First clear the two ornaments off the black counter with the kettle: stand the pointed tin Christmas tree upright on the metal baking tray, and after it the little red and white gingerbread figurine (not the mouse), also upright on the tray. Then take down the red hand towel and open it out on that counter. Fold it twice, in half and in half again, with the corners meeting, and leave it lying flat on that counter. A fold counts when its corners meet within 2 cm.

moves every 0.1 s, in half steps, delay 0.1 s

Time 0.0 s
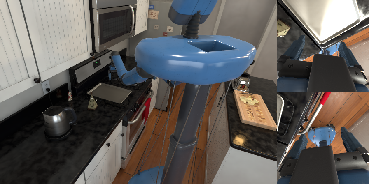C531 R539688628500600500592500540094e581654564 L456679607500600500592500540094e487641536

hold
R526500511504502502500 L493490490506494508500
R565500531512506506500 L482478476515484521500
R593500541515508506500 L477470462522476526500
R600500541510508503500 L479466455523474528500
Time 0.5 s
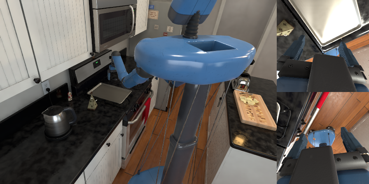C531 R551688634497600507593500536094e588657563 L452676603487599509587506550094e489650530

R599500539506508501500 L478464454521476529500
R595500541506508501500 L476466458521476529500
R594500540508510501500 L472466459521474529500
R598502535510510503500 L471466457521476529500
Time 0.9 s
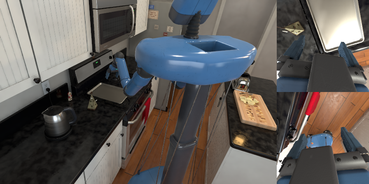C531 R573688642496599512595500530094e598659564 L447668593463591521573514567094e494660519

R602500527510510503500 L472464456521476529500
R603496521508514501500 L475462453523476528500
R604496515507520500500 L477462452524476529500
R603496511507524500500 L475464453523474531500
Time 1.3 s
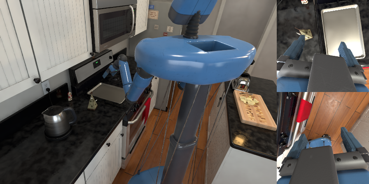C531 R595688648496598519598500519094e608661564 L441659583441576527556515581094e499667510

R603496508506526501500 L474464455521474529500
R604498505504526499500 L472462456521476529500
R604500503504526499500 L474462455521476529500
R606498501504524499500 L475460453521476529500
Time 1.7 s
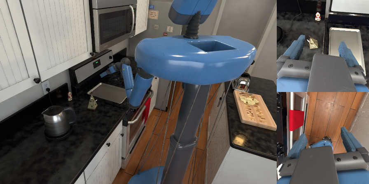C531 R618687649500597523600500500094e616663562 L436651573421556525537510592094e503671501

R606496501504524499500 L476460451523474531500
R605496504504526499500 L478460449524474529500
R577496503504520499500 L484470465517482520500
R533498501 L492486486507492510500
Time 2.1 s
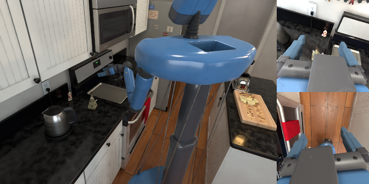C531 R640687649504597526598501482094e624662562 L431643563408536518519500598094e506674495

hold
hold
R497500500
L502500499
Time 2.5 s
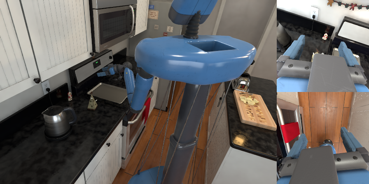C531 R640687650504596526598500482094e624662562 L431643563408534517518500598094e506674495

hold
L503498498
hold
hold
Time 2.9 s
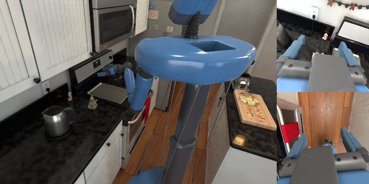C531 R641687649504596526598501482094e624662562 L431642562408534517518500598094e506674495

hold
R498502501 L499504498
R500508500e500508503 L500510497e500510500
R502516499e500518503 L502516499e498520501
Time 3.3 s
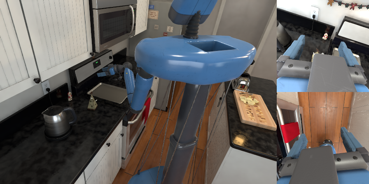C531 R640688650504596526598500482094e624663562 L431644562408534517518500598094e506675494

R502526499e500528500 L500524500e500528503
R500534500e500534500 L500534500e498534501
R500542500e500540500 L500544500e500540497
R498550501e499542498 L500550500e502542496
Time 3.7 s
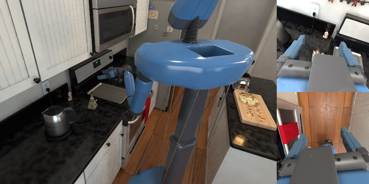C531 R640695650504596526598500482094e624670562 L431651562408534517518500598094e507682494

R500550500e499542498 L500550500e501542494
R499542498e499540498 L500542500e500540497
R500538497e500538500 L500538500e500538500
R500536500e500538500 L500536500e498538501
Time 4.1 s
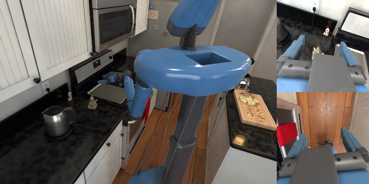C531 R640706650504596526598500482094e624680562 L431662563408534517518500598094e507691493

R500538500e501538502 L500538497e500540500
R500536500e500540503 L499538498e498540501
R500538500e500540500 L500540500e498540501
R500538500e500540500 L500538500e500540503
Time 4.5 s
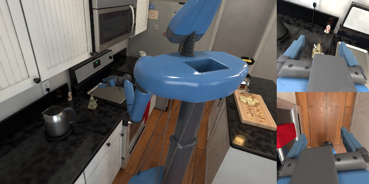C531 R640714650504596526598500482094e624688562 L431670562408534517518500598094e507700493

R500540500e500540500 L502540499e500540500
R502540499e500540500 L500538500e500540500
R502538499e500540500 L500536500e498540501
R499538498e500540500 L500540500e500540500
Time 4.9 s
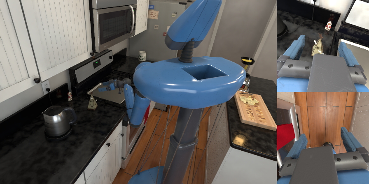C531 R640723650504596526598500482094e624697562 L431679562408534517518500598094e507709494

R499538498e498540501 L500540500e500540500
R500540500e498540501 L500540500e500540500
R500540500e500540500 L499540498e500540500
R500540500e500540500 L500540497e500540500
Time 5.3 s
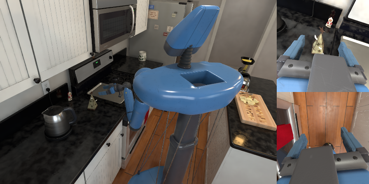C531 R640732650504596526598500482094e624706562 L431688562408534517518500598094e507718493

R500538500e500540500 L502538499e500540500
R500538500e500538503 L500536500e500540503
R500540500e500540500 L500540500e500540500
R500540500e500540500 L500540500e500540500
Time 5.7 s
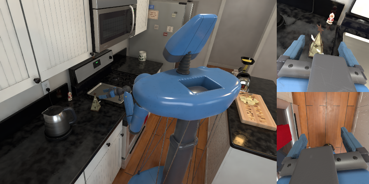C531 R640741650504596526598500482094e624715562 L431697562408534517518500598094e507727493

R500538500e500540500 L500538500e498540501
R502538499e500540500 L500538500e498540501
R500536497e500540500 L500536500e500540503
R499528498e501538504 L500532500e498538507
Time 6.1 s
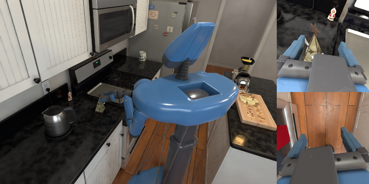C531 R641750649504596526598501482094e624724562 L431705562407534517518500598094e507736494

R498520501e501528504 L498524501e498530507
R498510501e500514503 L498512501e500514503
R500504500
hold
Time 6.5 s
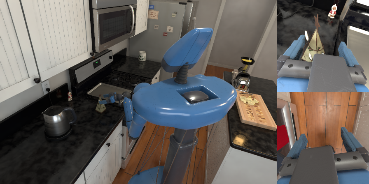C531 R640752650504596526598500482094e624728562 L431708563408534517518500598094e506740495

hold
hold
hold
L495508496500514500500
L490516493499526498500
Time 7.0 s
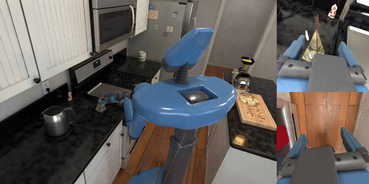C531 R640753650504596526598500482094e624728562 L431709563408534519520500598094e507740493

L487518490499530498500
L487518490500530500500
L490518490500530500500
L491514492500528500500
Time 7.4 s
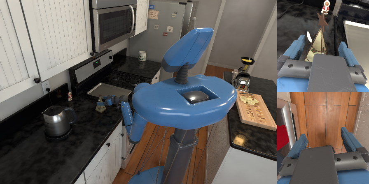C531 R640753649504596526598501482094e624728562 L428713560415535539541500591094e508743482

L495508496501516502500
hold
hold
L500500500500500500460
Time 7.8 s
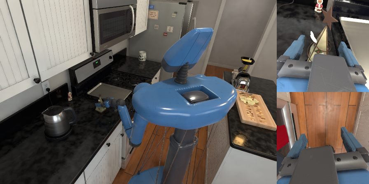C531 R640753650504596526598500482094e624728562 L427714560419534547550500586094e509743479

L500500500500500500460
L499500498500500500460
L500500500500500500460
L500500500500500500460
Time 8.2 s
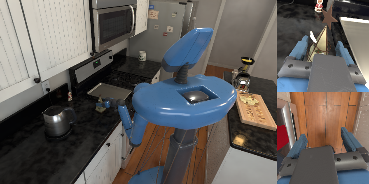C531 R640753650504596526598500482094e624728562 L427714560419534547550500586063e509743479

L502500499499500498460
L502500499500500500490
L500500500500500500490
L500496500500500500490
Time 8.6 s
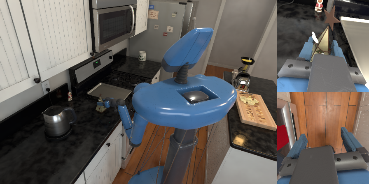C531 R640753650504596526598500482094e624728562 L427714560419534547550500586049e509743479

L500476500
L501452502
L501442502
L502442499
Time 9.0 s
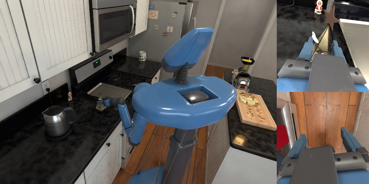C531 R640753650504596526598500482094e624728562 L427707560419535547550500586049e506742484

L499442498
L499448498
L499468498
hold
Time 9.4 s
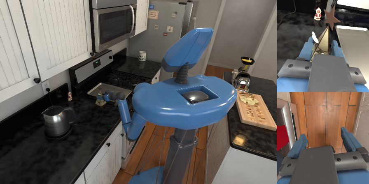C531 R640753650504596526598500482094e624728562 L427696560419534547550500586049e501740492

hold
hold
L500498500
L500498507
L496500545500504500500
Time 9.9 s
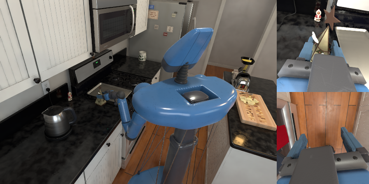C531 R640753650504596526598500482094e624728562 L427696560419534547550500586049e501740492

L494500586500508500500
L491502606500510500500
L489504610500510500500
L488502608500510500500
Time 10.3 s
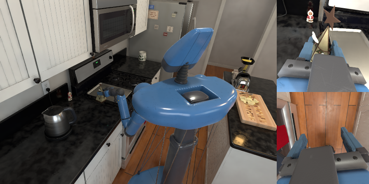C531 R640753650504596526598500482094e624728562 L425696579422535551555500584049e497735504

L490498607500512500500
L491498606500512500500
L493500608500510500500
L490502607503510500500
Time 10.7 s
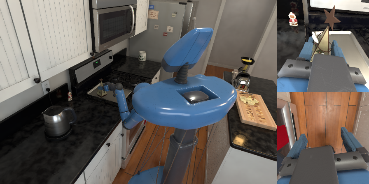C531 R640753650504596526598500482094e624728562 L423696603426535557561501579049e493727516

L490502607503512500500
L488502608500512500500
L488498608500510500500
L490498607500510500500
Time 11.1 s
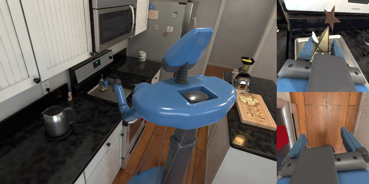C531 R640753650504596526598500482094e624728562 L420697627430535563567501574049e489716529

L490500604500510500500
L492508593500510500500
L495516574500508500500
L497524542502506499500
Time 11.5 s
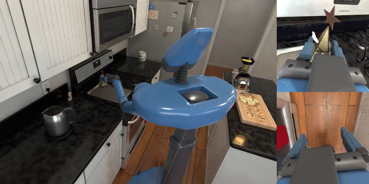C531 R640753650504596526598500482094e624728562 L418699649434535567572501570049e486702540

L497530517
L500534503
L500532500
L500520500
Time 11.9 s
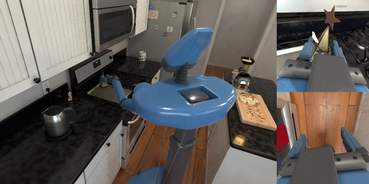C531 R640753650504596526598500482094e624728562 L418706653436535569573500568049e486701540

hold
hold
hold
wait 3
L500498500
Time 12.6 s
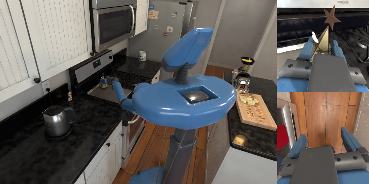C531 R640753650504596526598500482094e624728562 L417707653436535569573500568049e486701540

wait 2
L499498498500500500540
L499498498500500500540
L500498500500500500540
L502498499500500500540
L502498499500500500540
L500500500500500500529
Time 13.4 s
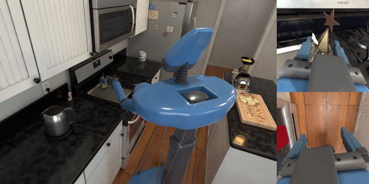C531 R640753650504596526598500482094e624728562 L417707653436535569573500568072e486701540

L500500500
hold
hold
hold
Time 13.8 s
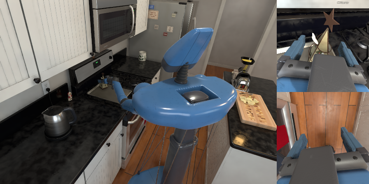C531 R640753650504596526598500482094e624728562 L417707653436535569573500568094e486701540

L504498495
L526486471
L550476446
L561470435
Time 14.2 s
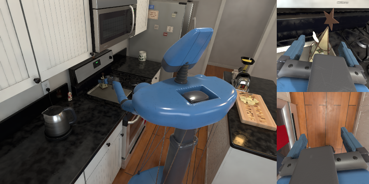C531 R640753650504596526598500482094e624728562 L421705649436535569573500568094e489709536

L557466433
L521470427500494500500
L477478425499488498500
L436486430497486500500
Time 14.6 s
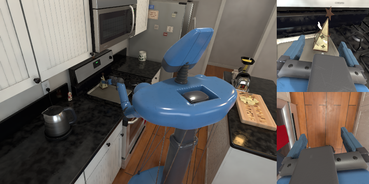C531 R641753650504596526598501482094e624728562 L429699633434535567571500570094e492718528

L411490437499484498500
L403492440499482498500
L406494440499482498481
L408504439499482498500
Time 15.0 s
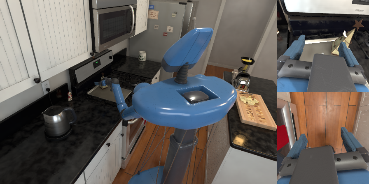C531 R640753650504596526598500482094e624728562 L410697619427536558562500578094e484718525

L408514436498482497500
L412524435498482497500
L418532436498482497500
L420540435498480497500
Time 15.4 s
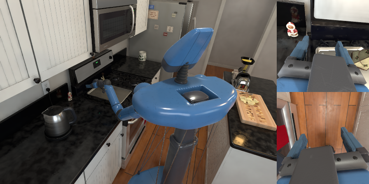C531 R640753650504596526598501482094e624728562 L390701605421539547551500586075e477717520

L423542433498480497500
L424542432498482497500
L431538437499482498500
L457522459499488498500
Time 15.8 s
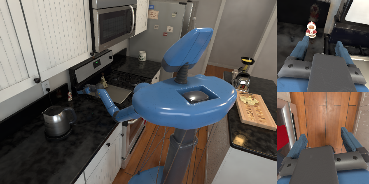C531 R640753650504596526598501482094e624728562 L373711591416542535538500592075e472718515

L488506487
hold
hold
hold
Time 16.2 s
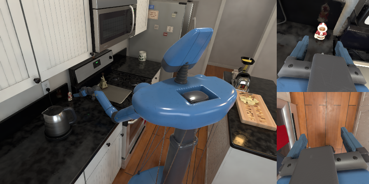C531 R640753650504596526598500482094e624728562 L370712587415542532535500594075e471717515

L466514511
L431528521
L425530523
L435526520
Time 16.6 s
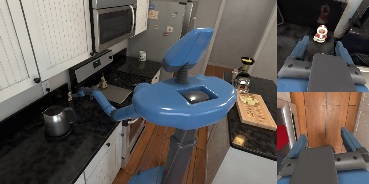C531 R640753650504596526598501482094e624728562 L360716590415542531535501594075e464710518

L449516518
L456508515
L459506515
L461506514
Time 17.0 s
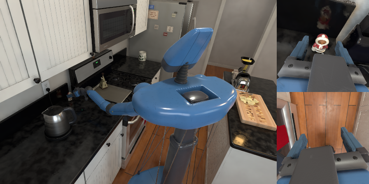C531 R640753650504596526598500482094e624728562 L349720594415542531535501594075e457697522

L477502509
L492498503
L500500500
L502498499502500499494
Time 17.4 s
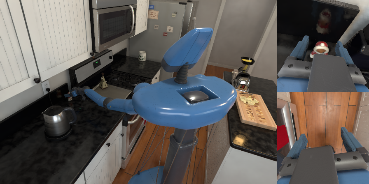C531 R640753650504596526598500482094e624728562 L344721596415542532535501594075e454690524

hold
hold
hold
L499500498500500500494
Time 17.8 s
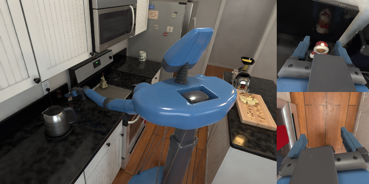C531 R640753650504596526598500482094e624728562 L345721596415543532535500594069e454691524

hold
L500498500500500500494
hold
L500498500501500502494
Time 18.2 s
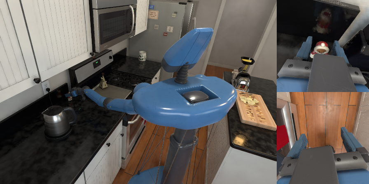C531 R640753650504596526598500482094e624728562 L344721596415543532535500594057e454690524

hold
L500500500500500500494
hold
L502498499500500500494
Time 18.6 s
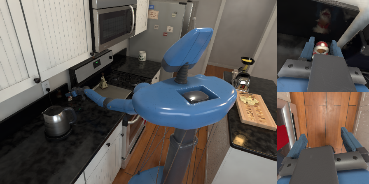C531 R640753650504596526598500482094e624728562 L344721596415542532535500594045e454691524

hold
L500500500500500500494
hold
L500496500
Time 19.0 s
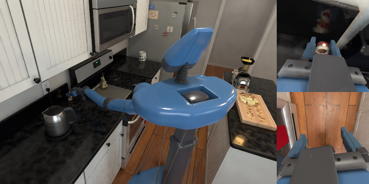C531 R640753650504596526598500482094e624728562 L344721596415542532535500594038e454691524

L503482498
L506466495
L509458496
L510454497
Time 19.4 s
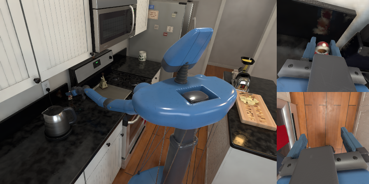C531 R640753650504596526598500482094e624728562 L345716596415542532535500594038e455694523

L510458497
L508462497
L504474499
hold
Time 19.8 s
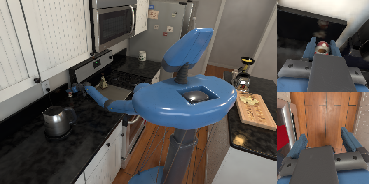C531 R640753650504596526598500482094e624728562 L347707595415542532535500594038e456695523

hold
hold
L533496498500504500500
L568494497498508501500
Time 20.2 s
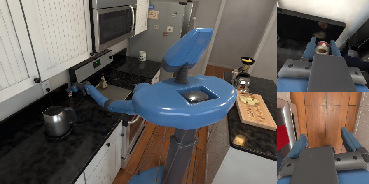C531 R640753650504596526598500482094e624728562 L350707595416542533536500593038e457698522

L582494499498510501500
L580490501500510500500
L582492509500510500500
L583496521500510500500
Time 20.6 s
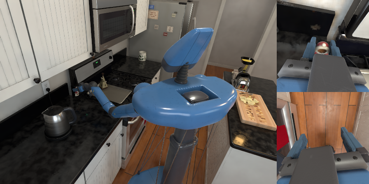C531 R640753650504596526598500482094e624728562 L368705596418542539543500590038e467711519

L579498529500510500500
L576500536500512500500
L572500546500512500500
L568500554500512500500
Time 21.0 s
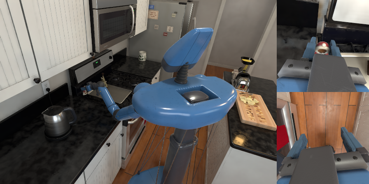C531 R640753650504596526598500482094e624728562 L385705604422542546551500586038e475716520

L564500557500512500500
L563500555500512500500
L564502557500512500500
L563504555500512500500
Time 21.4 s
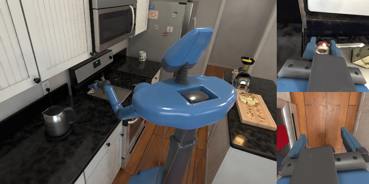C531 R640753650504596526598500482094e624728562 L399705616426542553558500581038e481716524

L551512545500510500500
L535520531500508500500
L519524516
L509526506
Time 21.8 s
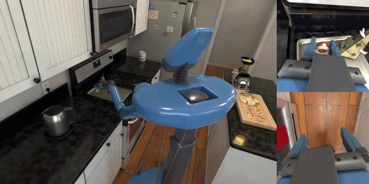C531 R640753650504596526598500482094e624728562 L407709624429542557563501578038e484716526

L503526500
L500524497
L499514498
hold
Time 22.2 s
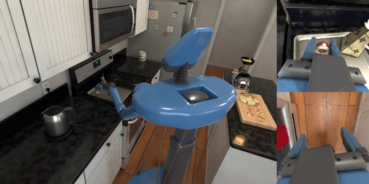C531 R640753650504596526598500482094e624728562 L408714624429542557563501578038e485718525

hold
hold
L502500499500500500490
L500502500500500500532
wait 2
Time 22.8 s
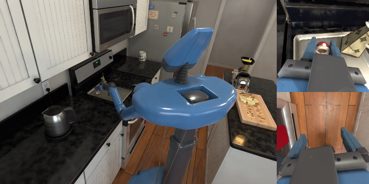C531 R640753650504596526598500482094e624728562 L408715624429542557563501578044e485718525

hold
hold
hold
L504496495
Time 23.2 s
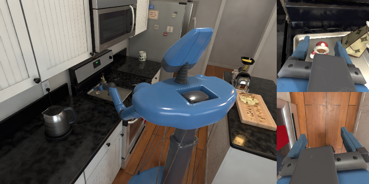C531 R640753650504596526598500482094e624728562 L408715624429542557563501578070e485718525

L526480478
L550464463
L562456459
L569456462
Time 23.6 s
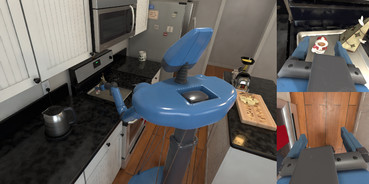C531 R640753650504596526598500482094e624728562 L417708617429542557563501578070e489723521

L582464477500510500500
L598474492499520498500
L607480503499524498500
L610482511499526498500
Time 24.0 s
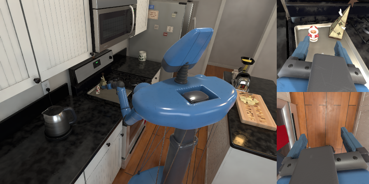C531 R640753650504596526598500482094e624728562 L437702615437543565572500570070e497727518

L610484511496526498500
L609486509496526498500
L607486510499526498500
L608488512499526498500
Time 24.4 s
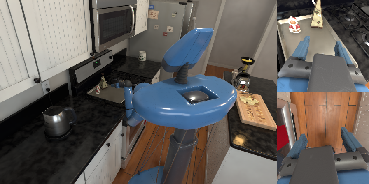C531 R640753650504596526598500482094e624728562 L461699617451545575584501554070e503729518

L610490511498526497500
L609492506498526497500
L608500505499528498500
L608510505499528498500
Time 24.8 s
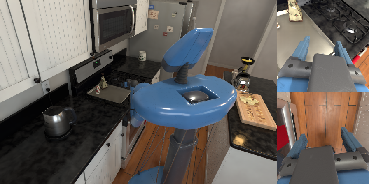C531 R640753650504596526598500482094e624728562 L485697619468546583593500536070e510730517

L607518500499526498500
L608526497500526500500
L605532494500526500500
L604532493500526500500
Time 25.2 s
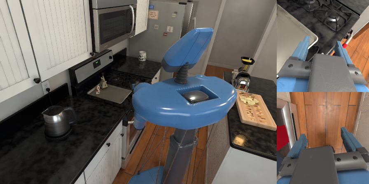C531 R640753650504596526598500482094e624728562 L509703618485547587598500517070e517733512

L602532494500528500500
L600534498500528500500
L600538498500526500500
L599544496499526498480
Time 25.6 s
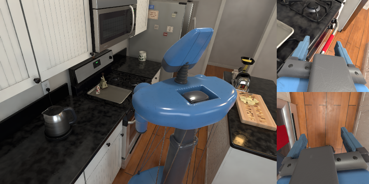C531 R640753650504596526598500482094e624728562 L532711617502547588600501497070e521736506

L590554498500528497500
L580570501502526499500
L565582504502520499500
L550590508502514499500
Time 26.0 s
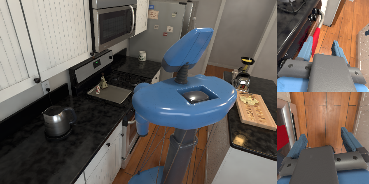C531 R640753650504596526598500482094e624728562 L550726618519547586598500479050e523739499

L533596508503508500500
L523600508503508500500
L518600507502508499500
L513600508502508499500
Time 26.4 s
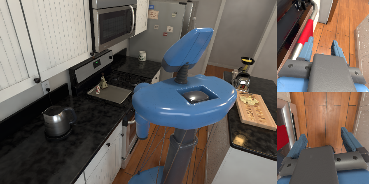C531 R640753650504596526598500482094e624728562 L556747620524545586596500473050e522740494

L512602506503508500500
L510594507503506500500
L505558504
hold
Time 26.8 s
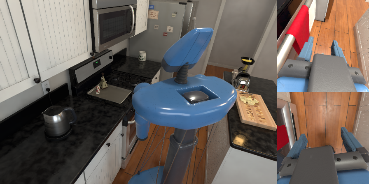C531 R640753650504596526598500482094e624728562 L559766621528544585595500468050e522741493

hold
L498498501
L498500501
R500504500 L500504500
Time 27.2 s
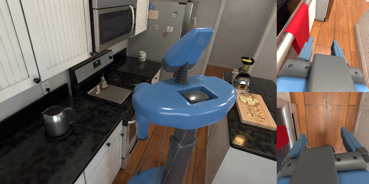C531 R640753650504596526598500482094e624728562 L559766621528544585595500468050e522741493

R500512500e500512500 L500514500e500514500
R500522500e500524503 L500522500e500526500
R500530500e500532503 L500530500e500534500
R500536500e500536500 L500536500e500538500
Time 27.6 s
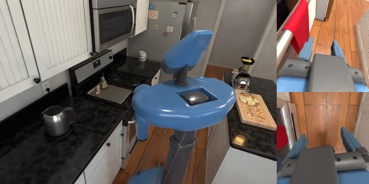C531 R640758650504596526598500482094e624733562 L559771621528544585595500469050e522745493

R500544500e499542498 L500544500e500540500
R500552500e498544497 L500552500e500540500
R499546498e499542498 L500546500e500540500
R499538498e500540500 L500538500e500540500
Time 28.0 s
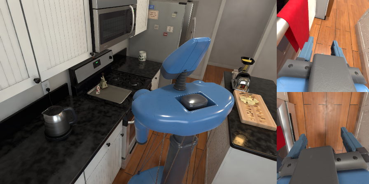C531 R640768650504596526598500482094e624742562 L559782621528544585595500469050e522754493

R500536500e501540502 L499538498e500540500
R500540500e500540500 L499540498e500540500
R502542499e500540500 L500540500e500540500
R502538499e500540500 L500538500e500540500
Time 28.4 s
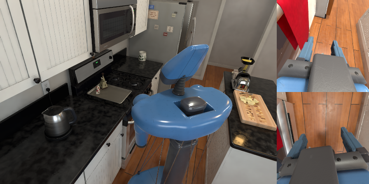C531 R640777650504596526598500482094e624751562 L559791621528544585595500469050e522763493

R500538500e500540500 L500540500e500540500
R500538500e498540501 L500538500e500540500
R499538498e500540503 L500536500e500540500
R500538500e498540501 L500538500e500540500
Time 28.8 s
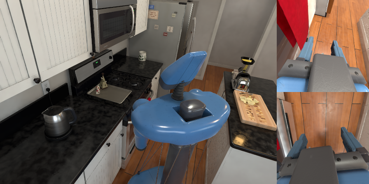C531 R640786649504596526598500482094e624760562 L559799621528544585595500469050e522772493

R500538500e500540503 L500540500e500540500
R500540500e500540500 L500540500e500540500
R500542500e500540500 L500540500e500540500
R500540500e500540500 L500538500e500540500
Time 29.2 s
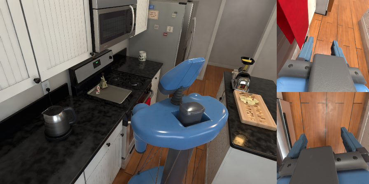C531 R640795650504596526598500482094e624769562 L559809621528544585595500469050e522781493

R500538500e498540501 L500538500e500540500
R500536500e498540501 L500538500e499540498
R499540498e500540500 L502540499e499542498
R500540500e500540500 L502540499e499542498
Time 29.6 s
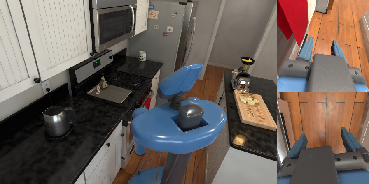C531 R640804650504596526598500482094e624778562 L559817621528544585595500469050e522790493

R500542500e500540500 L499542498e499540498
R500538500e500538500 L499538498e500540500
R499538498e500540500 L500538500e500540500
R500534500e500540503 L500536500e500540500
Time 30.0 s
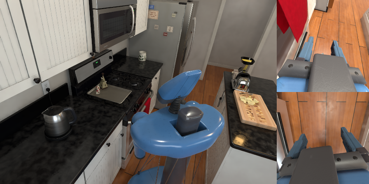C531 R640813650504596526598500482094e624787562 L559826621528544585595500469050e522799493

R500530500e501538504 L500530500e500540500
R500520500e501530504 L500520500e500532500
R502510499e500516503 L500512500e500518500
L500504500
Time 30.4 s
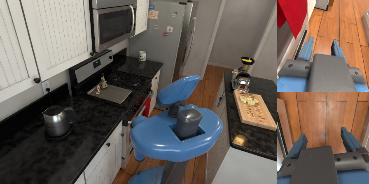C531 R640818650504596526598500482094e624793562 L559831621528544585595500469050e522806493

R500502500
hold
hold
hold
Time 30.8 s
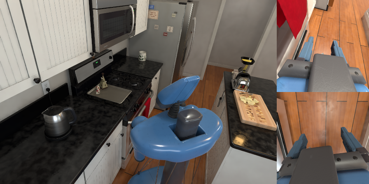C531 R640818650504596526598500482094e624793562 L559831621528544585595500469050e522806493

L470508513503504498500
L438516524505506496500
L427520526503506498500
L433522527504506499500
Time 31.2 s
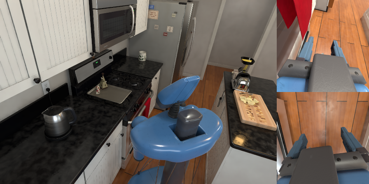C531 R640818650504596526598500482094e624793562 L548834625532542585594499465050e519805496

L451518538504504499500
L472516550504502499500
L496510555
L513506555
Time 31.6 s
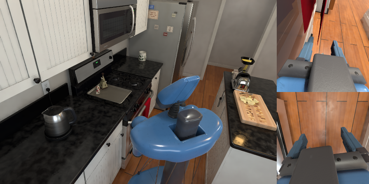C531 R640818650504596526598500482094e624793562 L542838635534539586593500463050e518801506

L520504555502500499500
L521506552
L521508552
L521508552
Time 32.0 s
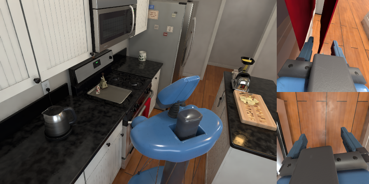C531 R640818650504596526598500482094e624793562 L546839647535538586593499463050e520793521

L511504532
L503502510
hold
L500498500500500500460
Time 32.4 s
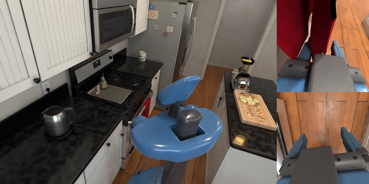C531 R640818650504596526598500482094e624793562 L548840652534538586593499463050e521788527

L500500500500500500460
L502500499500500500460
hold
L499500498500500500460
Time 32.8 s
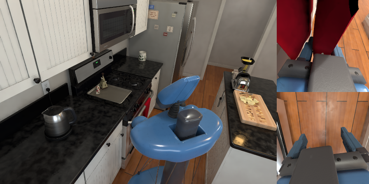C531 R640818650504596526598500482094e624793562 L548840652534538586593499463033e521788527

L499500498500500500467
hold
hold
hold
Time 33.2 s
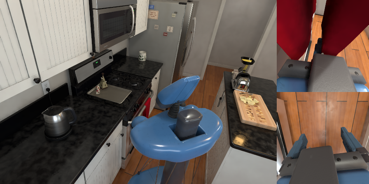C531 R640818650504596526598500482094e624793562 L548840651534538586593500463007e521788527

hold
hold
hold
hold
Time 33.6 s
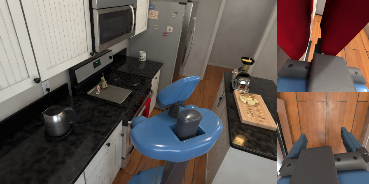C531 R640818650504596526598500482094e624793562 L548840651534538586593500463007e521788527

hold
hold
hold
hold
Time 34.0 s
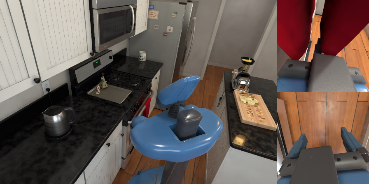C531 R640818650504596526598500482094e624793562 L548840651534538586593500463007e521788527

hold
hold
hold
hold
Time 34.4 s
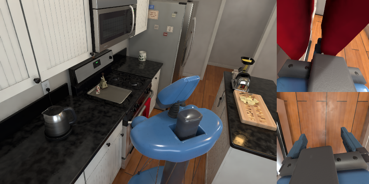C531 R640818650504596526598500482094e624793562 L548840651534538586593499463007e521788527

hold
hold
hold
hold
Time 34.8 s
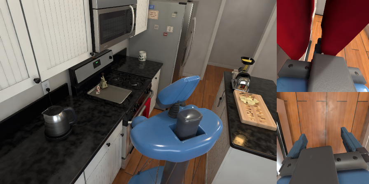C531 R640818650504596526598500482094e624793562 L548840651534538586593499463007e521788527

hold
hold
hold
hold
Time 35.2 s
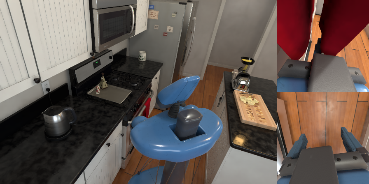C531 R640818650504596526598500482094e624793562 L548840651534538586593499463007e521788527

hold
hold
hold
hold
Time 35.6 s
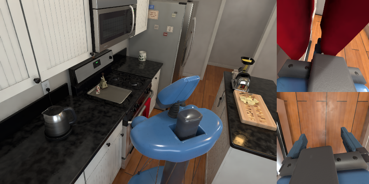C531 R640818650504596526598500482094e624793562 L548840651534538586593499463007e521788527

hold
hold
hold
hold
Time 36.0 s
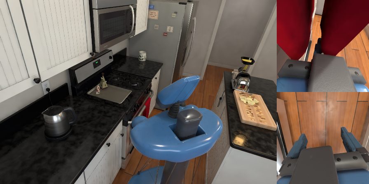C531 R640818650504596526598500482094e624793562 L548840651534538586593500463007e521788527

hold
hold
hold
hold
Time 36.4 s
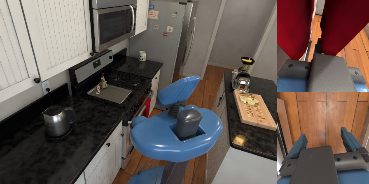C531 R640818650504596526598500482094e624793562 L548840651534538586593499463007e521788527

hold
hold
hold
hold
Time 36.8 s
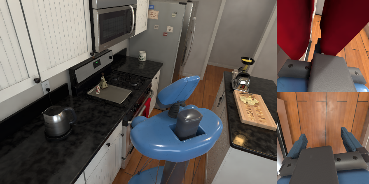C531 R640818650504596526598500482094e624793562 L548840651534538586593499463007e521788527

hold
hold
hold
hold
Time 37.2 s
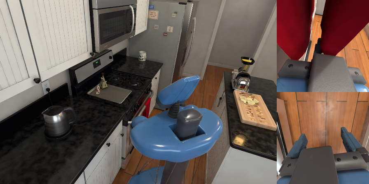C531 R640818650504596526598500482094e624793562 L548840651534538586593499463007e521788527

hold
hold
hold
hold
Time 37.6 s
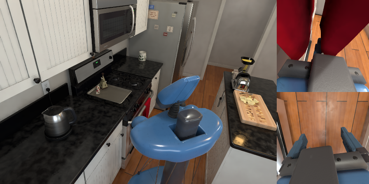C531 R640818650504596526598500482094e624793562 L548840651534538586593499463007e521788527

hold
hold
hold
hold
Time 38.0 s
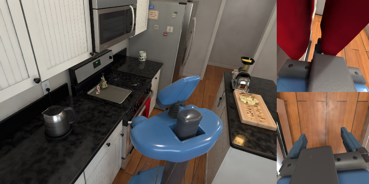C531 R640818650504596526598500482094e624793562 L548840651534538586593499463007e521788527

hold
hold
hold
hold
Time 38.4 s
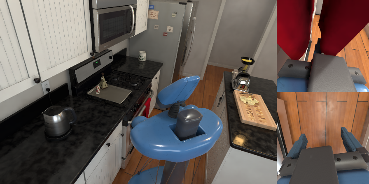C531 R640818650504596526598500482094e624793562 L548840651534538586593499463007e521788527

hold
hold
hold
hold
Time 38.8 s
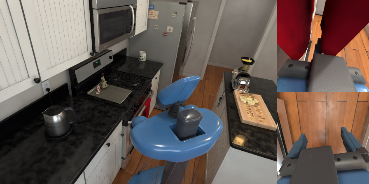C531 R640818650504596526598500482094e624793562 L548840651534538586593499463007e521788527

hold
hold
hold
hold
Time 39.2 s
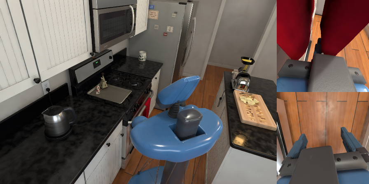C531 R640818650504596526598500482094e624793562 L548840651534538586593499463007e521788527

L518472501499496488500
L538444501498490477500
L546430501495486474500
L546422501496486471500
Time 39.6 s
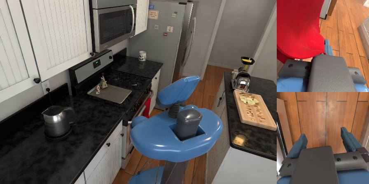C531 R640818650504596526598500482094e624793562 L554830652534535587594486469007e523791523

L543414501496486468500
L536406498498484464500
L524396499499482461500
L517390503500484460500
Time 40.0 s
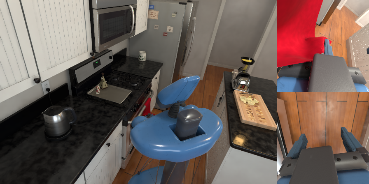C531 R640818650504596526598500482094e624793562 L562809652531528591590461481007e527793520

L512388506503484460500
L509390508503484460500
L504390509503484460500
L503390510501484462500
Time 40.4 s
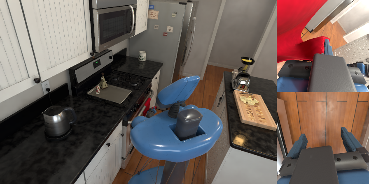C531 R640818650504596526598500482094e624793562 L564785653527518595577436490007e529791522

L504392509503484463500
L502390509503482463500
L498392507501482462500
L499392506503484460500
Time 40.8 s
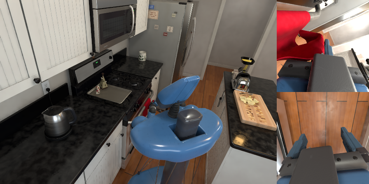C531 R640818650504596526598500482094e624793562 L564761655518510598556417498007e533786527

L498394504504484462500
L492394503503484463500
L487392502503484463500
L480394503507484465500
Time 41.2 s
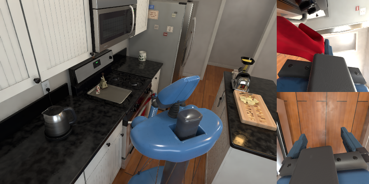C531 R640818650504596526598500482094e624793562 L562737656508503600530405501007e537779534

L473394500513484468500
L468396497516484471500
L465396496517482473500
L463396500517482473500
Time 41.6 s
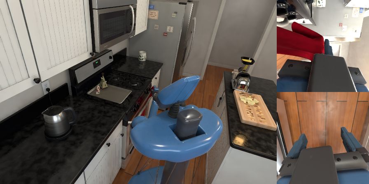C531 R640818650504596526598500482094e624793562 L555714656495492600508401492007e539770539

L461394504517484473500
L460394503517484473500
L460396500516482471500
L460400497516482471500
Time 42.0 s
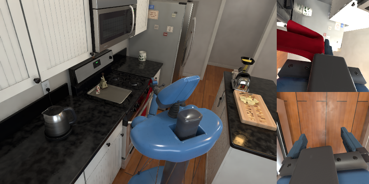C531 R640818650504596526598500482094e624793562 L547691657479483596488403480007e541758547

L462402496517484473500
L460400497519484471500
L459400498517484473500
L460400497516484471500
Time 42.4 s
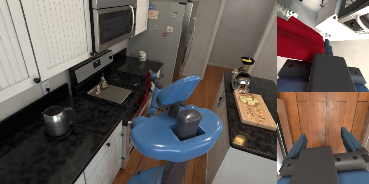C531 R640818650504596526598500482094e624793562 L538669656463477590471411465007e543742552

L465410496515484474500
L482446496509490486500
hold
hold
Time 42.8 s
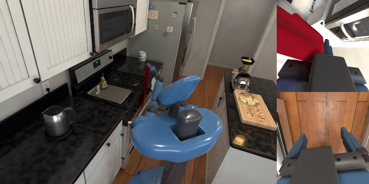C531 R640818650504596526598500482094e624793562 L533657656453476585464418456007e544730554

L500500500
hold
hold
hold
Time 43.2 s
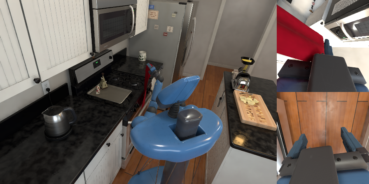C531 R640818650504596526598500482094e624793562 L533657656454475585464418456007e544730554

R499496498 L500496500
R499490498e500490500 L500490500e500492500
R500482500e500480500 L499482498e500482500
R502472499e500472500 L500474497e500476500
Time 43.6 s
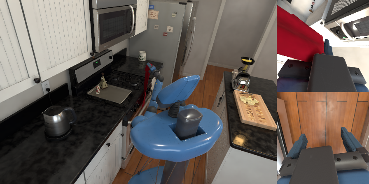C531 R640816650504596526598500482094e624791562 L533655656454475585464418456007e544728554

R502464499e500466500 L502466499e500466500
R500458500e498460501 L500456500e500458500
R500452500e500456503 L499450498e498452501
R499448498e501456504 L499448498e500450500
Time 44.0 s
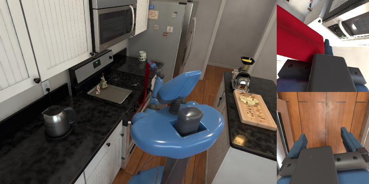C531 R640807650504596526598500482094e624782563 L533645656454475585464418456007e544719555

R499452498e500458503 L500454500e500456500
R500458500e498460501 L500460500e500460500
R500460500e500460500 L500462500e500462500
R500460500e500458500 L500458500e500460500
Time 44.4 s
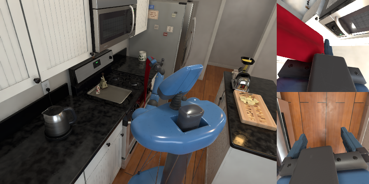C531 R640797650504596526598500482094e624773563 L533636656454475585464418456007e544709555

R500458500e500458500 L500456497e500458500
R500460500e500458500 L500460497e500462500
R500458500e500458500 L502460499e500460500
R500456500e500458500 L500456500e500458500
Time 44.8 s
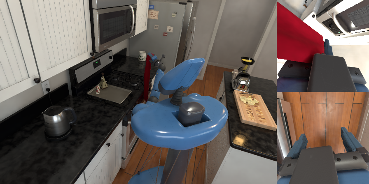C531 R640788650504596526598500482094e624764563 L533627656454475585464418456007e544700555

R500458500e500458500 L500458500e500458500
R500458500e500458500 L499458498e500458500
R500456497e500458500 L499456498e500458500
R500458497e500458500 L500458500e500460500
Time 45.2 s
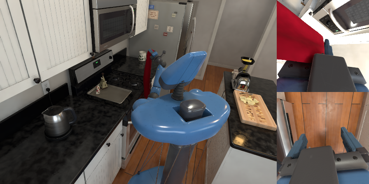C531 R640778650504596526598500482094e624755563 L533617656454475585464418456007e544690555

R500460500e500458500 L500458500e500460500
R500458500e498458501 L500458500e500460500
R500456500e498458501 L499458498e500458500
R500456500e500458503 L500456497e500458500
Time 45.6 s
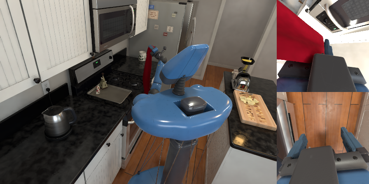C531 R640769650504596526598500482094e624745563 L533608656454475585464418456007e544681555

R500458500e498460501 L502456499e500458500
R499460498e500460500 L500460500e500462500
R500458500e500458500 L500458500e500460500
R500458500e500458500 L499458498e500460500
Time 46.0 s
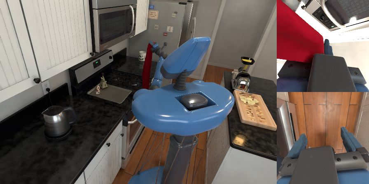C531 R640760650504596526598500482094e624736563 L533599656454475585464418456007e544672555

R500458500e500458500 L499458498e500460500
R499460498e500460500 L500460500e500462500
R500466500e499462498 L500464500e500466500
R500474500e499464496 L502472499e499472498
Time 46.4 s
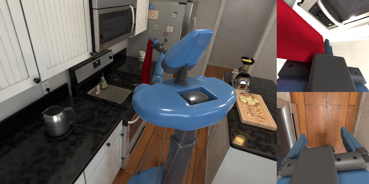C531 R640751650504596526598500482094e624727563 L533590656454475585464418456007e544663555

R502480499e500474497 L502482499
L499490498
hold
hold
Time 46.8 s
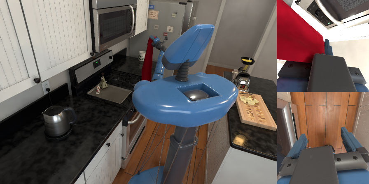C531 R640749650504596526598500482094e624724562 L533588656454475585464418456007e544661554

hold
hold
hold
hold
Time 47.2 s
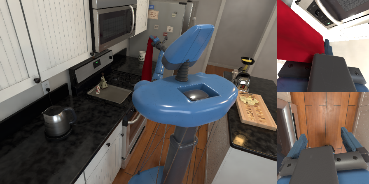C531 R640749650504596526598500482094e624724562 L533588656454475585464418456007e544661554

hold
hold
hold
R499498498
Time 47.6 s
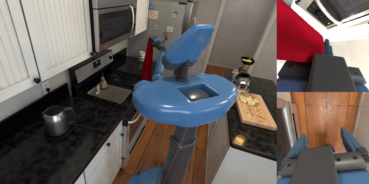C531 R640749650504596526598500482094e624724562 L533588656454475585464418456007e544661554

hold
hold
hold
hold
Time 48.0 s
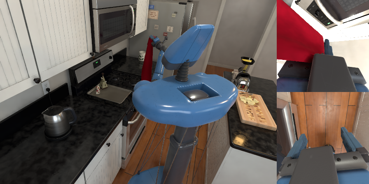C531 R640749650504596526598500482094e624724562 L533588656454475585464418456007e544661554

hold
hold
hold
hold
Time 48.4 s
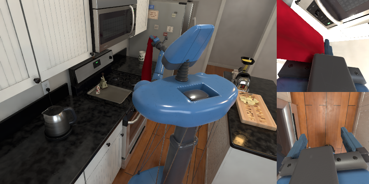C531 R640749650504596526598500482094e624724562 L533588656454475585464418456007e544661554

hold
hold
hold
hold
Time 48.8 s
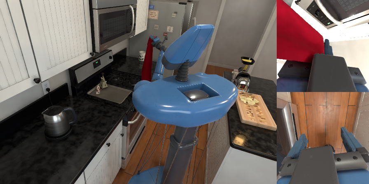C531 R640749650504596526598500482094e624724562 L533588656454475585464418456007e544661554

hold
hold
hold
hold
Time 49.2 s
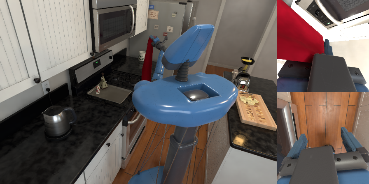C531 R640749650504596526598500482094e624724562 L533588656454475585464418456007e544661554

hold
hold
hold
hold
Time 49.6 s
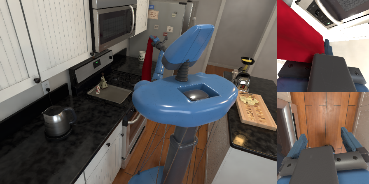C531 R640749650504596526598500482094e624724562 L533588656454475585464418456007e544661554

hold
hold
hold
hold
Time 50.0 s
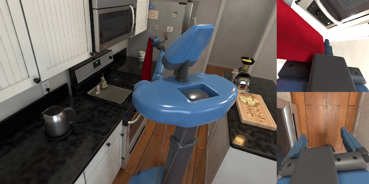C531 R640749650504596526598500482094e624724562 L533588656454475585464418456007e544661554

hold
hold
hold
hold
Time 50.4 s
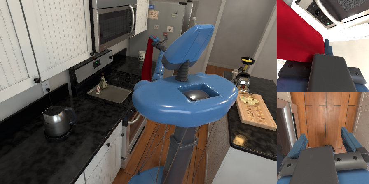C531 R640749650504596526598500482094e624724562 L533588656454475585464418456007e544661554

hold
hold
hold
hold
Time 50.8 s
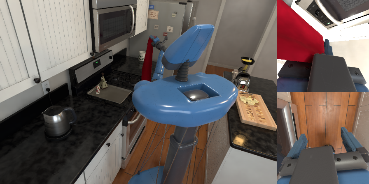C531 R640749650504596526598500482094e624724562 L533588656454475585464418456007e544661554

hold
hold
hold
hold
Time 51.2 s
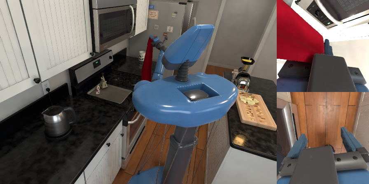C531 R640749650504596526598500482094e624724562 L533588656454475585464418456007e544661554

hold
hold
hold
hold
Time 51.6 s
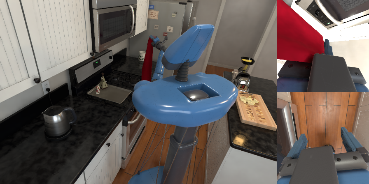C531 R640749650504596526598500482094e624724562 L533588656454475585464418456007e544661554

hold
hold
hold
hold
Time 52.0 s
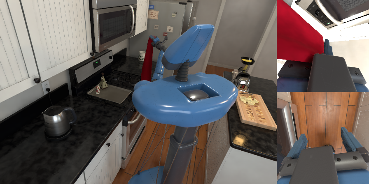C531 R640749650504596526598500482094e624724562 L533588656454475585464418456007e544661554

hold
hold
hold
hold
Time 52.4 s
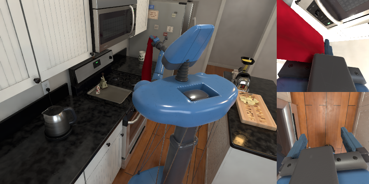C531 R640749650504596526598500482094e624724562 L533588656454475585464418456007e544661554

hold
hold
hold
hold
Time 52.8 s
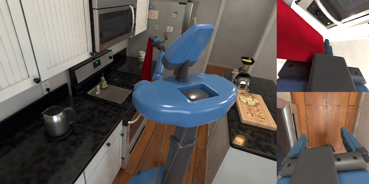C531 R640749650504596526598500482094e624724562 L533588656454475585464418456007e544661554

hold
hold
hold
hold
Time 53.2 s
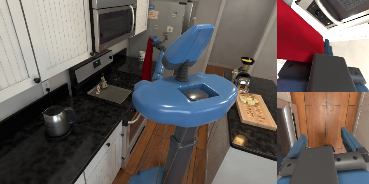C531 R640749650504596526598500482094e624724562 L533588656454475585464418456007e544661554

hold
hold
hold
hold
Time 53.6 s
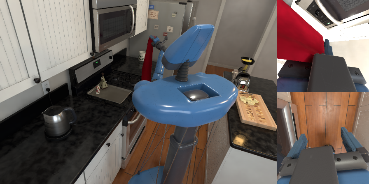C531 R640749650504596526598500482094e624724562 L533588656454475585464418456007e544661554

hold
hold
hold
hold
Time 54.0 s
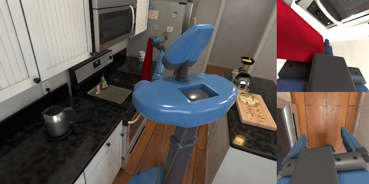C531 R640749650504596526598500482094e624724562 L533588656454475585464418456007e544661554

hold
hold
hold
hold
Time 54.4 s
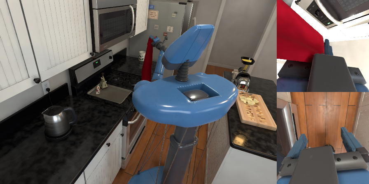C531 R640749650504596526598500482094e624724562 L533588656454475585464418456007e544661554

hold
hold
hold
hold
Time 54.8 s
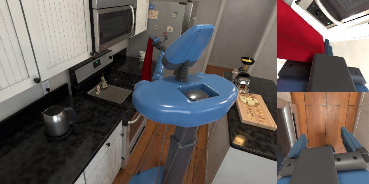C531 R640749650504596526598500482094e624724562 L533588656454475585464418456007e544661554

hold
hold
hold
hold
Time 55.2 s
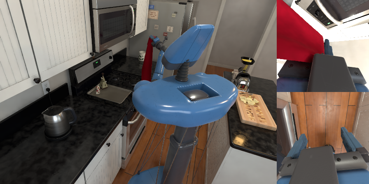C531 R640749650504596526598500482094e624724562 L533588656454475585464418456007e544661554

hold
hold
hold
hold
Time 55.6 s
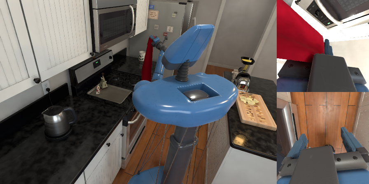C531 R640749650504596526598500482094e624724562 L533588656454475585464418456007e544661554

hold
hold
hold
hold
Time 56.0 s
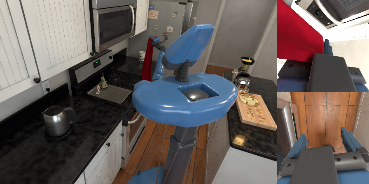C531 R640749650504596526598500482094e624724562 L533588656454475585464418456007e544661554

hold
hold
hold
hold
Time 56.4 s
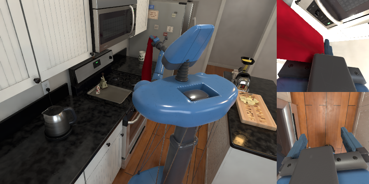C531 R640749650504596526598500482094e624724562 L533588656454475585464418456007e544661554

hold
hold
hold
hold
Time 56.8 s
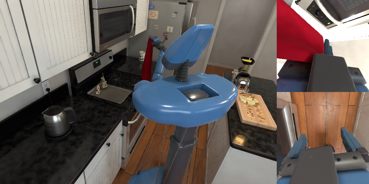C531 R640749650504596526598500482094e624724562 L533588656454475585464418456007e544661554

hold
hold
hold
hold
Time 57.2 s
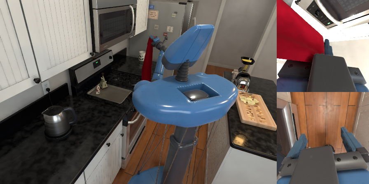C531 R640749650504596526598500482094e624724562 L533588656454475585464418456007e544661554

hold
hold
hold
hold
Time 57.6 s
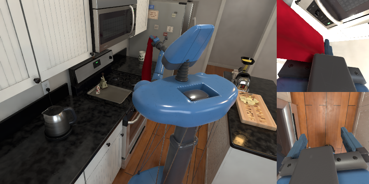C531 R640749650504596526598500482094e624724562 L533588656454475585464418456007e544661554

hold
hold
hold
hold
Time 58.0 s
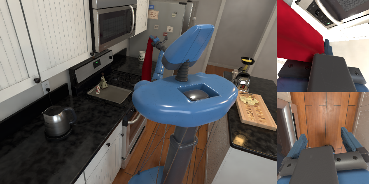C531 R640749650504596526598500482094e624724562 L533588656454475585464418456007e544661554

hold
hold
hold
hold
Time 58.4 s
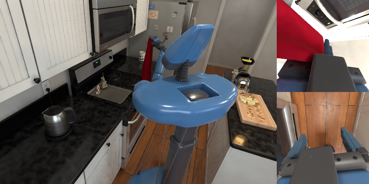C531 R640749650504596526598500482094e624724562 L533588656454475585464418456007e544661554

hold
hold
hold
hold
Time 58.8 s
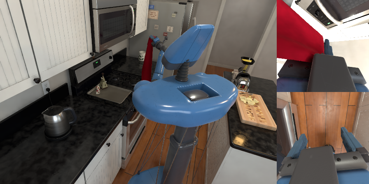C531 R640749650504596526598500482094e624724562 L533588656454475585464418456007e544661554

hold
hold
hold
hold
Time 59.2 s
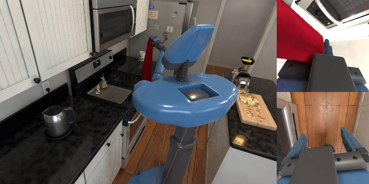C531 R640749650504596526598500482094e624724562 L533588656454475585464418456007e544661554

hold
hold
hold
hold
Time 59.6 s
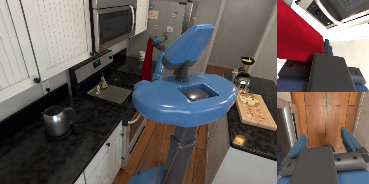C531 R640749650504596526598500482094e624724562 L533588656454475585464418456007e544661554

hold
hold
hold
hold
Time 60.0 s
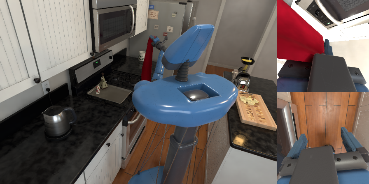C531 R640749650504596526598500482094e624724562 L533588656454475585464418456007e544661554

hold
hold
hold
hold
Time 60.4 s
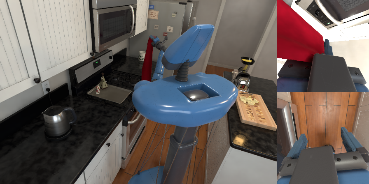C531 R640749650504596526598500482094e624724562 L533588656454475585464418456007e544661554

hold
hold
hold
hold
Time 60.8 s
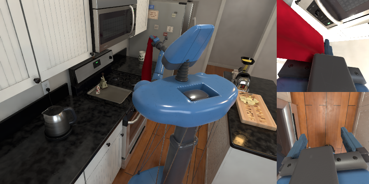C531 R640749650504596526598500482094e624724562 L533588656454475585464418456007e544661554

hold
hold
R477478502502494499500 L454498485512502486500
R455456503504490499500 L406494470526504471500
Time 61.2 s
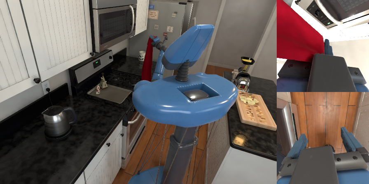C531 R639747650504596527599500484094e624724563 L530587655453474584460421454007e542663555

R442446503507488500500 L385492463531506467500
R440446502507486500500 L386490460529504469500
R444448504507486500500 L392490455525500474500
R448448504507488500500 L400490452521496482500
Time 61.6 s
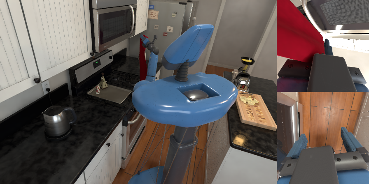C531 R626735651502595532600500494094e619723565 L505586646449468580443444441007e529671556

R448450504508488501500 L404494447516492488500
R448452504511488502500 L403496440511486492500
R444452502514486499500 L407500432510480493500
R437452499514486499500 L414498424510478493500
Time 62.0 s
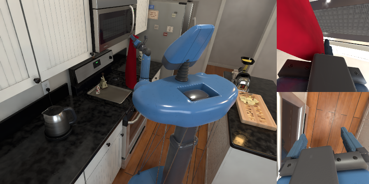C531 R614725651498592540600500503094e615722566 L484585633439464571445454430007e519677555

R438454496516488501500 L418498419510478493500
R439456495514488502500 L423496416510478493500
R437460492513486500500 L426502413510478493500
R433464490511484502500 L429508411510478493500
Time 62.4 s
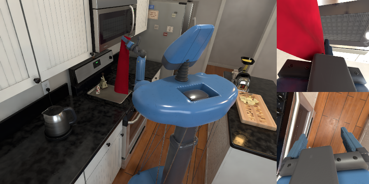C531 R600715650493587550599500513094e609722566 L466585614427463558455462419007e511682554

R430470487510482503500 L433516410508482491500
R429470485510480503500 L440522412508484491500
R430470482510480503500 L446526413510486493500
R429472481508480504500 L450528412510490493500
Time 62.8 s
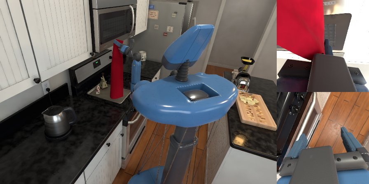C531 R584708647484583554596500527094e604722566 L453590595419464546463470412007e503688550

R430476480506480505500 L457532415505490494500
R432480478505480504500 L459536418502486496500
R431482477504480502500 L461540417500486497500
R431484477504482502500 L460544415499486496500
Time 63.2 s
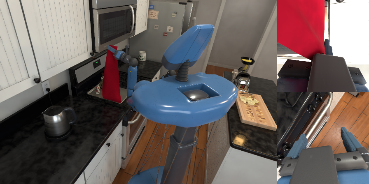C531 R569704642474580554591501542094e598721565 L443598576414466538470474408007e497697544

R429484475504482502500 L461546420495488494500
R427484475504480502500 L462548426490490493500
R428484474502480503500 L466552431487490492500
R431484474501482502500 L467558435488488491500
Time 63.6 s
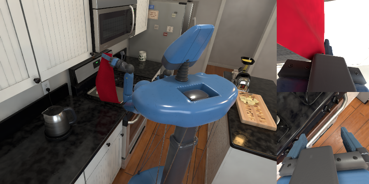C531 R553700637465578552584501554094e592720564 L435609559410472533476469408007e490705536

R433486473501482502500 L466560438487488492500
R431488471501480502500 L466558441486488495500
R432490468502480499500 L464558442490484503500
R433492467502480499500 L463558443493480510500
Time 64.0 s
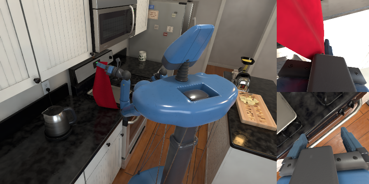C531 R537698630458577547575500566094e585718563 L427622546406477526485461409007e486715524

R432494466500480500500 L461556444494478515500
R432494466499482498500 L462554449495482516500
R433494463499482498500 L459556455496494518500
R433496460499480498460 L459556458499508518500
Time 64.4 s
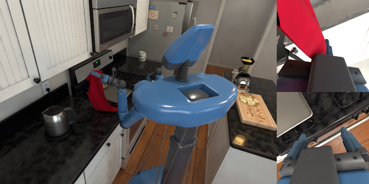C531 R522697623453578541565500576094e578716561 L419635535407467516500457410007e490729503

R437500459499480498460 L463554453501516519500
R441502461499480498460 L468554447501522519500
R447500462498480497460 L477550445501524514500
R452500466498482497460 L484546445503522508500
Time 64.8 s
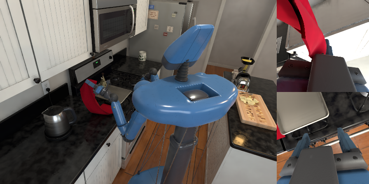C531 R509697614449580532552499585062e571714559 L411647524416455530491457410007e499738480

R459502471496484498471 L492542449504520502500
R464504475496486498500 L497540455505520496500
R469502475499488498500 L499540458505520494500
R468502474499488498500 L501540457504520492500
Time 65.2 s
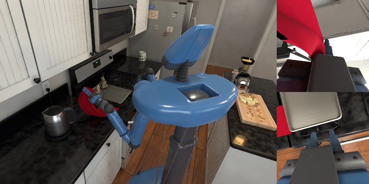C531 R500697608447581525543500590033e567712558 L410657513420455541477460411007e509740471

R467504472500488500500 L505538456504520492500
R466504471500486500500 L509538456502520493500
R463506467500484500500 L509544451500518487500
R455506463500484500500 L503554443498510477500
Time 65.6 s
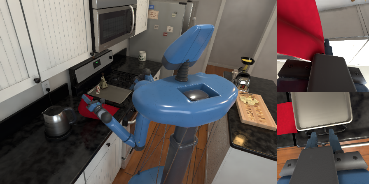C531 R493698601445581519533500595033e564711556 L411666502424460551462464415007e517740469

R452508458500482500500 L496560438496502471500
R452508456500482500500 L494564435493498468500
R451508454500482500500 L490566433492496466500
R450510452500480503500 L486568431495494466500
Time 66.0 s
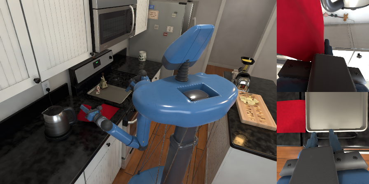C531 R482700592443582511520500598033e560710552 L410680488417482552454470416007e521740470

R450512452500480503500 L481568427501488467500
R451512454500482500500 L478566424505478469500
R453510453500482500500 L478562424507474470500
R454508455501482502500 L481562424507474470500
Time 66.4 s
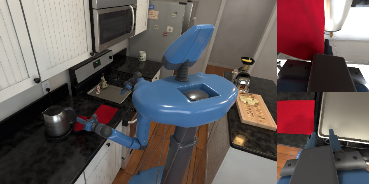C531 R471703581442581503505500600033e556708548 L406695471408501540460483410007e521740470

R452508456501480502500 L483562423507472470500
R451510454500480500500 L486562421509472468500
R452514456498482501500 L487562422510472470500
R452512456498482501500 L487558425508472474500
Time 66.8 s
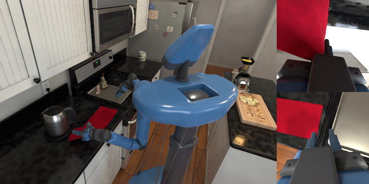C531 R460706571442581494490500600033e551705545 L403709454405521522477497403007e519740470

R465508466500486500500 L485554426508472474500
R485504484 L484552427508470474500
L482550426508468474500
L483546423508468474500
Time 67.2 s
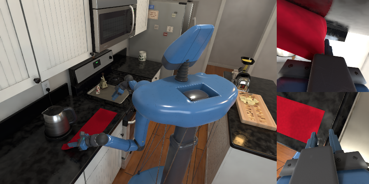C531 R455707567442581491484500599033e549704543 L399721438408539503500506400007e513740467

L486532441507476480500
L494514472503488490500
hold
hold
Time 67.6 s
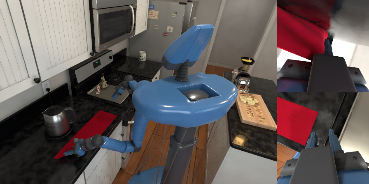C531 R455707567442581491484500599033e549704543 L397725430412547494512509401007e509740465

hold
hold
hold
L498502501
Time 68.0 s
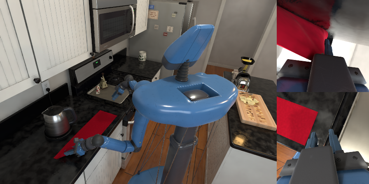C531 R455707567442581491484500599033e549704543 L397725430412547494512509401007e509740465

hold
hold
hold
hold
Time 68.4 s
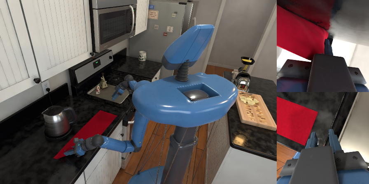C531 R455707567442581491484500599033e549704543 L397725430412547494511509401007e509740465

hold
hold
hold
hold
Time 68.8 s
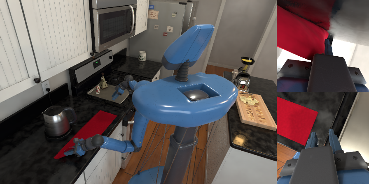C531 R455707567442581491484500599033e549704543 L397725430412547494511509401007e509740465

hold
hold
hold
hold
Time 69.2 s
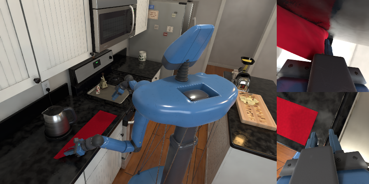C531 R455707567442581491484500599033e549704543 L397725430412547494511509401007e509740465

hold
hold
hold
hold
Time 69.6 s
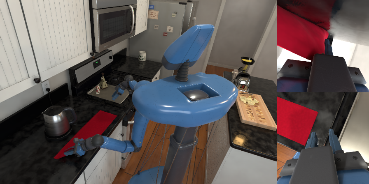C531 R455707567442581491484500599033e549704543 L397725430412547494511509401007e509740465

hold
hold
hold
hold
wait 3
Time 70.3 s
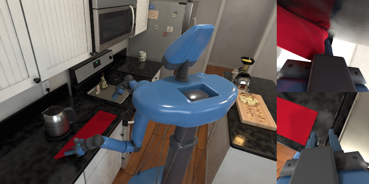C531 R455707567442581491484500599033e549704543 L397725430412547494511509401007e509740465

hold
hold
hold
hold
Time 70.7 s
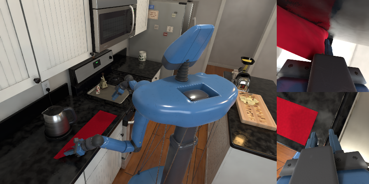C531 R455707567442581491484500599033e549704543 L397725430412547494511509401007e509740465

hold
hold
hold
hold
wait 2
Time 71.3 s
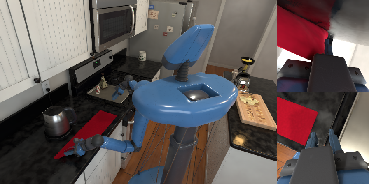C531 R455707567442581491484500599033e549704543 L397725430412547494511509401007e509740465

hold
hold
hold
hold
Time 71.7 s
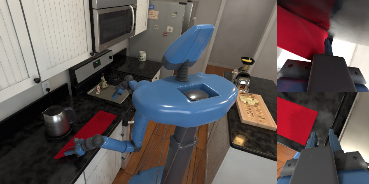C531 R455707567442581491484500599033e549704543 L397725430412547494511509401007e509740465

hold
hold
hold
hold
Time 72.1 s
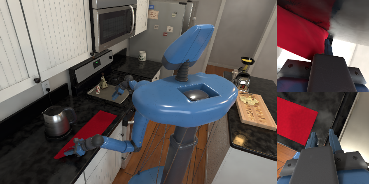C531 R455707567442581491484500599033e549704543 L397725430412547494511509401007e509740465

hold
hold
hold
hold
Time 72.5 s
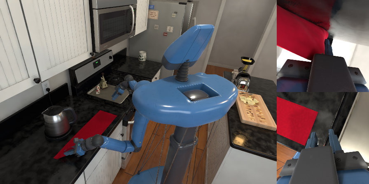C531 R455707567442581491484500599033e549704543 L397725430412547494511509401007e509740465

hold
hold
hold
hold
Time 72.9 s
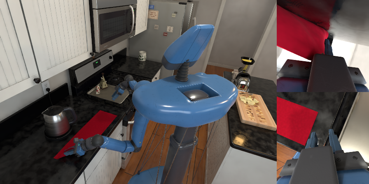C531 R455707567442581491484500599033e549704543 L397725430412547494511509401007e509740465

hold
hold
hold
hold
hold
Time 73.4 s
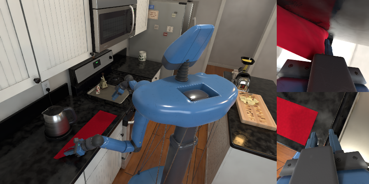C531 R455707567442581491484500599033e549704543 L397725430412547494511509401007e509740465

hold
hold
hold
hold
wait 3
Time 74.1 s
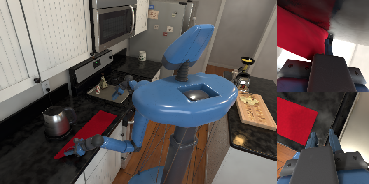C531 R455707567442581491484500599033e549704543 L397725430412547494511509401007e509740465

hold
hold
hold
hold
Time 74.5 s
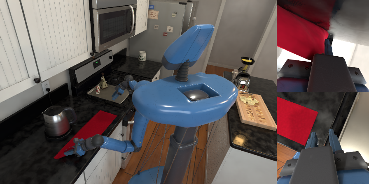C531 R455707567442581491484500599033e549704543 L397725430412547494511509401007e509740465

hold
hold
hold
hold
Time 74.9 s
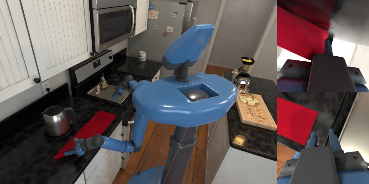C531 R455707567442581491484500599033e549704543 L397725430412547494511509401007e509740465

L500498497500500500539
L498498494
L498500491
R500500497500498500496 L498496491
R504504489503488498500 L498472487
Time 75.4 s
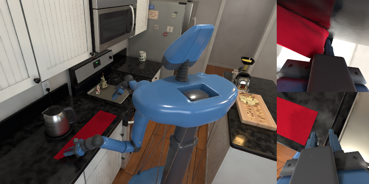C531 R455707567442581490484500599033e549704543 L397725429412547494511509401025e508740464

R510508480507478492500 L499448481
R512508476507474490507 L499438478
R511508474507474490500 L501438477495506496500
R511510474508474491500 L506450481478522484500
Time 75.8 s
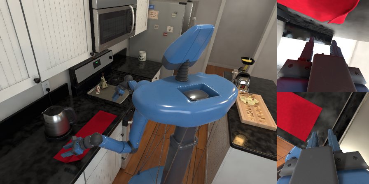C531 R457709563449585485468497595029e548703542 L396714425412547494511508401046e499738458

R511512474508474491500 L511464484460538473500
R512512476507474490500 L516476485449546465500
R512512476507474490500 L523484483445548463485
R512512476507472490500 L525494487443546470500
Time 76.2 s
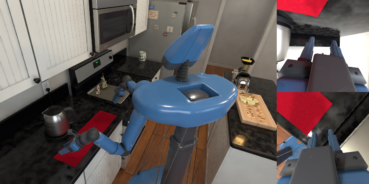C531 R460711557458589481449494586030e546702541 L399707421423564501480477405046e483732447

R512510476507474490500 L526502491441544477500
R512510479508476494500 L524504492435542483500
R511510477509476498500 L521506492429540485500
R511510477511476502500 L523510491426540480500
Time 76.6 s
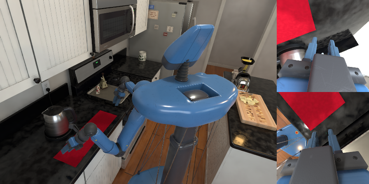C531 R462714552467592480433493574030e545701538 L405707419434574490447444436031e481731448

R510512480511478504500 L524512489424538474500
R507512480512478506500 L527516490425538466500
R506510478512478506500 L531516492426536458500
R508510477514478505500 L531516492430536450500
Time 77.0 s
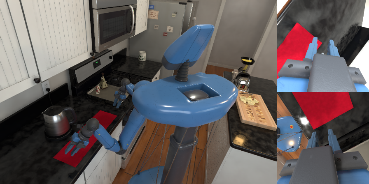C531 R464716547467593482422484560030e547706535 L410710416444575465422438492031e484733456

R509510478514478505500 L530516493434536444500
R507510480514478505500 L531518495443536440500
R507512482515480504500 L528516494453534443500
R504506489510488503500 L519508496473522463500
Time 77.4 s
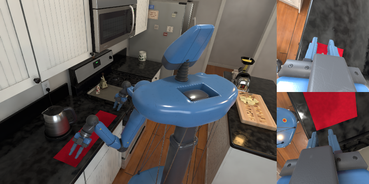C531 R466719543466593487414475544030e549709531 L417714415463573443409482537031e486735461

L506502498490506487500
L500498500499500498500
hold
R499502498500500497500 L500504500502502499500
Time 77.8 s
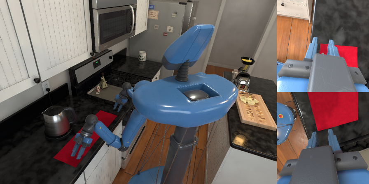C531 R466720542466593488412473540030e549710530 L418715415467572439410496543031e486735462

R500520493501498492500 L496524498508508494500
R499538486502498486500 L492546499516514488500
R500544483504498482500 L489554496519518486500
R500542483503498480500 L489554496518518487500
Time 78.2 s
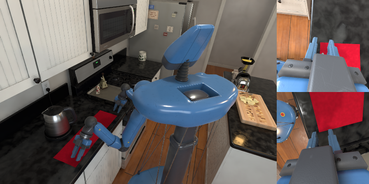C531 R466725540474596489410480539030e548709528 L417722415468579448413498550031e487735460

R500538487501498482500 L492546499513514488500
R502532496499498486500 L496538501512508489500
R502526499499498488500 L500532500
R504522499499498488500 L503526500503500498500
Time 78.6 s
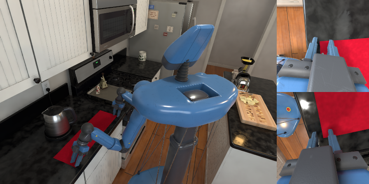C531 R466733538486598489408491537030e545706527 L415732414471586459418500557031e488736459

R503512498 L503514500
L500504500
hold
hold
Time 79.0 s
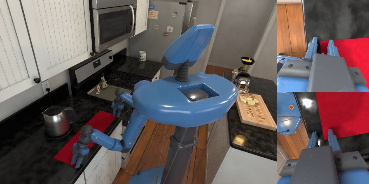C531 R466735537490599489407495537029e545705527 L416734414471587459418499557031e489736459

R502504499499500498497 L500502500500500500497
hold
hold
hold
R498504501501502502497 L500502500499500498497
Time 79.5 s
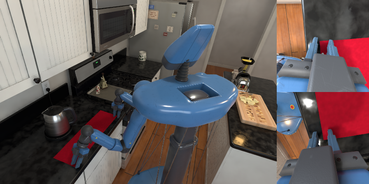C531 R466735537491599488407496536026e545705527 L416734414471587459418499557028e489736459

hold
R500504500500500500497 L498502501500500500497
hold
R498504501498500501497 L499502498499500498497
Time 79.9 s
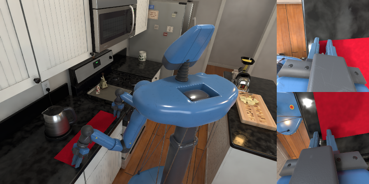C531 R466735537491599489407496537021e545705527 L416734414471587459418499557022e489736459

hold
R500504500500500500497 L500502500502500499497
hold
R500504500500500500497 L500502500500500500497
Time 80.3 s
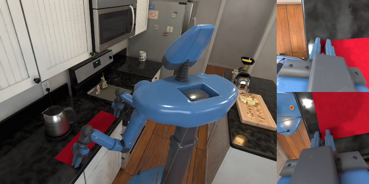C531 R466735537490599489407495537016e545705527 L416734414471587460418499557016e489736459

hold
R502504499499500498497 L500502500499500498497
hold
R500504500500500500497 L498502501500500500497
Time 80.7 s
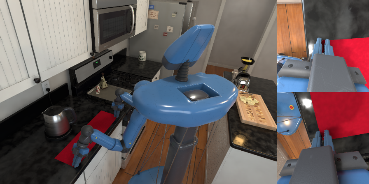C531 R466735537491599489407495537010e545705527 L416734414472587459418500557010e489736459

hold
R502504499500500500497 L500502500500500500497
hold
hold
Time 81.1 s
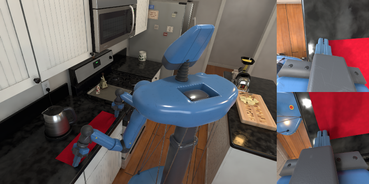C531 R466735537490599489407495537001e545705527 L416734414471587459418500557002e489736459

hold
R497498502498502501500 L497496500
R491488504498504504507 L490486500497498502507
R485478506498504507500 L486476501494496505500
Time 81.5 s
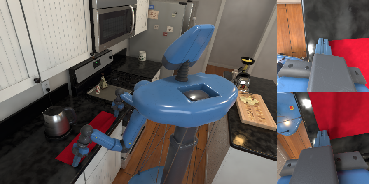C531 R465734538489599488408494538001e545705528 L415733414471586458418500557002e488736459

R482472506499504508500 L487472502492494503500
R486478505500504507500 L491478502495496504500
L496490501
hold
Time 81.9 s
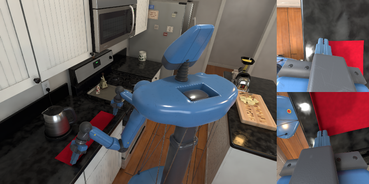C531 R463730539484598488409490540002e544704528 L413728415470584455416500554002e485735459

hold
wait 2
R482486509499500506500 L480490507498498501500
R462474516499500508500 L458478514
R454474519498502511500 L450478517500496503500
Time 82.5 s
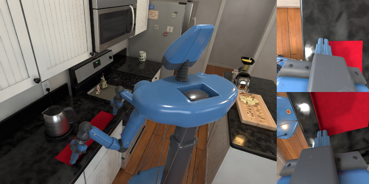C531 R460728540481597488409488540002e541700530 L410727416470584454416499554002e481733459

R450482520500502513500 L449486518501496502500
R450490520500502513500 L450494520503496500500
R449498518498502514500 L453500520504496499500
R450504517500502513500 L456508518505496496500
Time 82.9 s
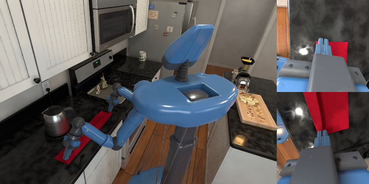C531 R449725544473595487411481542002e538693532 L398725420472584454414499551002e472729459

R455508516501502512500 L459512515504496495500
R462514516500500510500 L464516515504496495500
R468520514499500508500 L468518514505496496500
R471520511500502507500 L471518511503496498500
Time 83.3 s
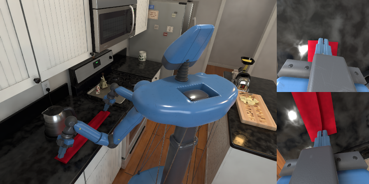C531 R439727547466593486413474542002e535686534 L390728423476587456412500548002e466725460

R474518512500502507500 L474516512502498499500
R485510506 L484508509
hold
R500500500 L502500499
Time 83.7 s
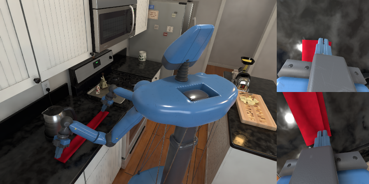C531 R435731549462592486415471543002e534683535 L385731426478587457412501547002e464724461

hold
hold
hold
hold
R500498500 L496500501
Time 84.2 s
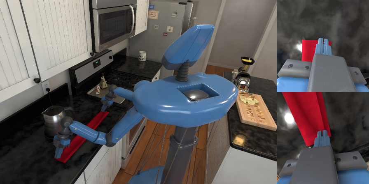C531 R435731549462592487415471543002e533683535 L385731425478587457412501547002e464724461

R498496501500500500514 L492500503500500500515
R498496501 L494500502500500500514
hold
L500498500
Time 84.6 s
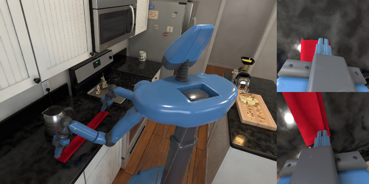C531 R434730549462592486415471543002e533682535 L384731426478587457412501547002e463723461

hold
hold
R500498500 L498500501
R488498504503500508500 L489500506
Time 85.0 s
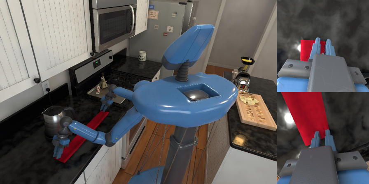C531 R434730550462592487415471543016e533682535 L384731426478587457412501547016e463723461

R477496509505500514500 L479498508
R474494512505500516500 L476498511
R475488513505500516500 L476498511
R484478509503500510500 L482484509
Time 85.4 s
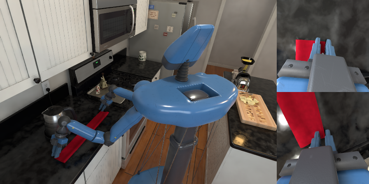C531 R430729552453588489418461542016e534683535 L379731428478587457412501547016e460721462

R493464508 L490468503
R499460506 L496458501
R502464503 L496458501
R501478502 L498474501
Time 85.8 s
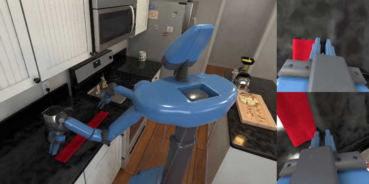C531 R428722553451586490419458542016e533681536 L377724429478587457412501547016e455717462

R500492503
hold
hold
hold
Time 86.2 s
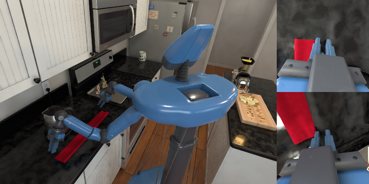C531 R428720554451586490419459542016e533680536 L377722429478587457412501547016e455717462

R502496499
R502490499e502494499 L500500500e503492500
R500486500e502486499 Le506488501
R500482500e500480500 Le508486501
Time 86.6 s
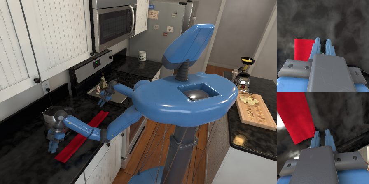C531 R428718554450586490419458542016e533679536 L377722429478587457411501547016e455715462

R502476499e500478500 Le510486500
R500470500e500472500 Le513480500
R500468500e500468500 Le513478500
R500464500e500466500 Le516476501
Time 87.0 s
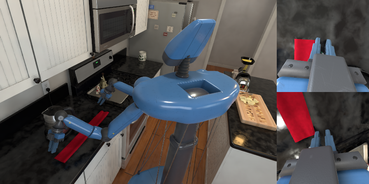C531 R428712553451586490419458542016e533673536 L377722429478587457412501547016e458711462

R502462499e500464500 Le516474501
R502458499e500462500 L500500500e516472501
R500458500e500462500 Le516472501
R500458500e500460500 Le513472500
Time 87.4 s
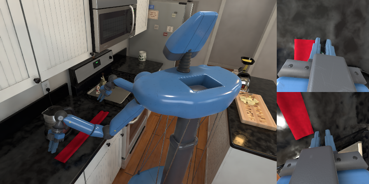C531 R428703553450586490419458542016e533664536 L377722429478587457411501547016e461706462

R500458500e500462500 Le513470500
R500458500e500462500 Le513470500
R500460500e500462500 Le513470500
R503462500e500464500 Le511470502
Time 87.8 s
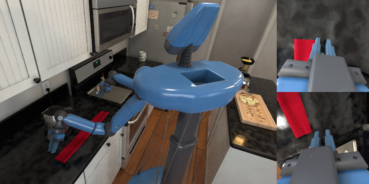C531 R428694553450586490419458542016e533655536 L377722429478587457412501547016e464699463

R503466500e502466499 Le511468502
R500470500e502464499 Le510468500
R500476500e500470500 L500498500e507474500
R500480500e500480500 Le506482501
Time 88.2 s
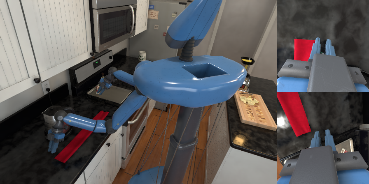C531 R428687553451586490419458542016e533648536 L377722429478587457412501547016e466692463

R500484500e500486500 Le503488500
R500488500e500490500 L502496499
hold
L500498500
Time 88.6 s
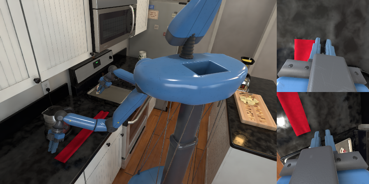C531 R428685553451586490419459542016e533646536 L377722429478587457412501547016e467691463

hold
R500498500
hold
R504498505500500500534 L503500500504498499505
R525500524493500498500 L510510500517498493500
R546500545485502494500 L516520501529498486500
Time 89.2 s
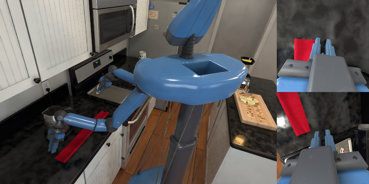C531 R429685554451586489419459542016e534647538 L377722429479589459411500546016e466690462

R556502556482504493500 L518522501534498482500
R559504556482504493500 L518520501535496484500
R558506554481504491500 L518520504537496483500
R554504552481504491500 L515520504533498483500
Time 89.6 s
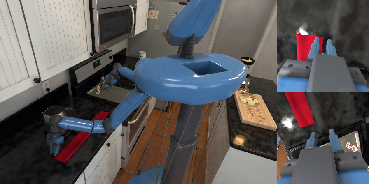C531 R441686566455587480418469549049e540651547 L381727429492598483410500544021e461686455

R554504552484502492500 L510520500520498490500
R555504554484502492500 L506522501
R557504557482504493500 L503520500
R560502560481504491500 L503518500
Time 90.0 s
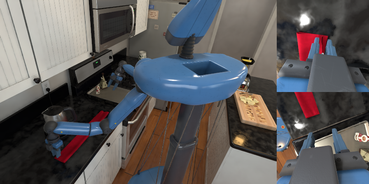C531 R453687578459586469418481554050e545651556 L383732429498600496410500543021e461685453

R557504557481504491500 L502510499
R554502552484504492500 L500504500500500500497
R552504551485504494500
R548500549486504495500
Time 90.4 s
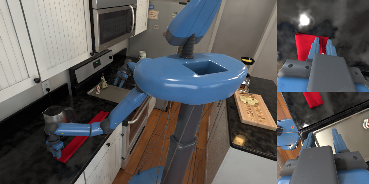C531 R465688591463583459419493559050e549647566 L383735430498600496410500543021e461685453

R530500530492504496500 L502498499500500500497
R511500512
R502500499500500500500 L500500500500500500497
L499500498
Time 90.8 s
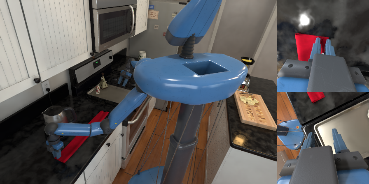C531 R471688596464582455421498561050e551645569 L383734430498600496410500543012e461685453

L499500498500500500497
hold
L500498500500500500497
hold
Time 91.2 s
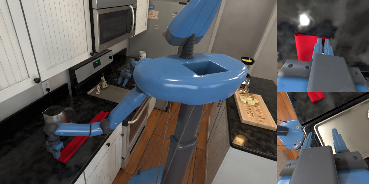C531 R471688596464582455420498561050e551645569 L383735429498600496410500543003e461685453

L502498499500500500497
hold
L500500500
L500498500500500500507
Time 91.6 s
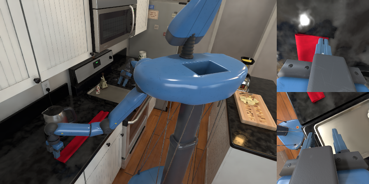C531 R471688596464582455420498561050e551645569 L383734429498600496410500543002e461685453

L500488500
L500480500
L500476500
L502478499
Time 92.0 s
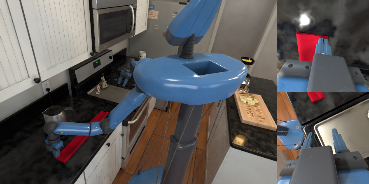C531 R471688596464582455420498561050e551645569 L383731429498600496410500543002e460685453

L502486499
hold
hold
hold
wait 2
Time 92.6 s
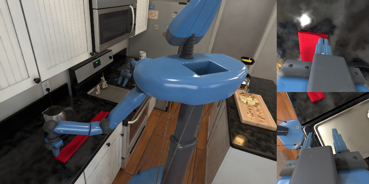C531 R471688596464582455420498561050e551645569 L383729429498600496410500543002e460685453

L494496502
L486494505500502500500
L482498506
L484508505
L490514503500500503500
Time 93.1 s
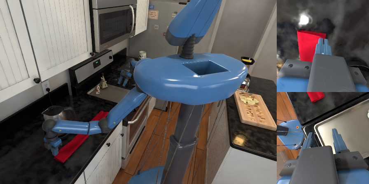C531 R471688596464582456420498561050e551645569 L380729430498600496410500544002e457682453

L497516502
L500516500
L502514499
L502508499
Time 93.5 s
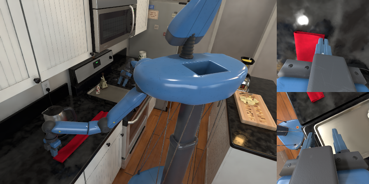C531 R471688596464582455420498561050e551645569 L379733430497600495410500544002e458683453

L500502500
hold
hold
L500498500500500500514
L500498500500500500512
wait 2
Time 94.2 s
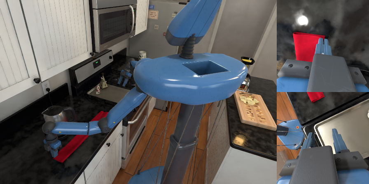C531 R471688596464582455420498561050e551645569 L379733430497600495410500544002e458683453

hold
hold
L502496499
L502476499
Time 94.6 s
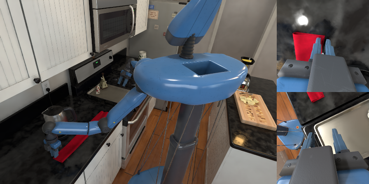C531 R471688596464582455420498561050e551645569 L379733430497600495410500544014e458683453

L500458497500504500522
L504460495500520500500
L507472492498538501500
L508484491498554504500
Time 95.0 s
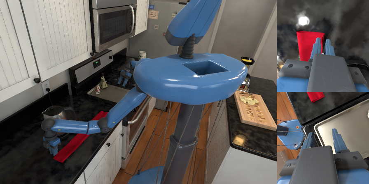C531 R471688596464582455420498561050e551645569 L380726430496600496415499553025e458683453

L508490491498564504500
L508494491498568504500
L508496491498568504500
L508496491498568504500
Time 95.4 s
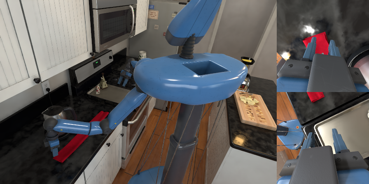C531 R471688596464582455420498561050e551645569 L381724428491600497450498587036e461685452

L508496491498568504500
L510498490498568504500
L508498491498568504500
L508496491498568504500
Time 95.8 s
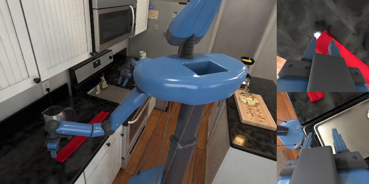C531 R471688596464582455420498561050e551645569 L383723426487599501500499600036e464687450

L508496491499564506500
L505498494500540503500
hold
hold
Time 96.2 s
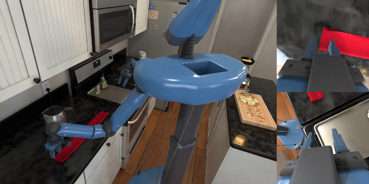C531 R471688596464582456420498561050e551645569 L384723425486599506537500593036e465687449

hold
L500522503498500491503
L499544506497500482500
L498546504498500484500
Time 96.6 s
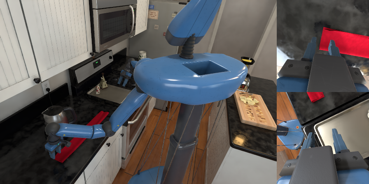C531 R471688596464582455420498561050e551645569 L384726425491599505537499593036e462685449

L498538501499500488500
R500500500 L498530501499500496497
L501522502
L503514500
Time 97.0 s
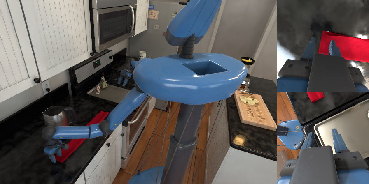C531 R471688596464582455420498561050e551645569 L384735426498600504537497593039e461684449

hold
hold
L500500500500500500497
hold
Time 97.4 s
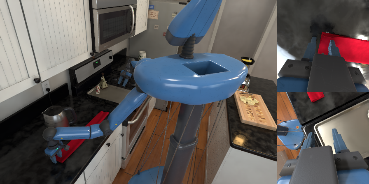C531 R471688596464582455420498561050e551645569 L384736426498600504537497593033e461684449

L500500500500500500497
L502500499
L502500499500500500497
hold
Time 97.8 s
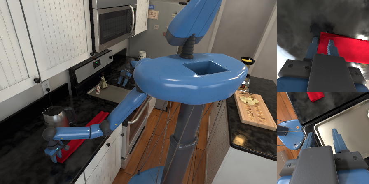C531 R471688596464582455420498561050e551645569 L384736426498600504537497593027e461684449

L500500500500500500497
hold
L499500498500500500497
hold
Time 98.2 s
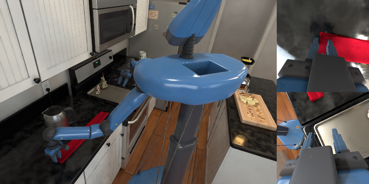C531 R471688596464582455420498561050e551645569 L384735426498600504537497593022e461684449

L500500500500500500497
hold
L500500500500500500497
hold
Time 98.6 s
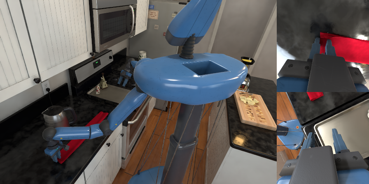C531 R471688596464582455420498561050e551645569 L384735426498600504537497593016e461684449

L502500499500500500497
hold
hold
L500500500500500500497
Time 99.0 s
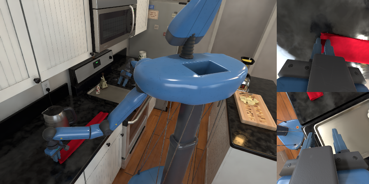C531 R471688596464582455420498561050e551645569 L384735426498600504537497593013e461684449

hold
L500500500500500500497
hold
L501498502
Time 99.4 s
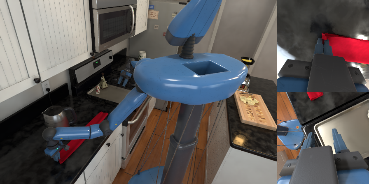C531 R471688596464582455420498561050e551645569 L384735426498600504537497593005e461684449

L502486506498500501500
L504470512497500502500
L505460514
L508460514498500504500
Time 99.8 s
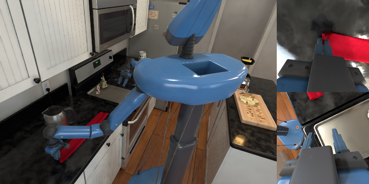C531 R471688596464582456420498561050e551645569 L385731427497600503537498593005e462685451

L508462514
L507466512498500501500
L503478508
hold
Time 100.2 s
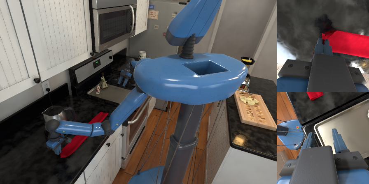C531 R471688596464582455420498561050e551645569 L386723430495600501537501593005e463686452

hold
hold
hold
L513478530500500510500
L524456562499500518500
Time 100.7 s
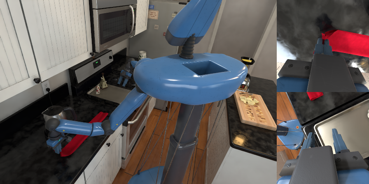C531 R471688596464582456420498561050e551645569 L387721433492600501536502593005e465688453

L529452576499500523500
L530454577499500526500
L534462579501502524500
L536468583501502522500
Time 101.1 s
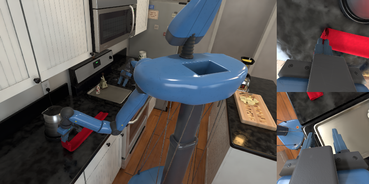C531 R471688596464582455420498561050e551645569 L394711450474596501536509593005e476696461

L535474588502500516500
L535480591502500513500
L538486591503502510500
L539490593503502508500
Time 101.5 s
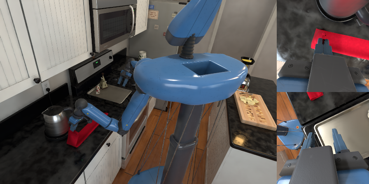C531 R471688596464582455420498561050e551645569 L402707469463593502535512593005e487701468

L539492593502502506500
L539496593501502504500
L539502593500502503500
L541508592496502501500
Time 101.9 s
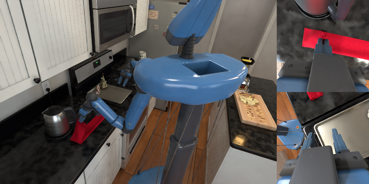C531 R471688596464582456420498561050e551645569 L410706490460591502536514592005e494703474

L539512590494500499500
L540516587494500499500
L539522586493500498500
L536526583493500498500
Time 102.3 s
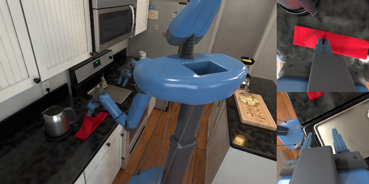C531 R471688596464582456420498561050e551645569 L419710510460592497536518592005e498703479

L533528578492502496500
L530530570490502497500
L526532563489500498500
L526532558488500497500
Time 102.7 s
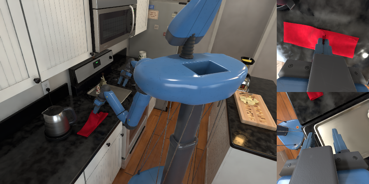C531 R471688596464582456420498561050e551645569 L426717526462592490536525590005e499702484

L526534558488500497500
L523536555488500497500
L519530546488500497500
L516524535490500497500
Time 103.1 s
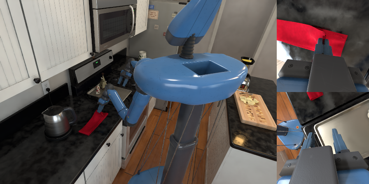C531 R471688596464582456420498561050e551645569 L431724538464591480537533587005e498701491

L513522528492498496500
L511522522494498495500
L508520521495498496500
L509520518495498496500
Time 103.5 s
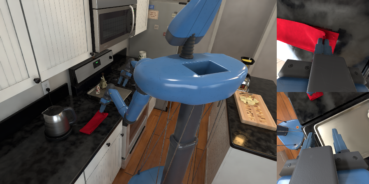C531 R471688596464582456420498561050e551645569 L433729543467591474536537585005e497699496

L507510512496498498500
hold
L500500500
hold
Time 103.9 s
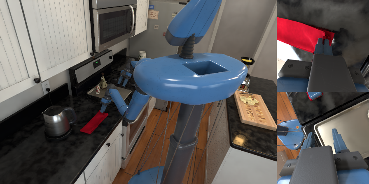C531 R471688596464582455420498561050e551645569 L434731545468591472536539585005e496698497

hold
R500498500 L502498499
R500488500e498484501 L500488500e500490500
R500472500e498470501 L500472500e500472500
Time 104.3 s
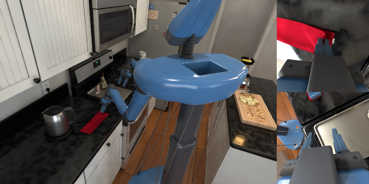C531 R471687596464582455420498561050e551644569 L434730545468591472536539585005e496698497

R502460499e500458500 L500458500e500460500
R503456498e500456500 L502454499e500456500
R502456499e500456500 L502456499e500456500
R500466500e500462500 L502468499e500464500
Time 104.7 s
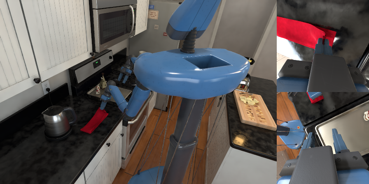C531 R471678596464582455420498561050e551635569 L434720545468591472536539585005e496688497

R500484500 L500484500
hold
hold
hold
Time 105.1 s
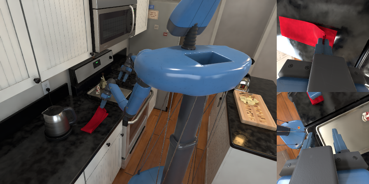C531 R471676596464582455420498561050e551633569 L434718545468591472536539585005e496686497

hold
R534490522500508497500 L502504499488500504500
R567484547502518496500 L501508502478498507500
R580484558502522496500 L504510505474498509500
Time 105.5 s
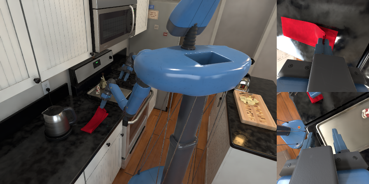C531 R478674601462583459425499566050e556639570 L434719545466587465534546582005e496685500

R579484556500522497500 L504508505477498509500
R577482557500522497500 L501510504479498508500
R576480556502522496500 L500512503479498505500
R575480554506526501500 L501518502482498503500
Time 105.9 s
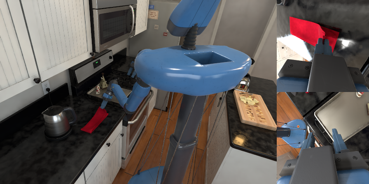C531 R495670614458584467437499578050e566647574 L434722546462577450530562573005e495682506

R573480555508528504500 L502520503484496502500
R574480557509528506500 L504520502483494500500
R570480555509526506500 L504522502482490499500
R544490532505516504500 L504522502479486495500
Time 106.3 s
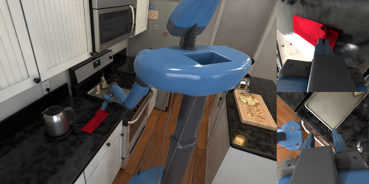C531 R511666626449584483455491589050e577654576 L435727546464569437526572565005e493678513

R513496510 L504520499476486495500
R497500500 L502512499485490496500
hold
L500500497
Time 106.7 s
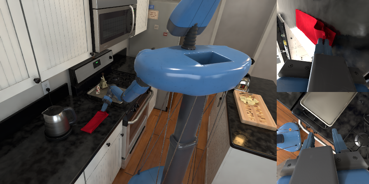C531 R512666628448584484457491590050e578654576 L435730547471562427523578558005e488671521

R503498498
hold
hold
hold
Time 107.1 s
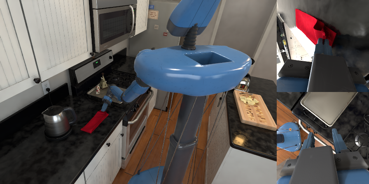C531 R513665628448584484457490590050e578654576 L436730546471563428523578558005e488672520

R501500502 L500500500
hold
hold
hold
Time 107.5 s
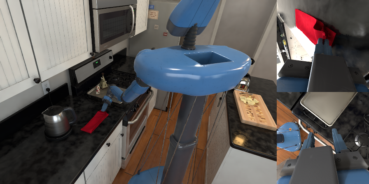C531 R513665628448584484457491590050e578654576 L435730546471563428524578558005e489672520

L498484497501520504500
L495468494503536508500
L497462490499536506500
L498460487492530503500
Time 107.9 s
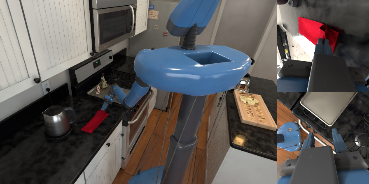C531 R513665628448584484457491590050e578654576 L435724545455562436532578553005e495680511

L495462486490528503500
L494462485490526503500
L491450477492522503500
L489438468494518505500
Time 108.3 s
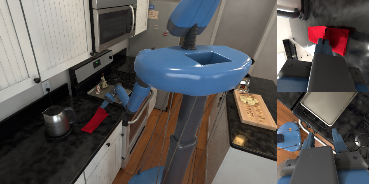C531 R513665628448584484457491590050e578654576 L433715542442557442540582541005e500685503

L487432462494514505500
L483428457495510504500
L481428454496510505500
L479432455496510505500
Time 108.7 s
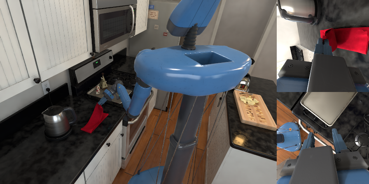C531 R513665628448584484457490590050e578654576 L430700533435554446541584535005e503688495

L480434453497506502500
L482436449
L481438447
L479444448500500500500
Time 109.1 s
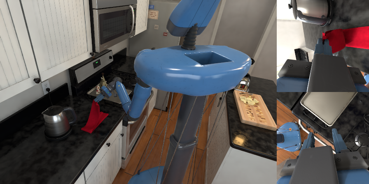C531 R513665628448584484457491590050e578654576 L426685522433553448542585533005e502689491

L478464447500496500500
L477484445502490499500
L478500447503486498500
L478512447503484498500
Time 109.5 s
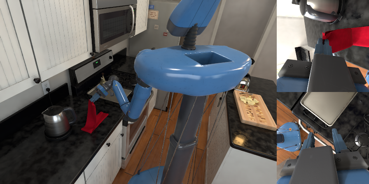C531 R513665628448584484457490590050e578654576 L421681510437555445541584537005e500689488

L481518447502484496500
L483518453502486496500
L490510470502490499500
hold
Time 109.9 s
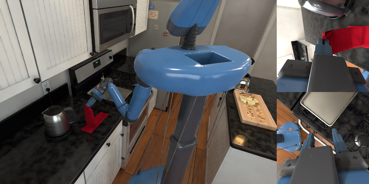C531 R513665628448584484457490590050e578654576 L417684500444557440539582542005e499690486

hold
hold
hold
hold
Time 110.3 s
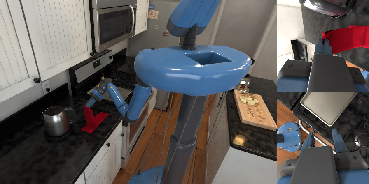C531 R513665628448584484457490590050e578654576 L417684500445557440539582542005e499690486

hold
hold
hold
L496472491498506501500
L491446482498510501500
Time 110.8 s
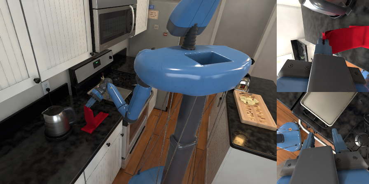C531 R513665628448584484457490590050e578654576 L417684500444557440539582542005e499690486

L492436479498510501500
L492438479498510501500
L487444470
L482456459
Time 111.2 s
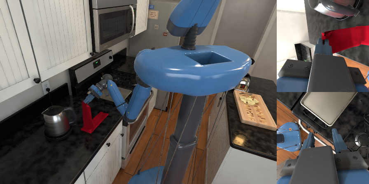C531 R513665628448584484457490590050e578654576 L415670495439556444541583538005e495689487

L478480447500488500500
L477502435500476500500
L478518434502472499500
L478524439503474498500
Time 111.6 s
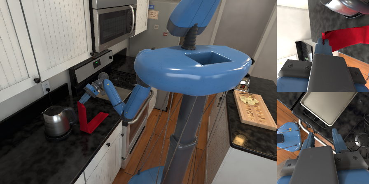C531 R513665628448584484457490590050e578654576 L410667482446557437537582543005e490688485

L480530445503476498500
L482536451506478498500
L483538453506480498500
L483538453505480496500
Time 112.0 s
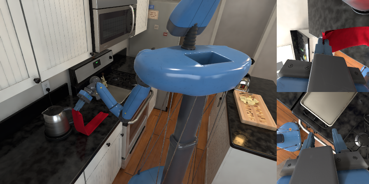C531 R513665628448584484457490590050e578654576 L405675471460560431530580552005e487687482

L483540457505480496500
L486536461506482498500
L492520476504488499500
L497506492
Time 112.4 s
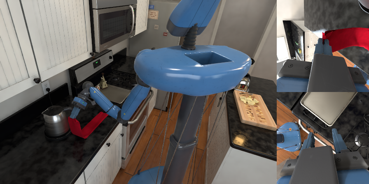C531 R513665628448584484457490590050e578654576 L402683461471563428524577559005e484686480

hold
hold
L503498500
hold
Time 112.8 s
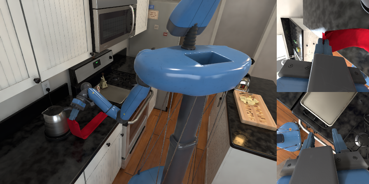C531 R513665628448584484457490590050e578654576 L402683461471564428523577559005e483686480

hold
hold
hold
L512512533496504501500
L524524567492508503500
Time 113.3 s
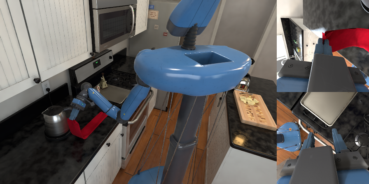C531 R513665628448584484457490590050e578654576 L402683462471563428524577559005e485687481

L531530579492510503500
L533534578492510503500
L533534578492510503500
L532534576492512503500
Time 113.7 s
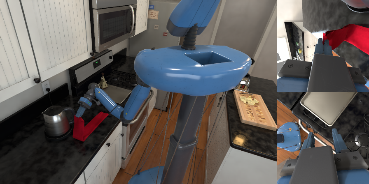C531 R513665628448584484457491590050e578654576 L409691480464558427526582552005e493689484

L533534578497514502500
L534536579498516501500
L535536581500516500500
L535536584500516500500
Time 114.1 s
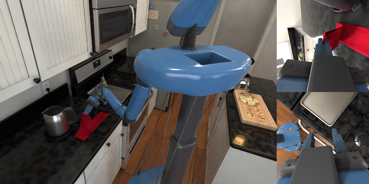C531 R513665628448584484457490590050e578654576 L416698497455555429530584546005e498689486

L533540582500514500500
L533544578500512500500
L531546572500508500500
L528548569502506499500
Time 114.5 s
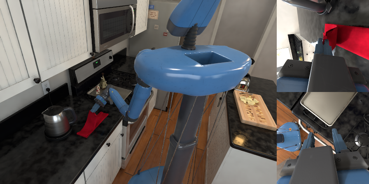C531 R513665628448584484457490590050e578654576 L424708515448554434534584542005e500689491

L526548565
L524548562503500498497
L523546558503498498500
L520542555505496496500
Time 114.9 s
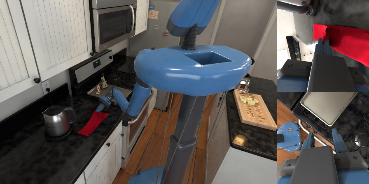C531 R513665628448584484457490590050e578654576 L429718530448555435535584542005e499686499

L517536547505494496507
L516532538503492498507
L513524530503492498500
L509516526503490498500
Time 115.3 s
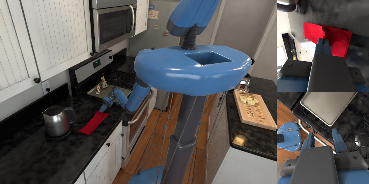C531 R513665628448584484457490590050e578654576 L433726539452557433534582546004e496681508

L508514524502490499500
L510514520502490499500
L507508512
hold
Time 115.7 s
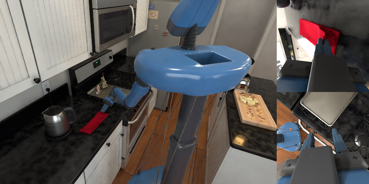C531 R513665628448584484457490590050e578654576 L435730544458558431531581549004e494677515

L500500500
hold
hold
L501498502
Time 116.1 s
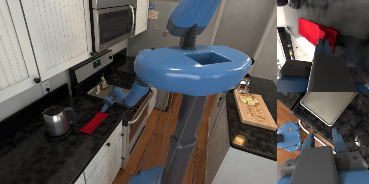C531 R513665628448584484457490590050e578654576 L435730544458559431531581549004e494677515

L501500504500500500514
L501500504500500500511
hold
hold
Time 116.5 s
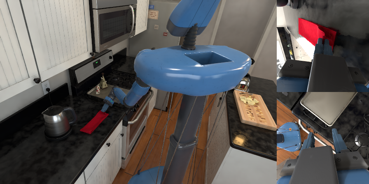C531 R513665628448584484457490590050e578654576 L435730545458558431531581549018e494677515

L502498499
L506490508
L511484519503502500515
L514480522508506501500
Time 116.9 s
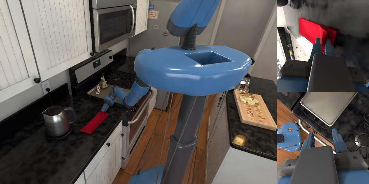C531 R513665628448584484457490590050e578654576 L436728547457559431531581550015e494676516

L516480518514508502500
L518480511527506500500
L521478502540504497500
L522474496542502496500
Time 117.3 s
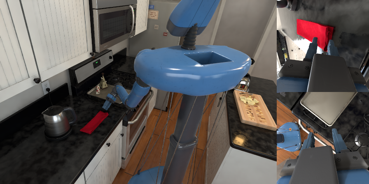C531 R513666628448584484457491590050e578654576 L440724550454569444534572561030e499683507

L522474496542500496500
L522474496541498495500
L522474496538496494500
L513484498522496496500
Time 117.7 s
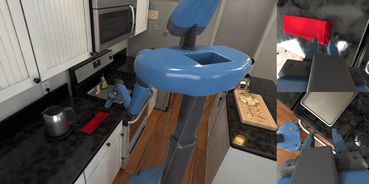C531 R513665628448584484457490590050e578654576 L445718549457585469536547580030e503688496

L504496499506498498500
L500500500
hold
hold
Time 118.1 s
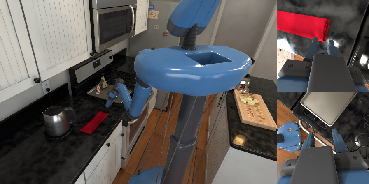C531 R513665628448584484457490590050e578654576 L446717549459587474536541584030e503688495

hold
L499500498
hold
hold
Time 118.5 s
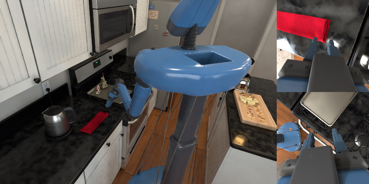C531 R513665628448584484457490590050e578654576 L446717549459587474535542584030e503688495

hold
L482510496509498488497
L465520493518494474500
L458522491522494469500
L457522492522494469500
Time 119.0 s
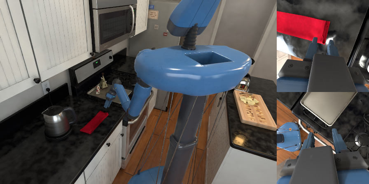C531 R513665628448584484457490590050e578654576 L441720548471594481538530588030e498687494

L457522492520494470500
L461522491519494471497
L468520494518494477500
L475522496516496481497
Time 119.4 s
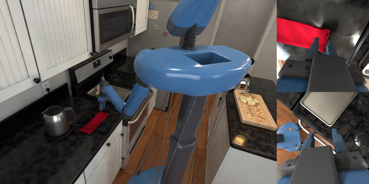C531 R513665628448584484457490590050e578654576 L432725547493600495538508592024e490685494

L486522501509498488500
L495522504502500496497
L502518509
L505512514501500502497
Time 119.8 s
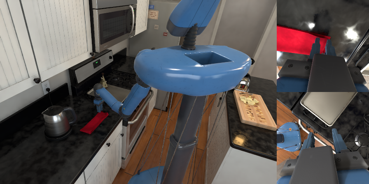C531 R513665628448584484457490590050e578654576 L429730547501600500537500593018e488684494

L509506518
L509502518500500500497
L507506512
L505514506500500500497
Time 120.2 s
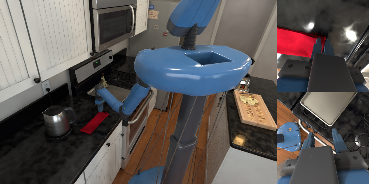C531 R513665628448584484457490590050e578654576 L431732551500600500537500593012e488684496

L502518503
L501516502500500500497
L500510500
L500504500500500500497
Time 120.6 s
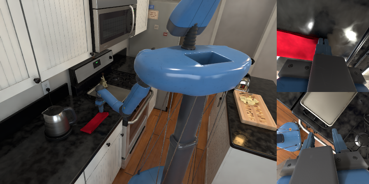C531 R513665628448584484457490590050e578654576 L431735552500600500537500593001e488684496

hold
R498500501
hold
L500502500
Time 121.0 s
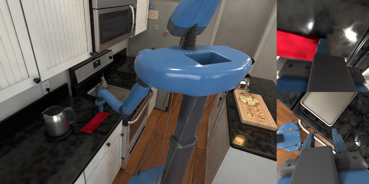C531 R513665628448584484457490590050e578654576 L431735552500600500537500593000e488684496

L500490500
L501474502500500500540
L504462505498500501540
L508460511494500502540
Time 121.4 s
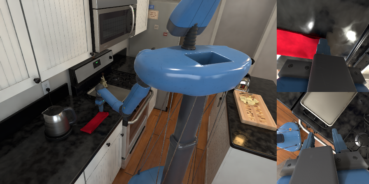C531 R513665628448584484457491590050e578654576 L431731552500600500537500593000e488684497

L516460518488500504540
L523458525486500508538
L525458531490500513500
L521464529494502515500
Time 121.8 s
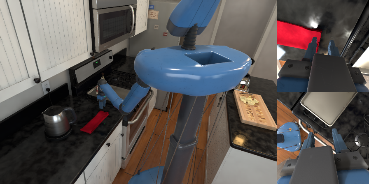C531 R513665628448584484457490590050e578654576 L435722557495600492537509593048e489682502

L513478518498502511500
hold
L499500498500500500500
L499500498
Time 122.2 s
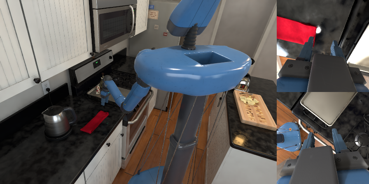C531 R513665628448584484457490590050e578654576 L438718560489599490537513592050e490682503

L502500496500500500497
L510508483502500496500
L518514467505500494500
L520516460508500491500
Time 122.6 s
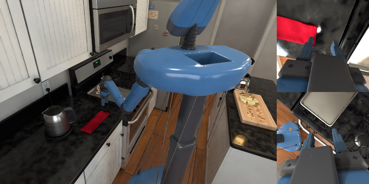C531 R513665628448584484457491590050e578654576 L439719557491599491537512592047e492684500

L519516456508500491497
L519518456507500490500
L520520460506498491497
L516522471505498494500
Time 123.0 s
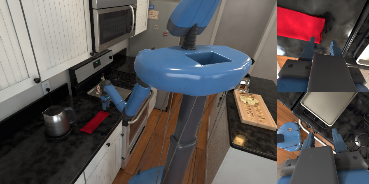C531 R513665628448584484457490590050e578654576 L443723548498600498537503593041e496688491

L509524481504500495497
L503524490
L500524497500500500497
L502524499
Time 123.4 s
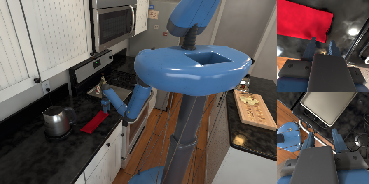C531 R513665628448584484457490590050e578654576 L445729544500600500537500593035e498689488

L502522499500500500497
L500522500
L500522500500500500497
hold
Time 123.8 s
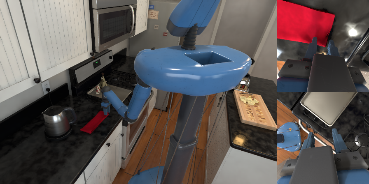C531 R513665628448584484457490590050e578654576 L445734544500600500537500593029e499689487

L502504499500500500497
hold
L500500500500500500497
hold
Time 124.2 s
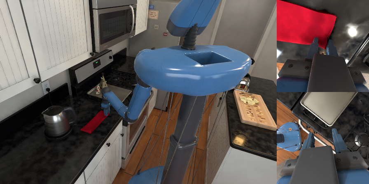C531 R513665628448584484457490590050e578654576 L445735544500600499537500593023e499689487

L500500500500500500497
hold
L500500500500500500497
L500496500500500500490
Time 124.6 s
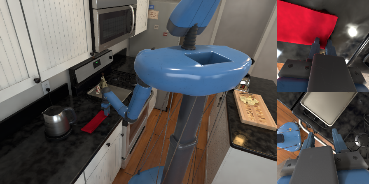C531 R513665628448584484457490590050e578654576 L445735544500600499537501593017e499689487

L501478502500500500491
L504460505501500502540
L511446514503500508540
L516440525505498514540
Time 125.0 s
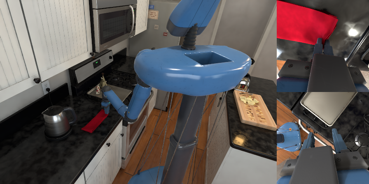C531 R513665628448584484457491590050e578654576 L446729545499600500537500593008e499689488

L527436540508496521540
L532434551510496527540
L533434555510496530540
L532432553510494530540
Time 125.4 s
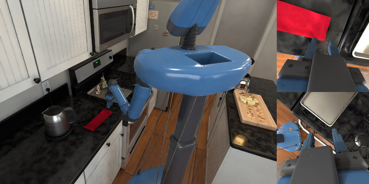C531 R513665628448584484457490590050e578654576 L451715554481598506534501594047e503689490

L534430552511494529540
L534432549511496529540
L534430552510496530500
L532432551509496528500
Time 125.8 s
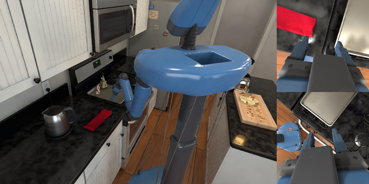C531 R513665628448584484457490590050e578654576 L459699566459590513530501595090e507688496

L521458532506498518500
hold
hold
hold
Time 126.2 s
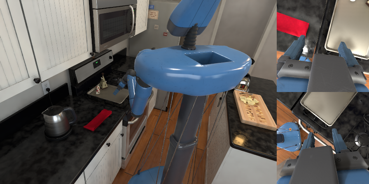C531 R513665628448584484457490590050e578654576 L463692572449585515529501596094e508687499

L499500498
hold
L490510497498500494460
L470532490495502484460
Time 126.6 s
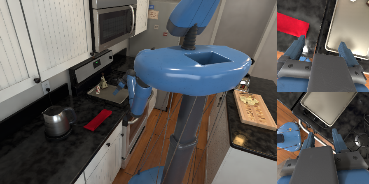C531 R513665628448584484457490590050e578654576 L462692572450585515529500596094e508687499

L458546484493504478460
L453550480492504476500
L451550481491504474500
L455550483491504474460
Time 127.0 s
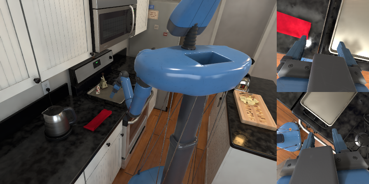C531 R513665628448584484457490590050e578654576 L453702568465593511531501595072e501687498

L456548485492504476460
L455548483492504476460
L455548483492504476460
L456548481492504476461
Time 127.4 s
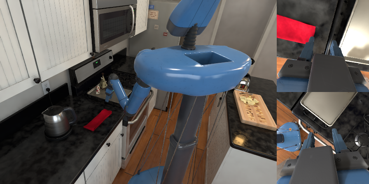C531 R513665628448584484457490590050e578654576 L443714565484599505534501594032e493684500

L460546480495502479500
L468544484495502484500
L479540488496502488500
L490534493
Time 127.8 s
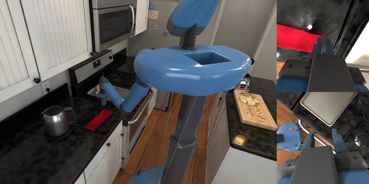C531 R513665628448584484457490590050e578654576 L435724561500600500536500593002e486681502

L498530497
L500528497
L500522497
L499518498
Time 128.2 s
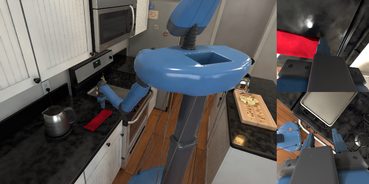C531 R513665628448584484457490590050e578654576 L434731560501600500537500593000e487682501

L500516500
L502516499
L503512500
hold
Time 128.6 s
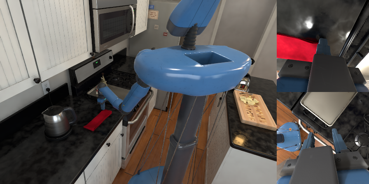C531 R513665628448584484457490590050e578654576 L434735560501600500537500593000e487682500

hold
hold
hold
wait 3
L502480499
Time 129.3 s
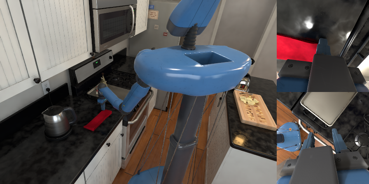C531 R513665628448584484457490590050e578654576 L434735560500600500537500593000e487682500

L503458498
L504450499498502501500
L510450503500502503540
L524444512504498512540
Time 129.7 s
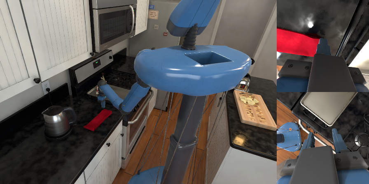C531 R513665628448584484457490590050e578654576 L435725560499600500537500593000e487682501

L540436520508496524540
L555432527511496532540
L561432529512494536540
L563432531512494536540
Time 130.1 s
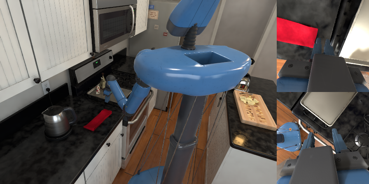C531 R513665628448584484457491590050e578654576 L446711566477597507534501594026e498686499

L560430530512494536540
L560432530512494536540
L557438527512494533539
L535462514507496520500
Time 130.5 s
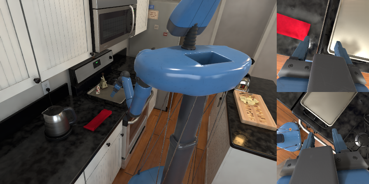C531 R513665628448584484457491590050e578654576 L459696572452586514529501596084e507687498

L512488503
L500500500
hold
hold
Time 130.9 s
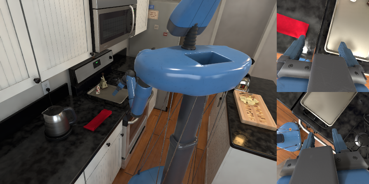C531 R513665628448584484457490590050e578654576 L461694573449585515529501596094e508687499

hold
L480522490502472489460
L457546479505444476460
L448556476505436474460
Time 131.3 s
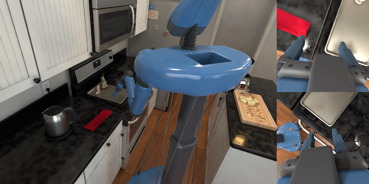C531 R514665628448584484457490590050e578654576 L456699570455589506508497600094e505686501

L451554477507436475500
L452552478509436476460
L456550481509438476460
L463544483509442476460
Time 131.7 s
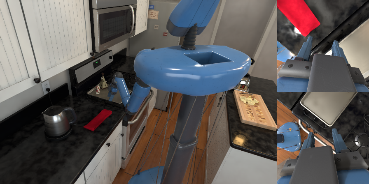C531 R513665628448584484457491590050e578654576 L445712566473596493459495591054e497683504

L471538484508448477500
L475534486505452479500
L479532485502456479500
L479532485502458479500
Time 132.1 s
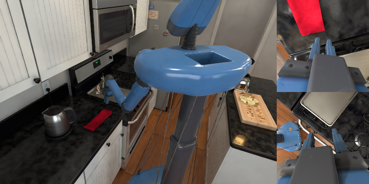C531 R513665628448584484457490590050e578654576 L439720563494599490428502569015e489681506

L480532487503458480500
L482532489506458481500
L486530491505460484500
L491516494503476490500
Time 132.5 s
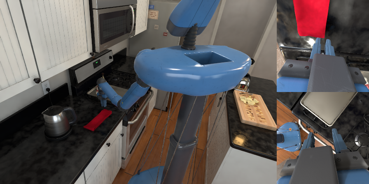C531 R513665628448584484457490590050e578654576 L435727560511599494410513543015e483678505

L496504498502492496500
hold
hold
L503498500
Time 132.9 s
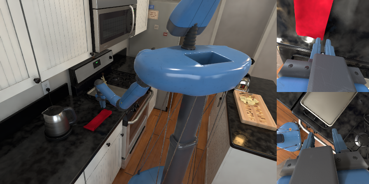C531 R513665628448584484457490590050e578654576 L435728560513599495409514539015e482678505

hold
L502504499
L502512499
L502518499
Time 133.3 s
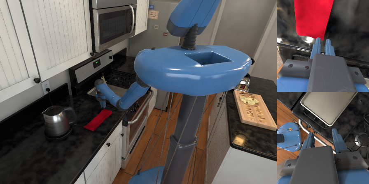C531 R513665628448584484457490590050e578654576 L435729560513599495409514540015e482678505

L500518497
L499518498
L499520498
L502516499
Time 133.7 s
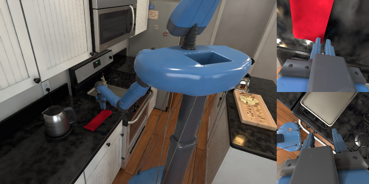C531 R513665628448584484457490590050e578654576 L435733560513599495409514540015e482678504

L500506500
hold
hold
L502500499500500500497
hold
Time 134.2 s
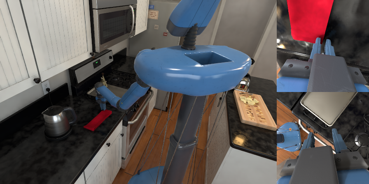C531 R513665628448584484457490590050e578654576 L435734560513599495409514540015e482679504

hold
L500498500500500500497
hold
L500498500500500500497
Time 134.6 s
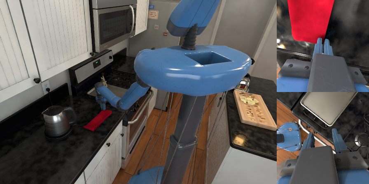C531 R513665628448584484457490590050e578654576 L435734560513599495409514540007e482679504

hold
hold
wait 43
L503490498
L506480495
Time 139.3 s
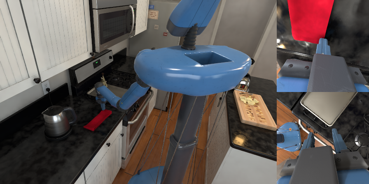C531 R513665628448584484457490590050e578654576 L435733559513599495409514540000e482679504

L509484496
L510494497
L509504498
L508510497
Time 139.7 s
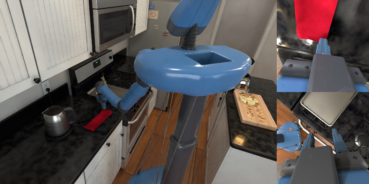C531 R513665628448584484457490590050e578654576 L437732559513599495409514540000e484680503

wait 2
L500500500
hold
L500498500500500500513
L498486501
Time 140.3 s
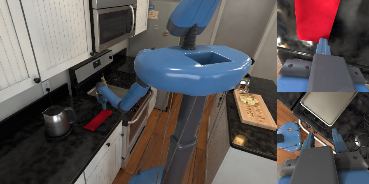C531 R513665628448584484457490590050e578654576 L438733559513599495409514540000e484680503

L494478502
L491484502494500489500
L490494500489500476500
L490500503489500471500
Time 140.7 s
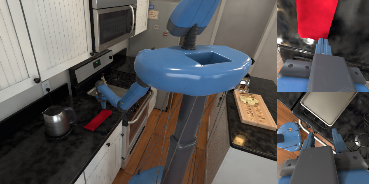C531 R513665628448584484457490590050e578654576 L437730559519598492410520539013e479676507

L491506504490500473500
L494508502493500483500
L500512500498500494500
L504514499
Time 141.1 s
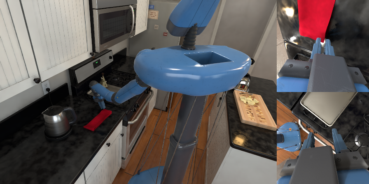C531 R513665628448584484457491590050e578654576 L435732560535593486415538537013e471668512

L504512499
L501508502
hold
hold
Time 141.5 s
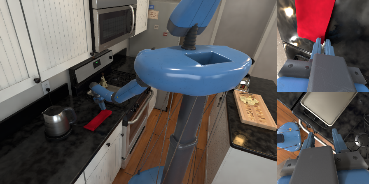C531 R513665628448584484457490590050e578654576 L435734560535593486415537537013e471668512

L499500498500500500497
hold
hold
hold
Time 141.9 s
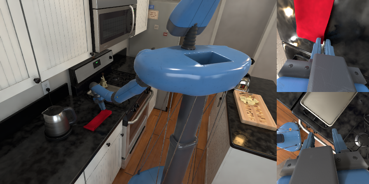C531 R513665628448584484457491590050e578654576 L435734560535593486415537537013e471668512

L502500499500500500497
hold
L500498500500500500497
hold
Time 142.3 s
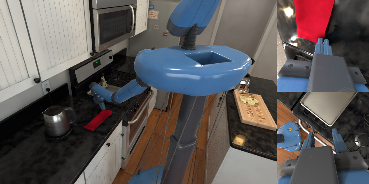C531 R513665628448584484457490590050e578654576 L435734559535593486415537537000e472668512

L500498500501500502500
L502494499504500509500
L505490496506500518500
L508488497508500521500
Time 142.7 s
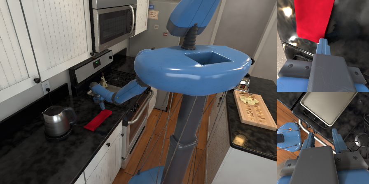C531 R513665628448584484457491590050e578654576 L435733559530595488413532538000e476673509

L508488497509500523500
L506496495509500523500
L506506498509500523500
L506508498508500524500
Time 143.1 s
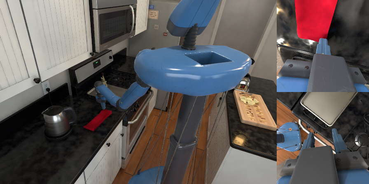C531 R513665628448584484457490590050e578654576 L437732559513599495409514540000e485680503

L505506496509500523500
L503504498505500514500
L502502499501500504500
hold
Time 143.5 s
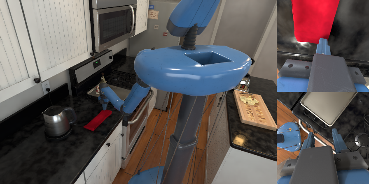C531 R513665628448584484457490590050e578654576 L438733558500600500408500540000e490684499

hold
L497488500498500494522
L496474501496500485500
L491470502494500482500
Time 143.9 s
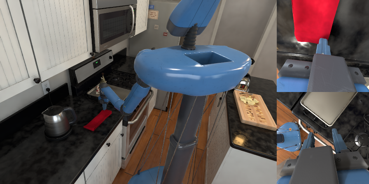C531 R513665628448584484457490590050e578654576 L437731558503600499408503540000e487682500

L487474500493500480500
L486474501497500482500
L486476501500500487500
L490486500502500493500
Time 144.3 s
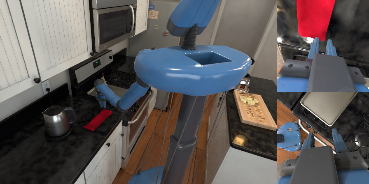C531 R513665628448584484457490590050e578654576 L434725559516599496410517540022e480677505

hold
hold
hold
hold
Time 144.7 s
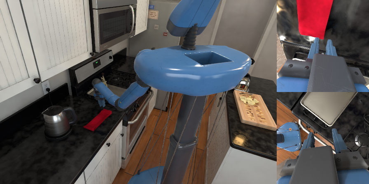C531 R513665628448584484457490590050e578654576 L434724559518598497410518540022e479677505

hold
L503512500495500496503
L506524501492500493500
L508528501493500490500
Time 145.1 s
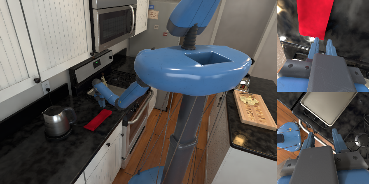C531 R513665628448584484457490590050e578654576 L434727559521598494411522539024e478676506

L507526500493500490497
L503524500
L503520500499500498500
L502518499
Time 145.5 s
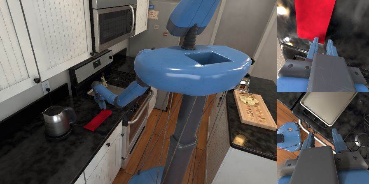C531 R513665628448584484457490590050e578654576 L435733559525596490412527538023e477674508

L500516500500500500497
L499510498
hold
hold
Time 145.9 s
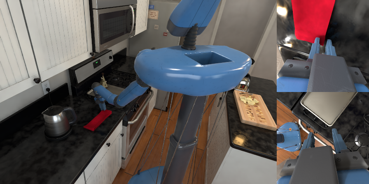C531 R513665628448584484457490590050e578654576 L435735559525596490412527539020e477674508

L500504500500500500497
hold
L500502500500500500497
hold
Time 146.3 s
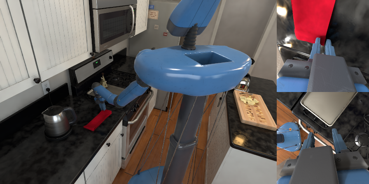C531 R513665628448584484457490590050e578654576 L435735559525596490412527538013e477674508

L502502499500500500497
hold
L500500500500500500497
hold
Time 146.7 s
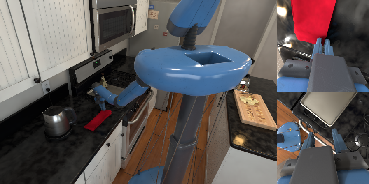C531 R513665628448584484457490590050e578654576 L435735559525596490412527538004e477674508

L500500500500500500497
hold
L500502500501500502500
L502494499504500509500
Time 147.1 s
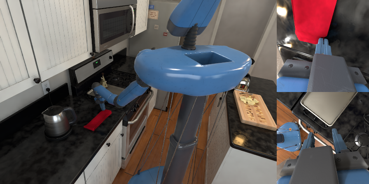C531 R513665628448584484457490590050e578654576 L435735559525596490412527539002e477674508

L503488498507500517500
L505488496508500521507
L506490498509500523500
L508496497509500523500
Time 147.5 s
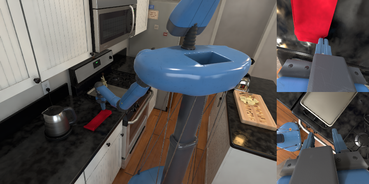C531 R513665628448584484457491590050e578654576 L436733559510599496409511540002e484680502

L508504497508500521500
L506504498505500514500
hold
hold
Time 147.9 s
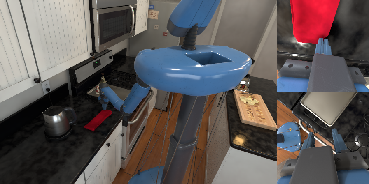C531 R513665628448584484457490590050e578654576 L437733558499600500408499540002e490684498

hold
hold
hold
L500500500500500500515
L500500500500500500508
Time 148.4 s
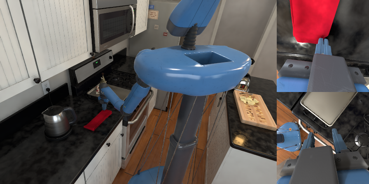C531 R513665628448584484457490590050e578654576 L437733558500600500408500540002e490684499

hold
hold
L500496500
L500482497
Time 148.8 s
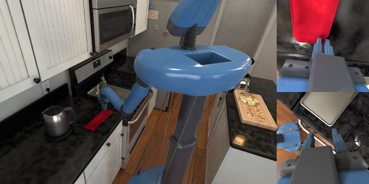C531 R513665628448584484457490590050e578654576 L437733558500600500408500540010e490684499

L503464498500500500540
L507456502497504502540
L512454509492512506540
L521450522486524515540
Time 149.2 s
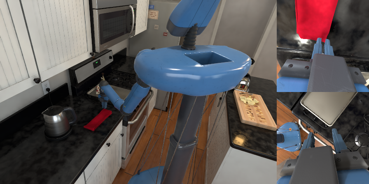C531 R513665628448584484457490590050e578654576 L438725559498600498409499542021e490683500

L532446533483534525540
L536444538484540532540
L536444538486542535540
L535444537485542534540
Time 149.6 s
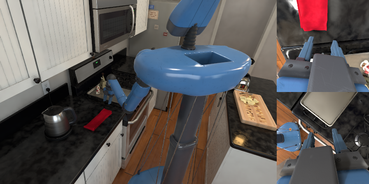C531 R513665628448584484457491590050e578654576 L445713566476597490425488565057e496683506

L532448533483540530530
L521468522489524518500
hold
hold
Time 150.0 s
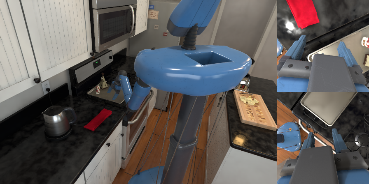C531 R513665628448584484457490590050e578654576 L450704572457590489445483582090e501682509

L497500500500500500500
hold
L502500499
hold
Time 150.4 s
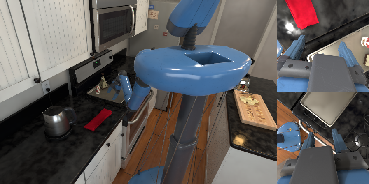C531 R513665628448584484457490590050e578654576 L450705572457590489445483582094e501682509

hold
hold
hold
hold
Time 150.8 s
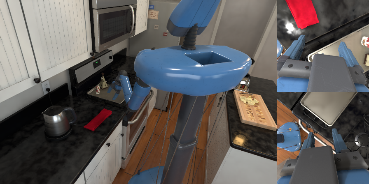C531 R513665628448584484457490590050e578654576 L450705572457590489445483582094e501682509

hold
hold
hold
hold
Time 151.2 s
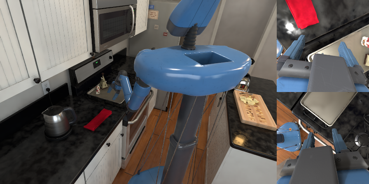C531 R513665628448584484457490590050e578654576 L450705572457590489445483582094e501682509

hold
hold
hold
hold
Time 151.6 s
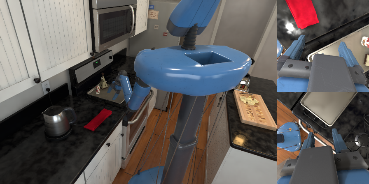C531 R513665628448584484457490590050e578654576 L450705572457590489445483582094e501682509

done
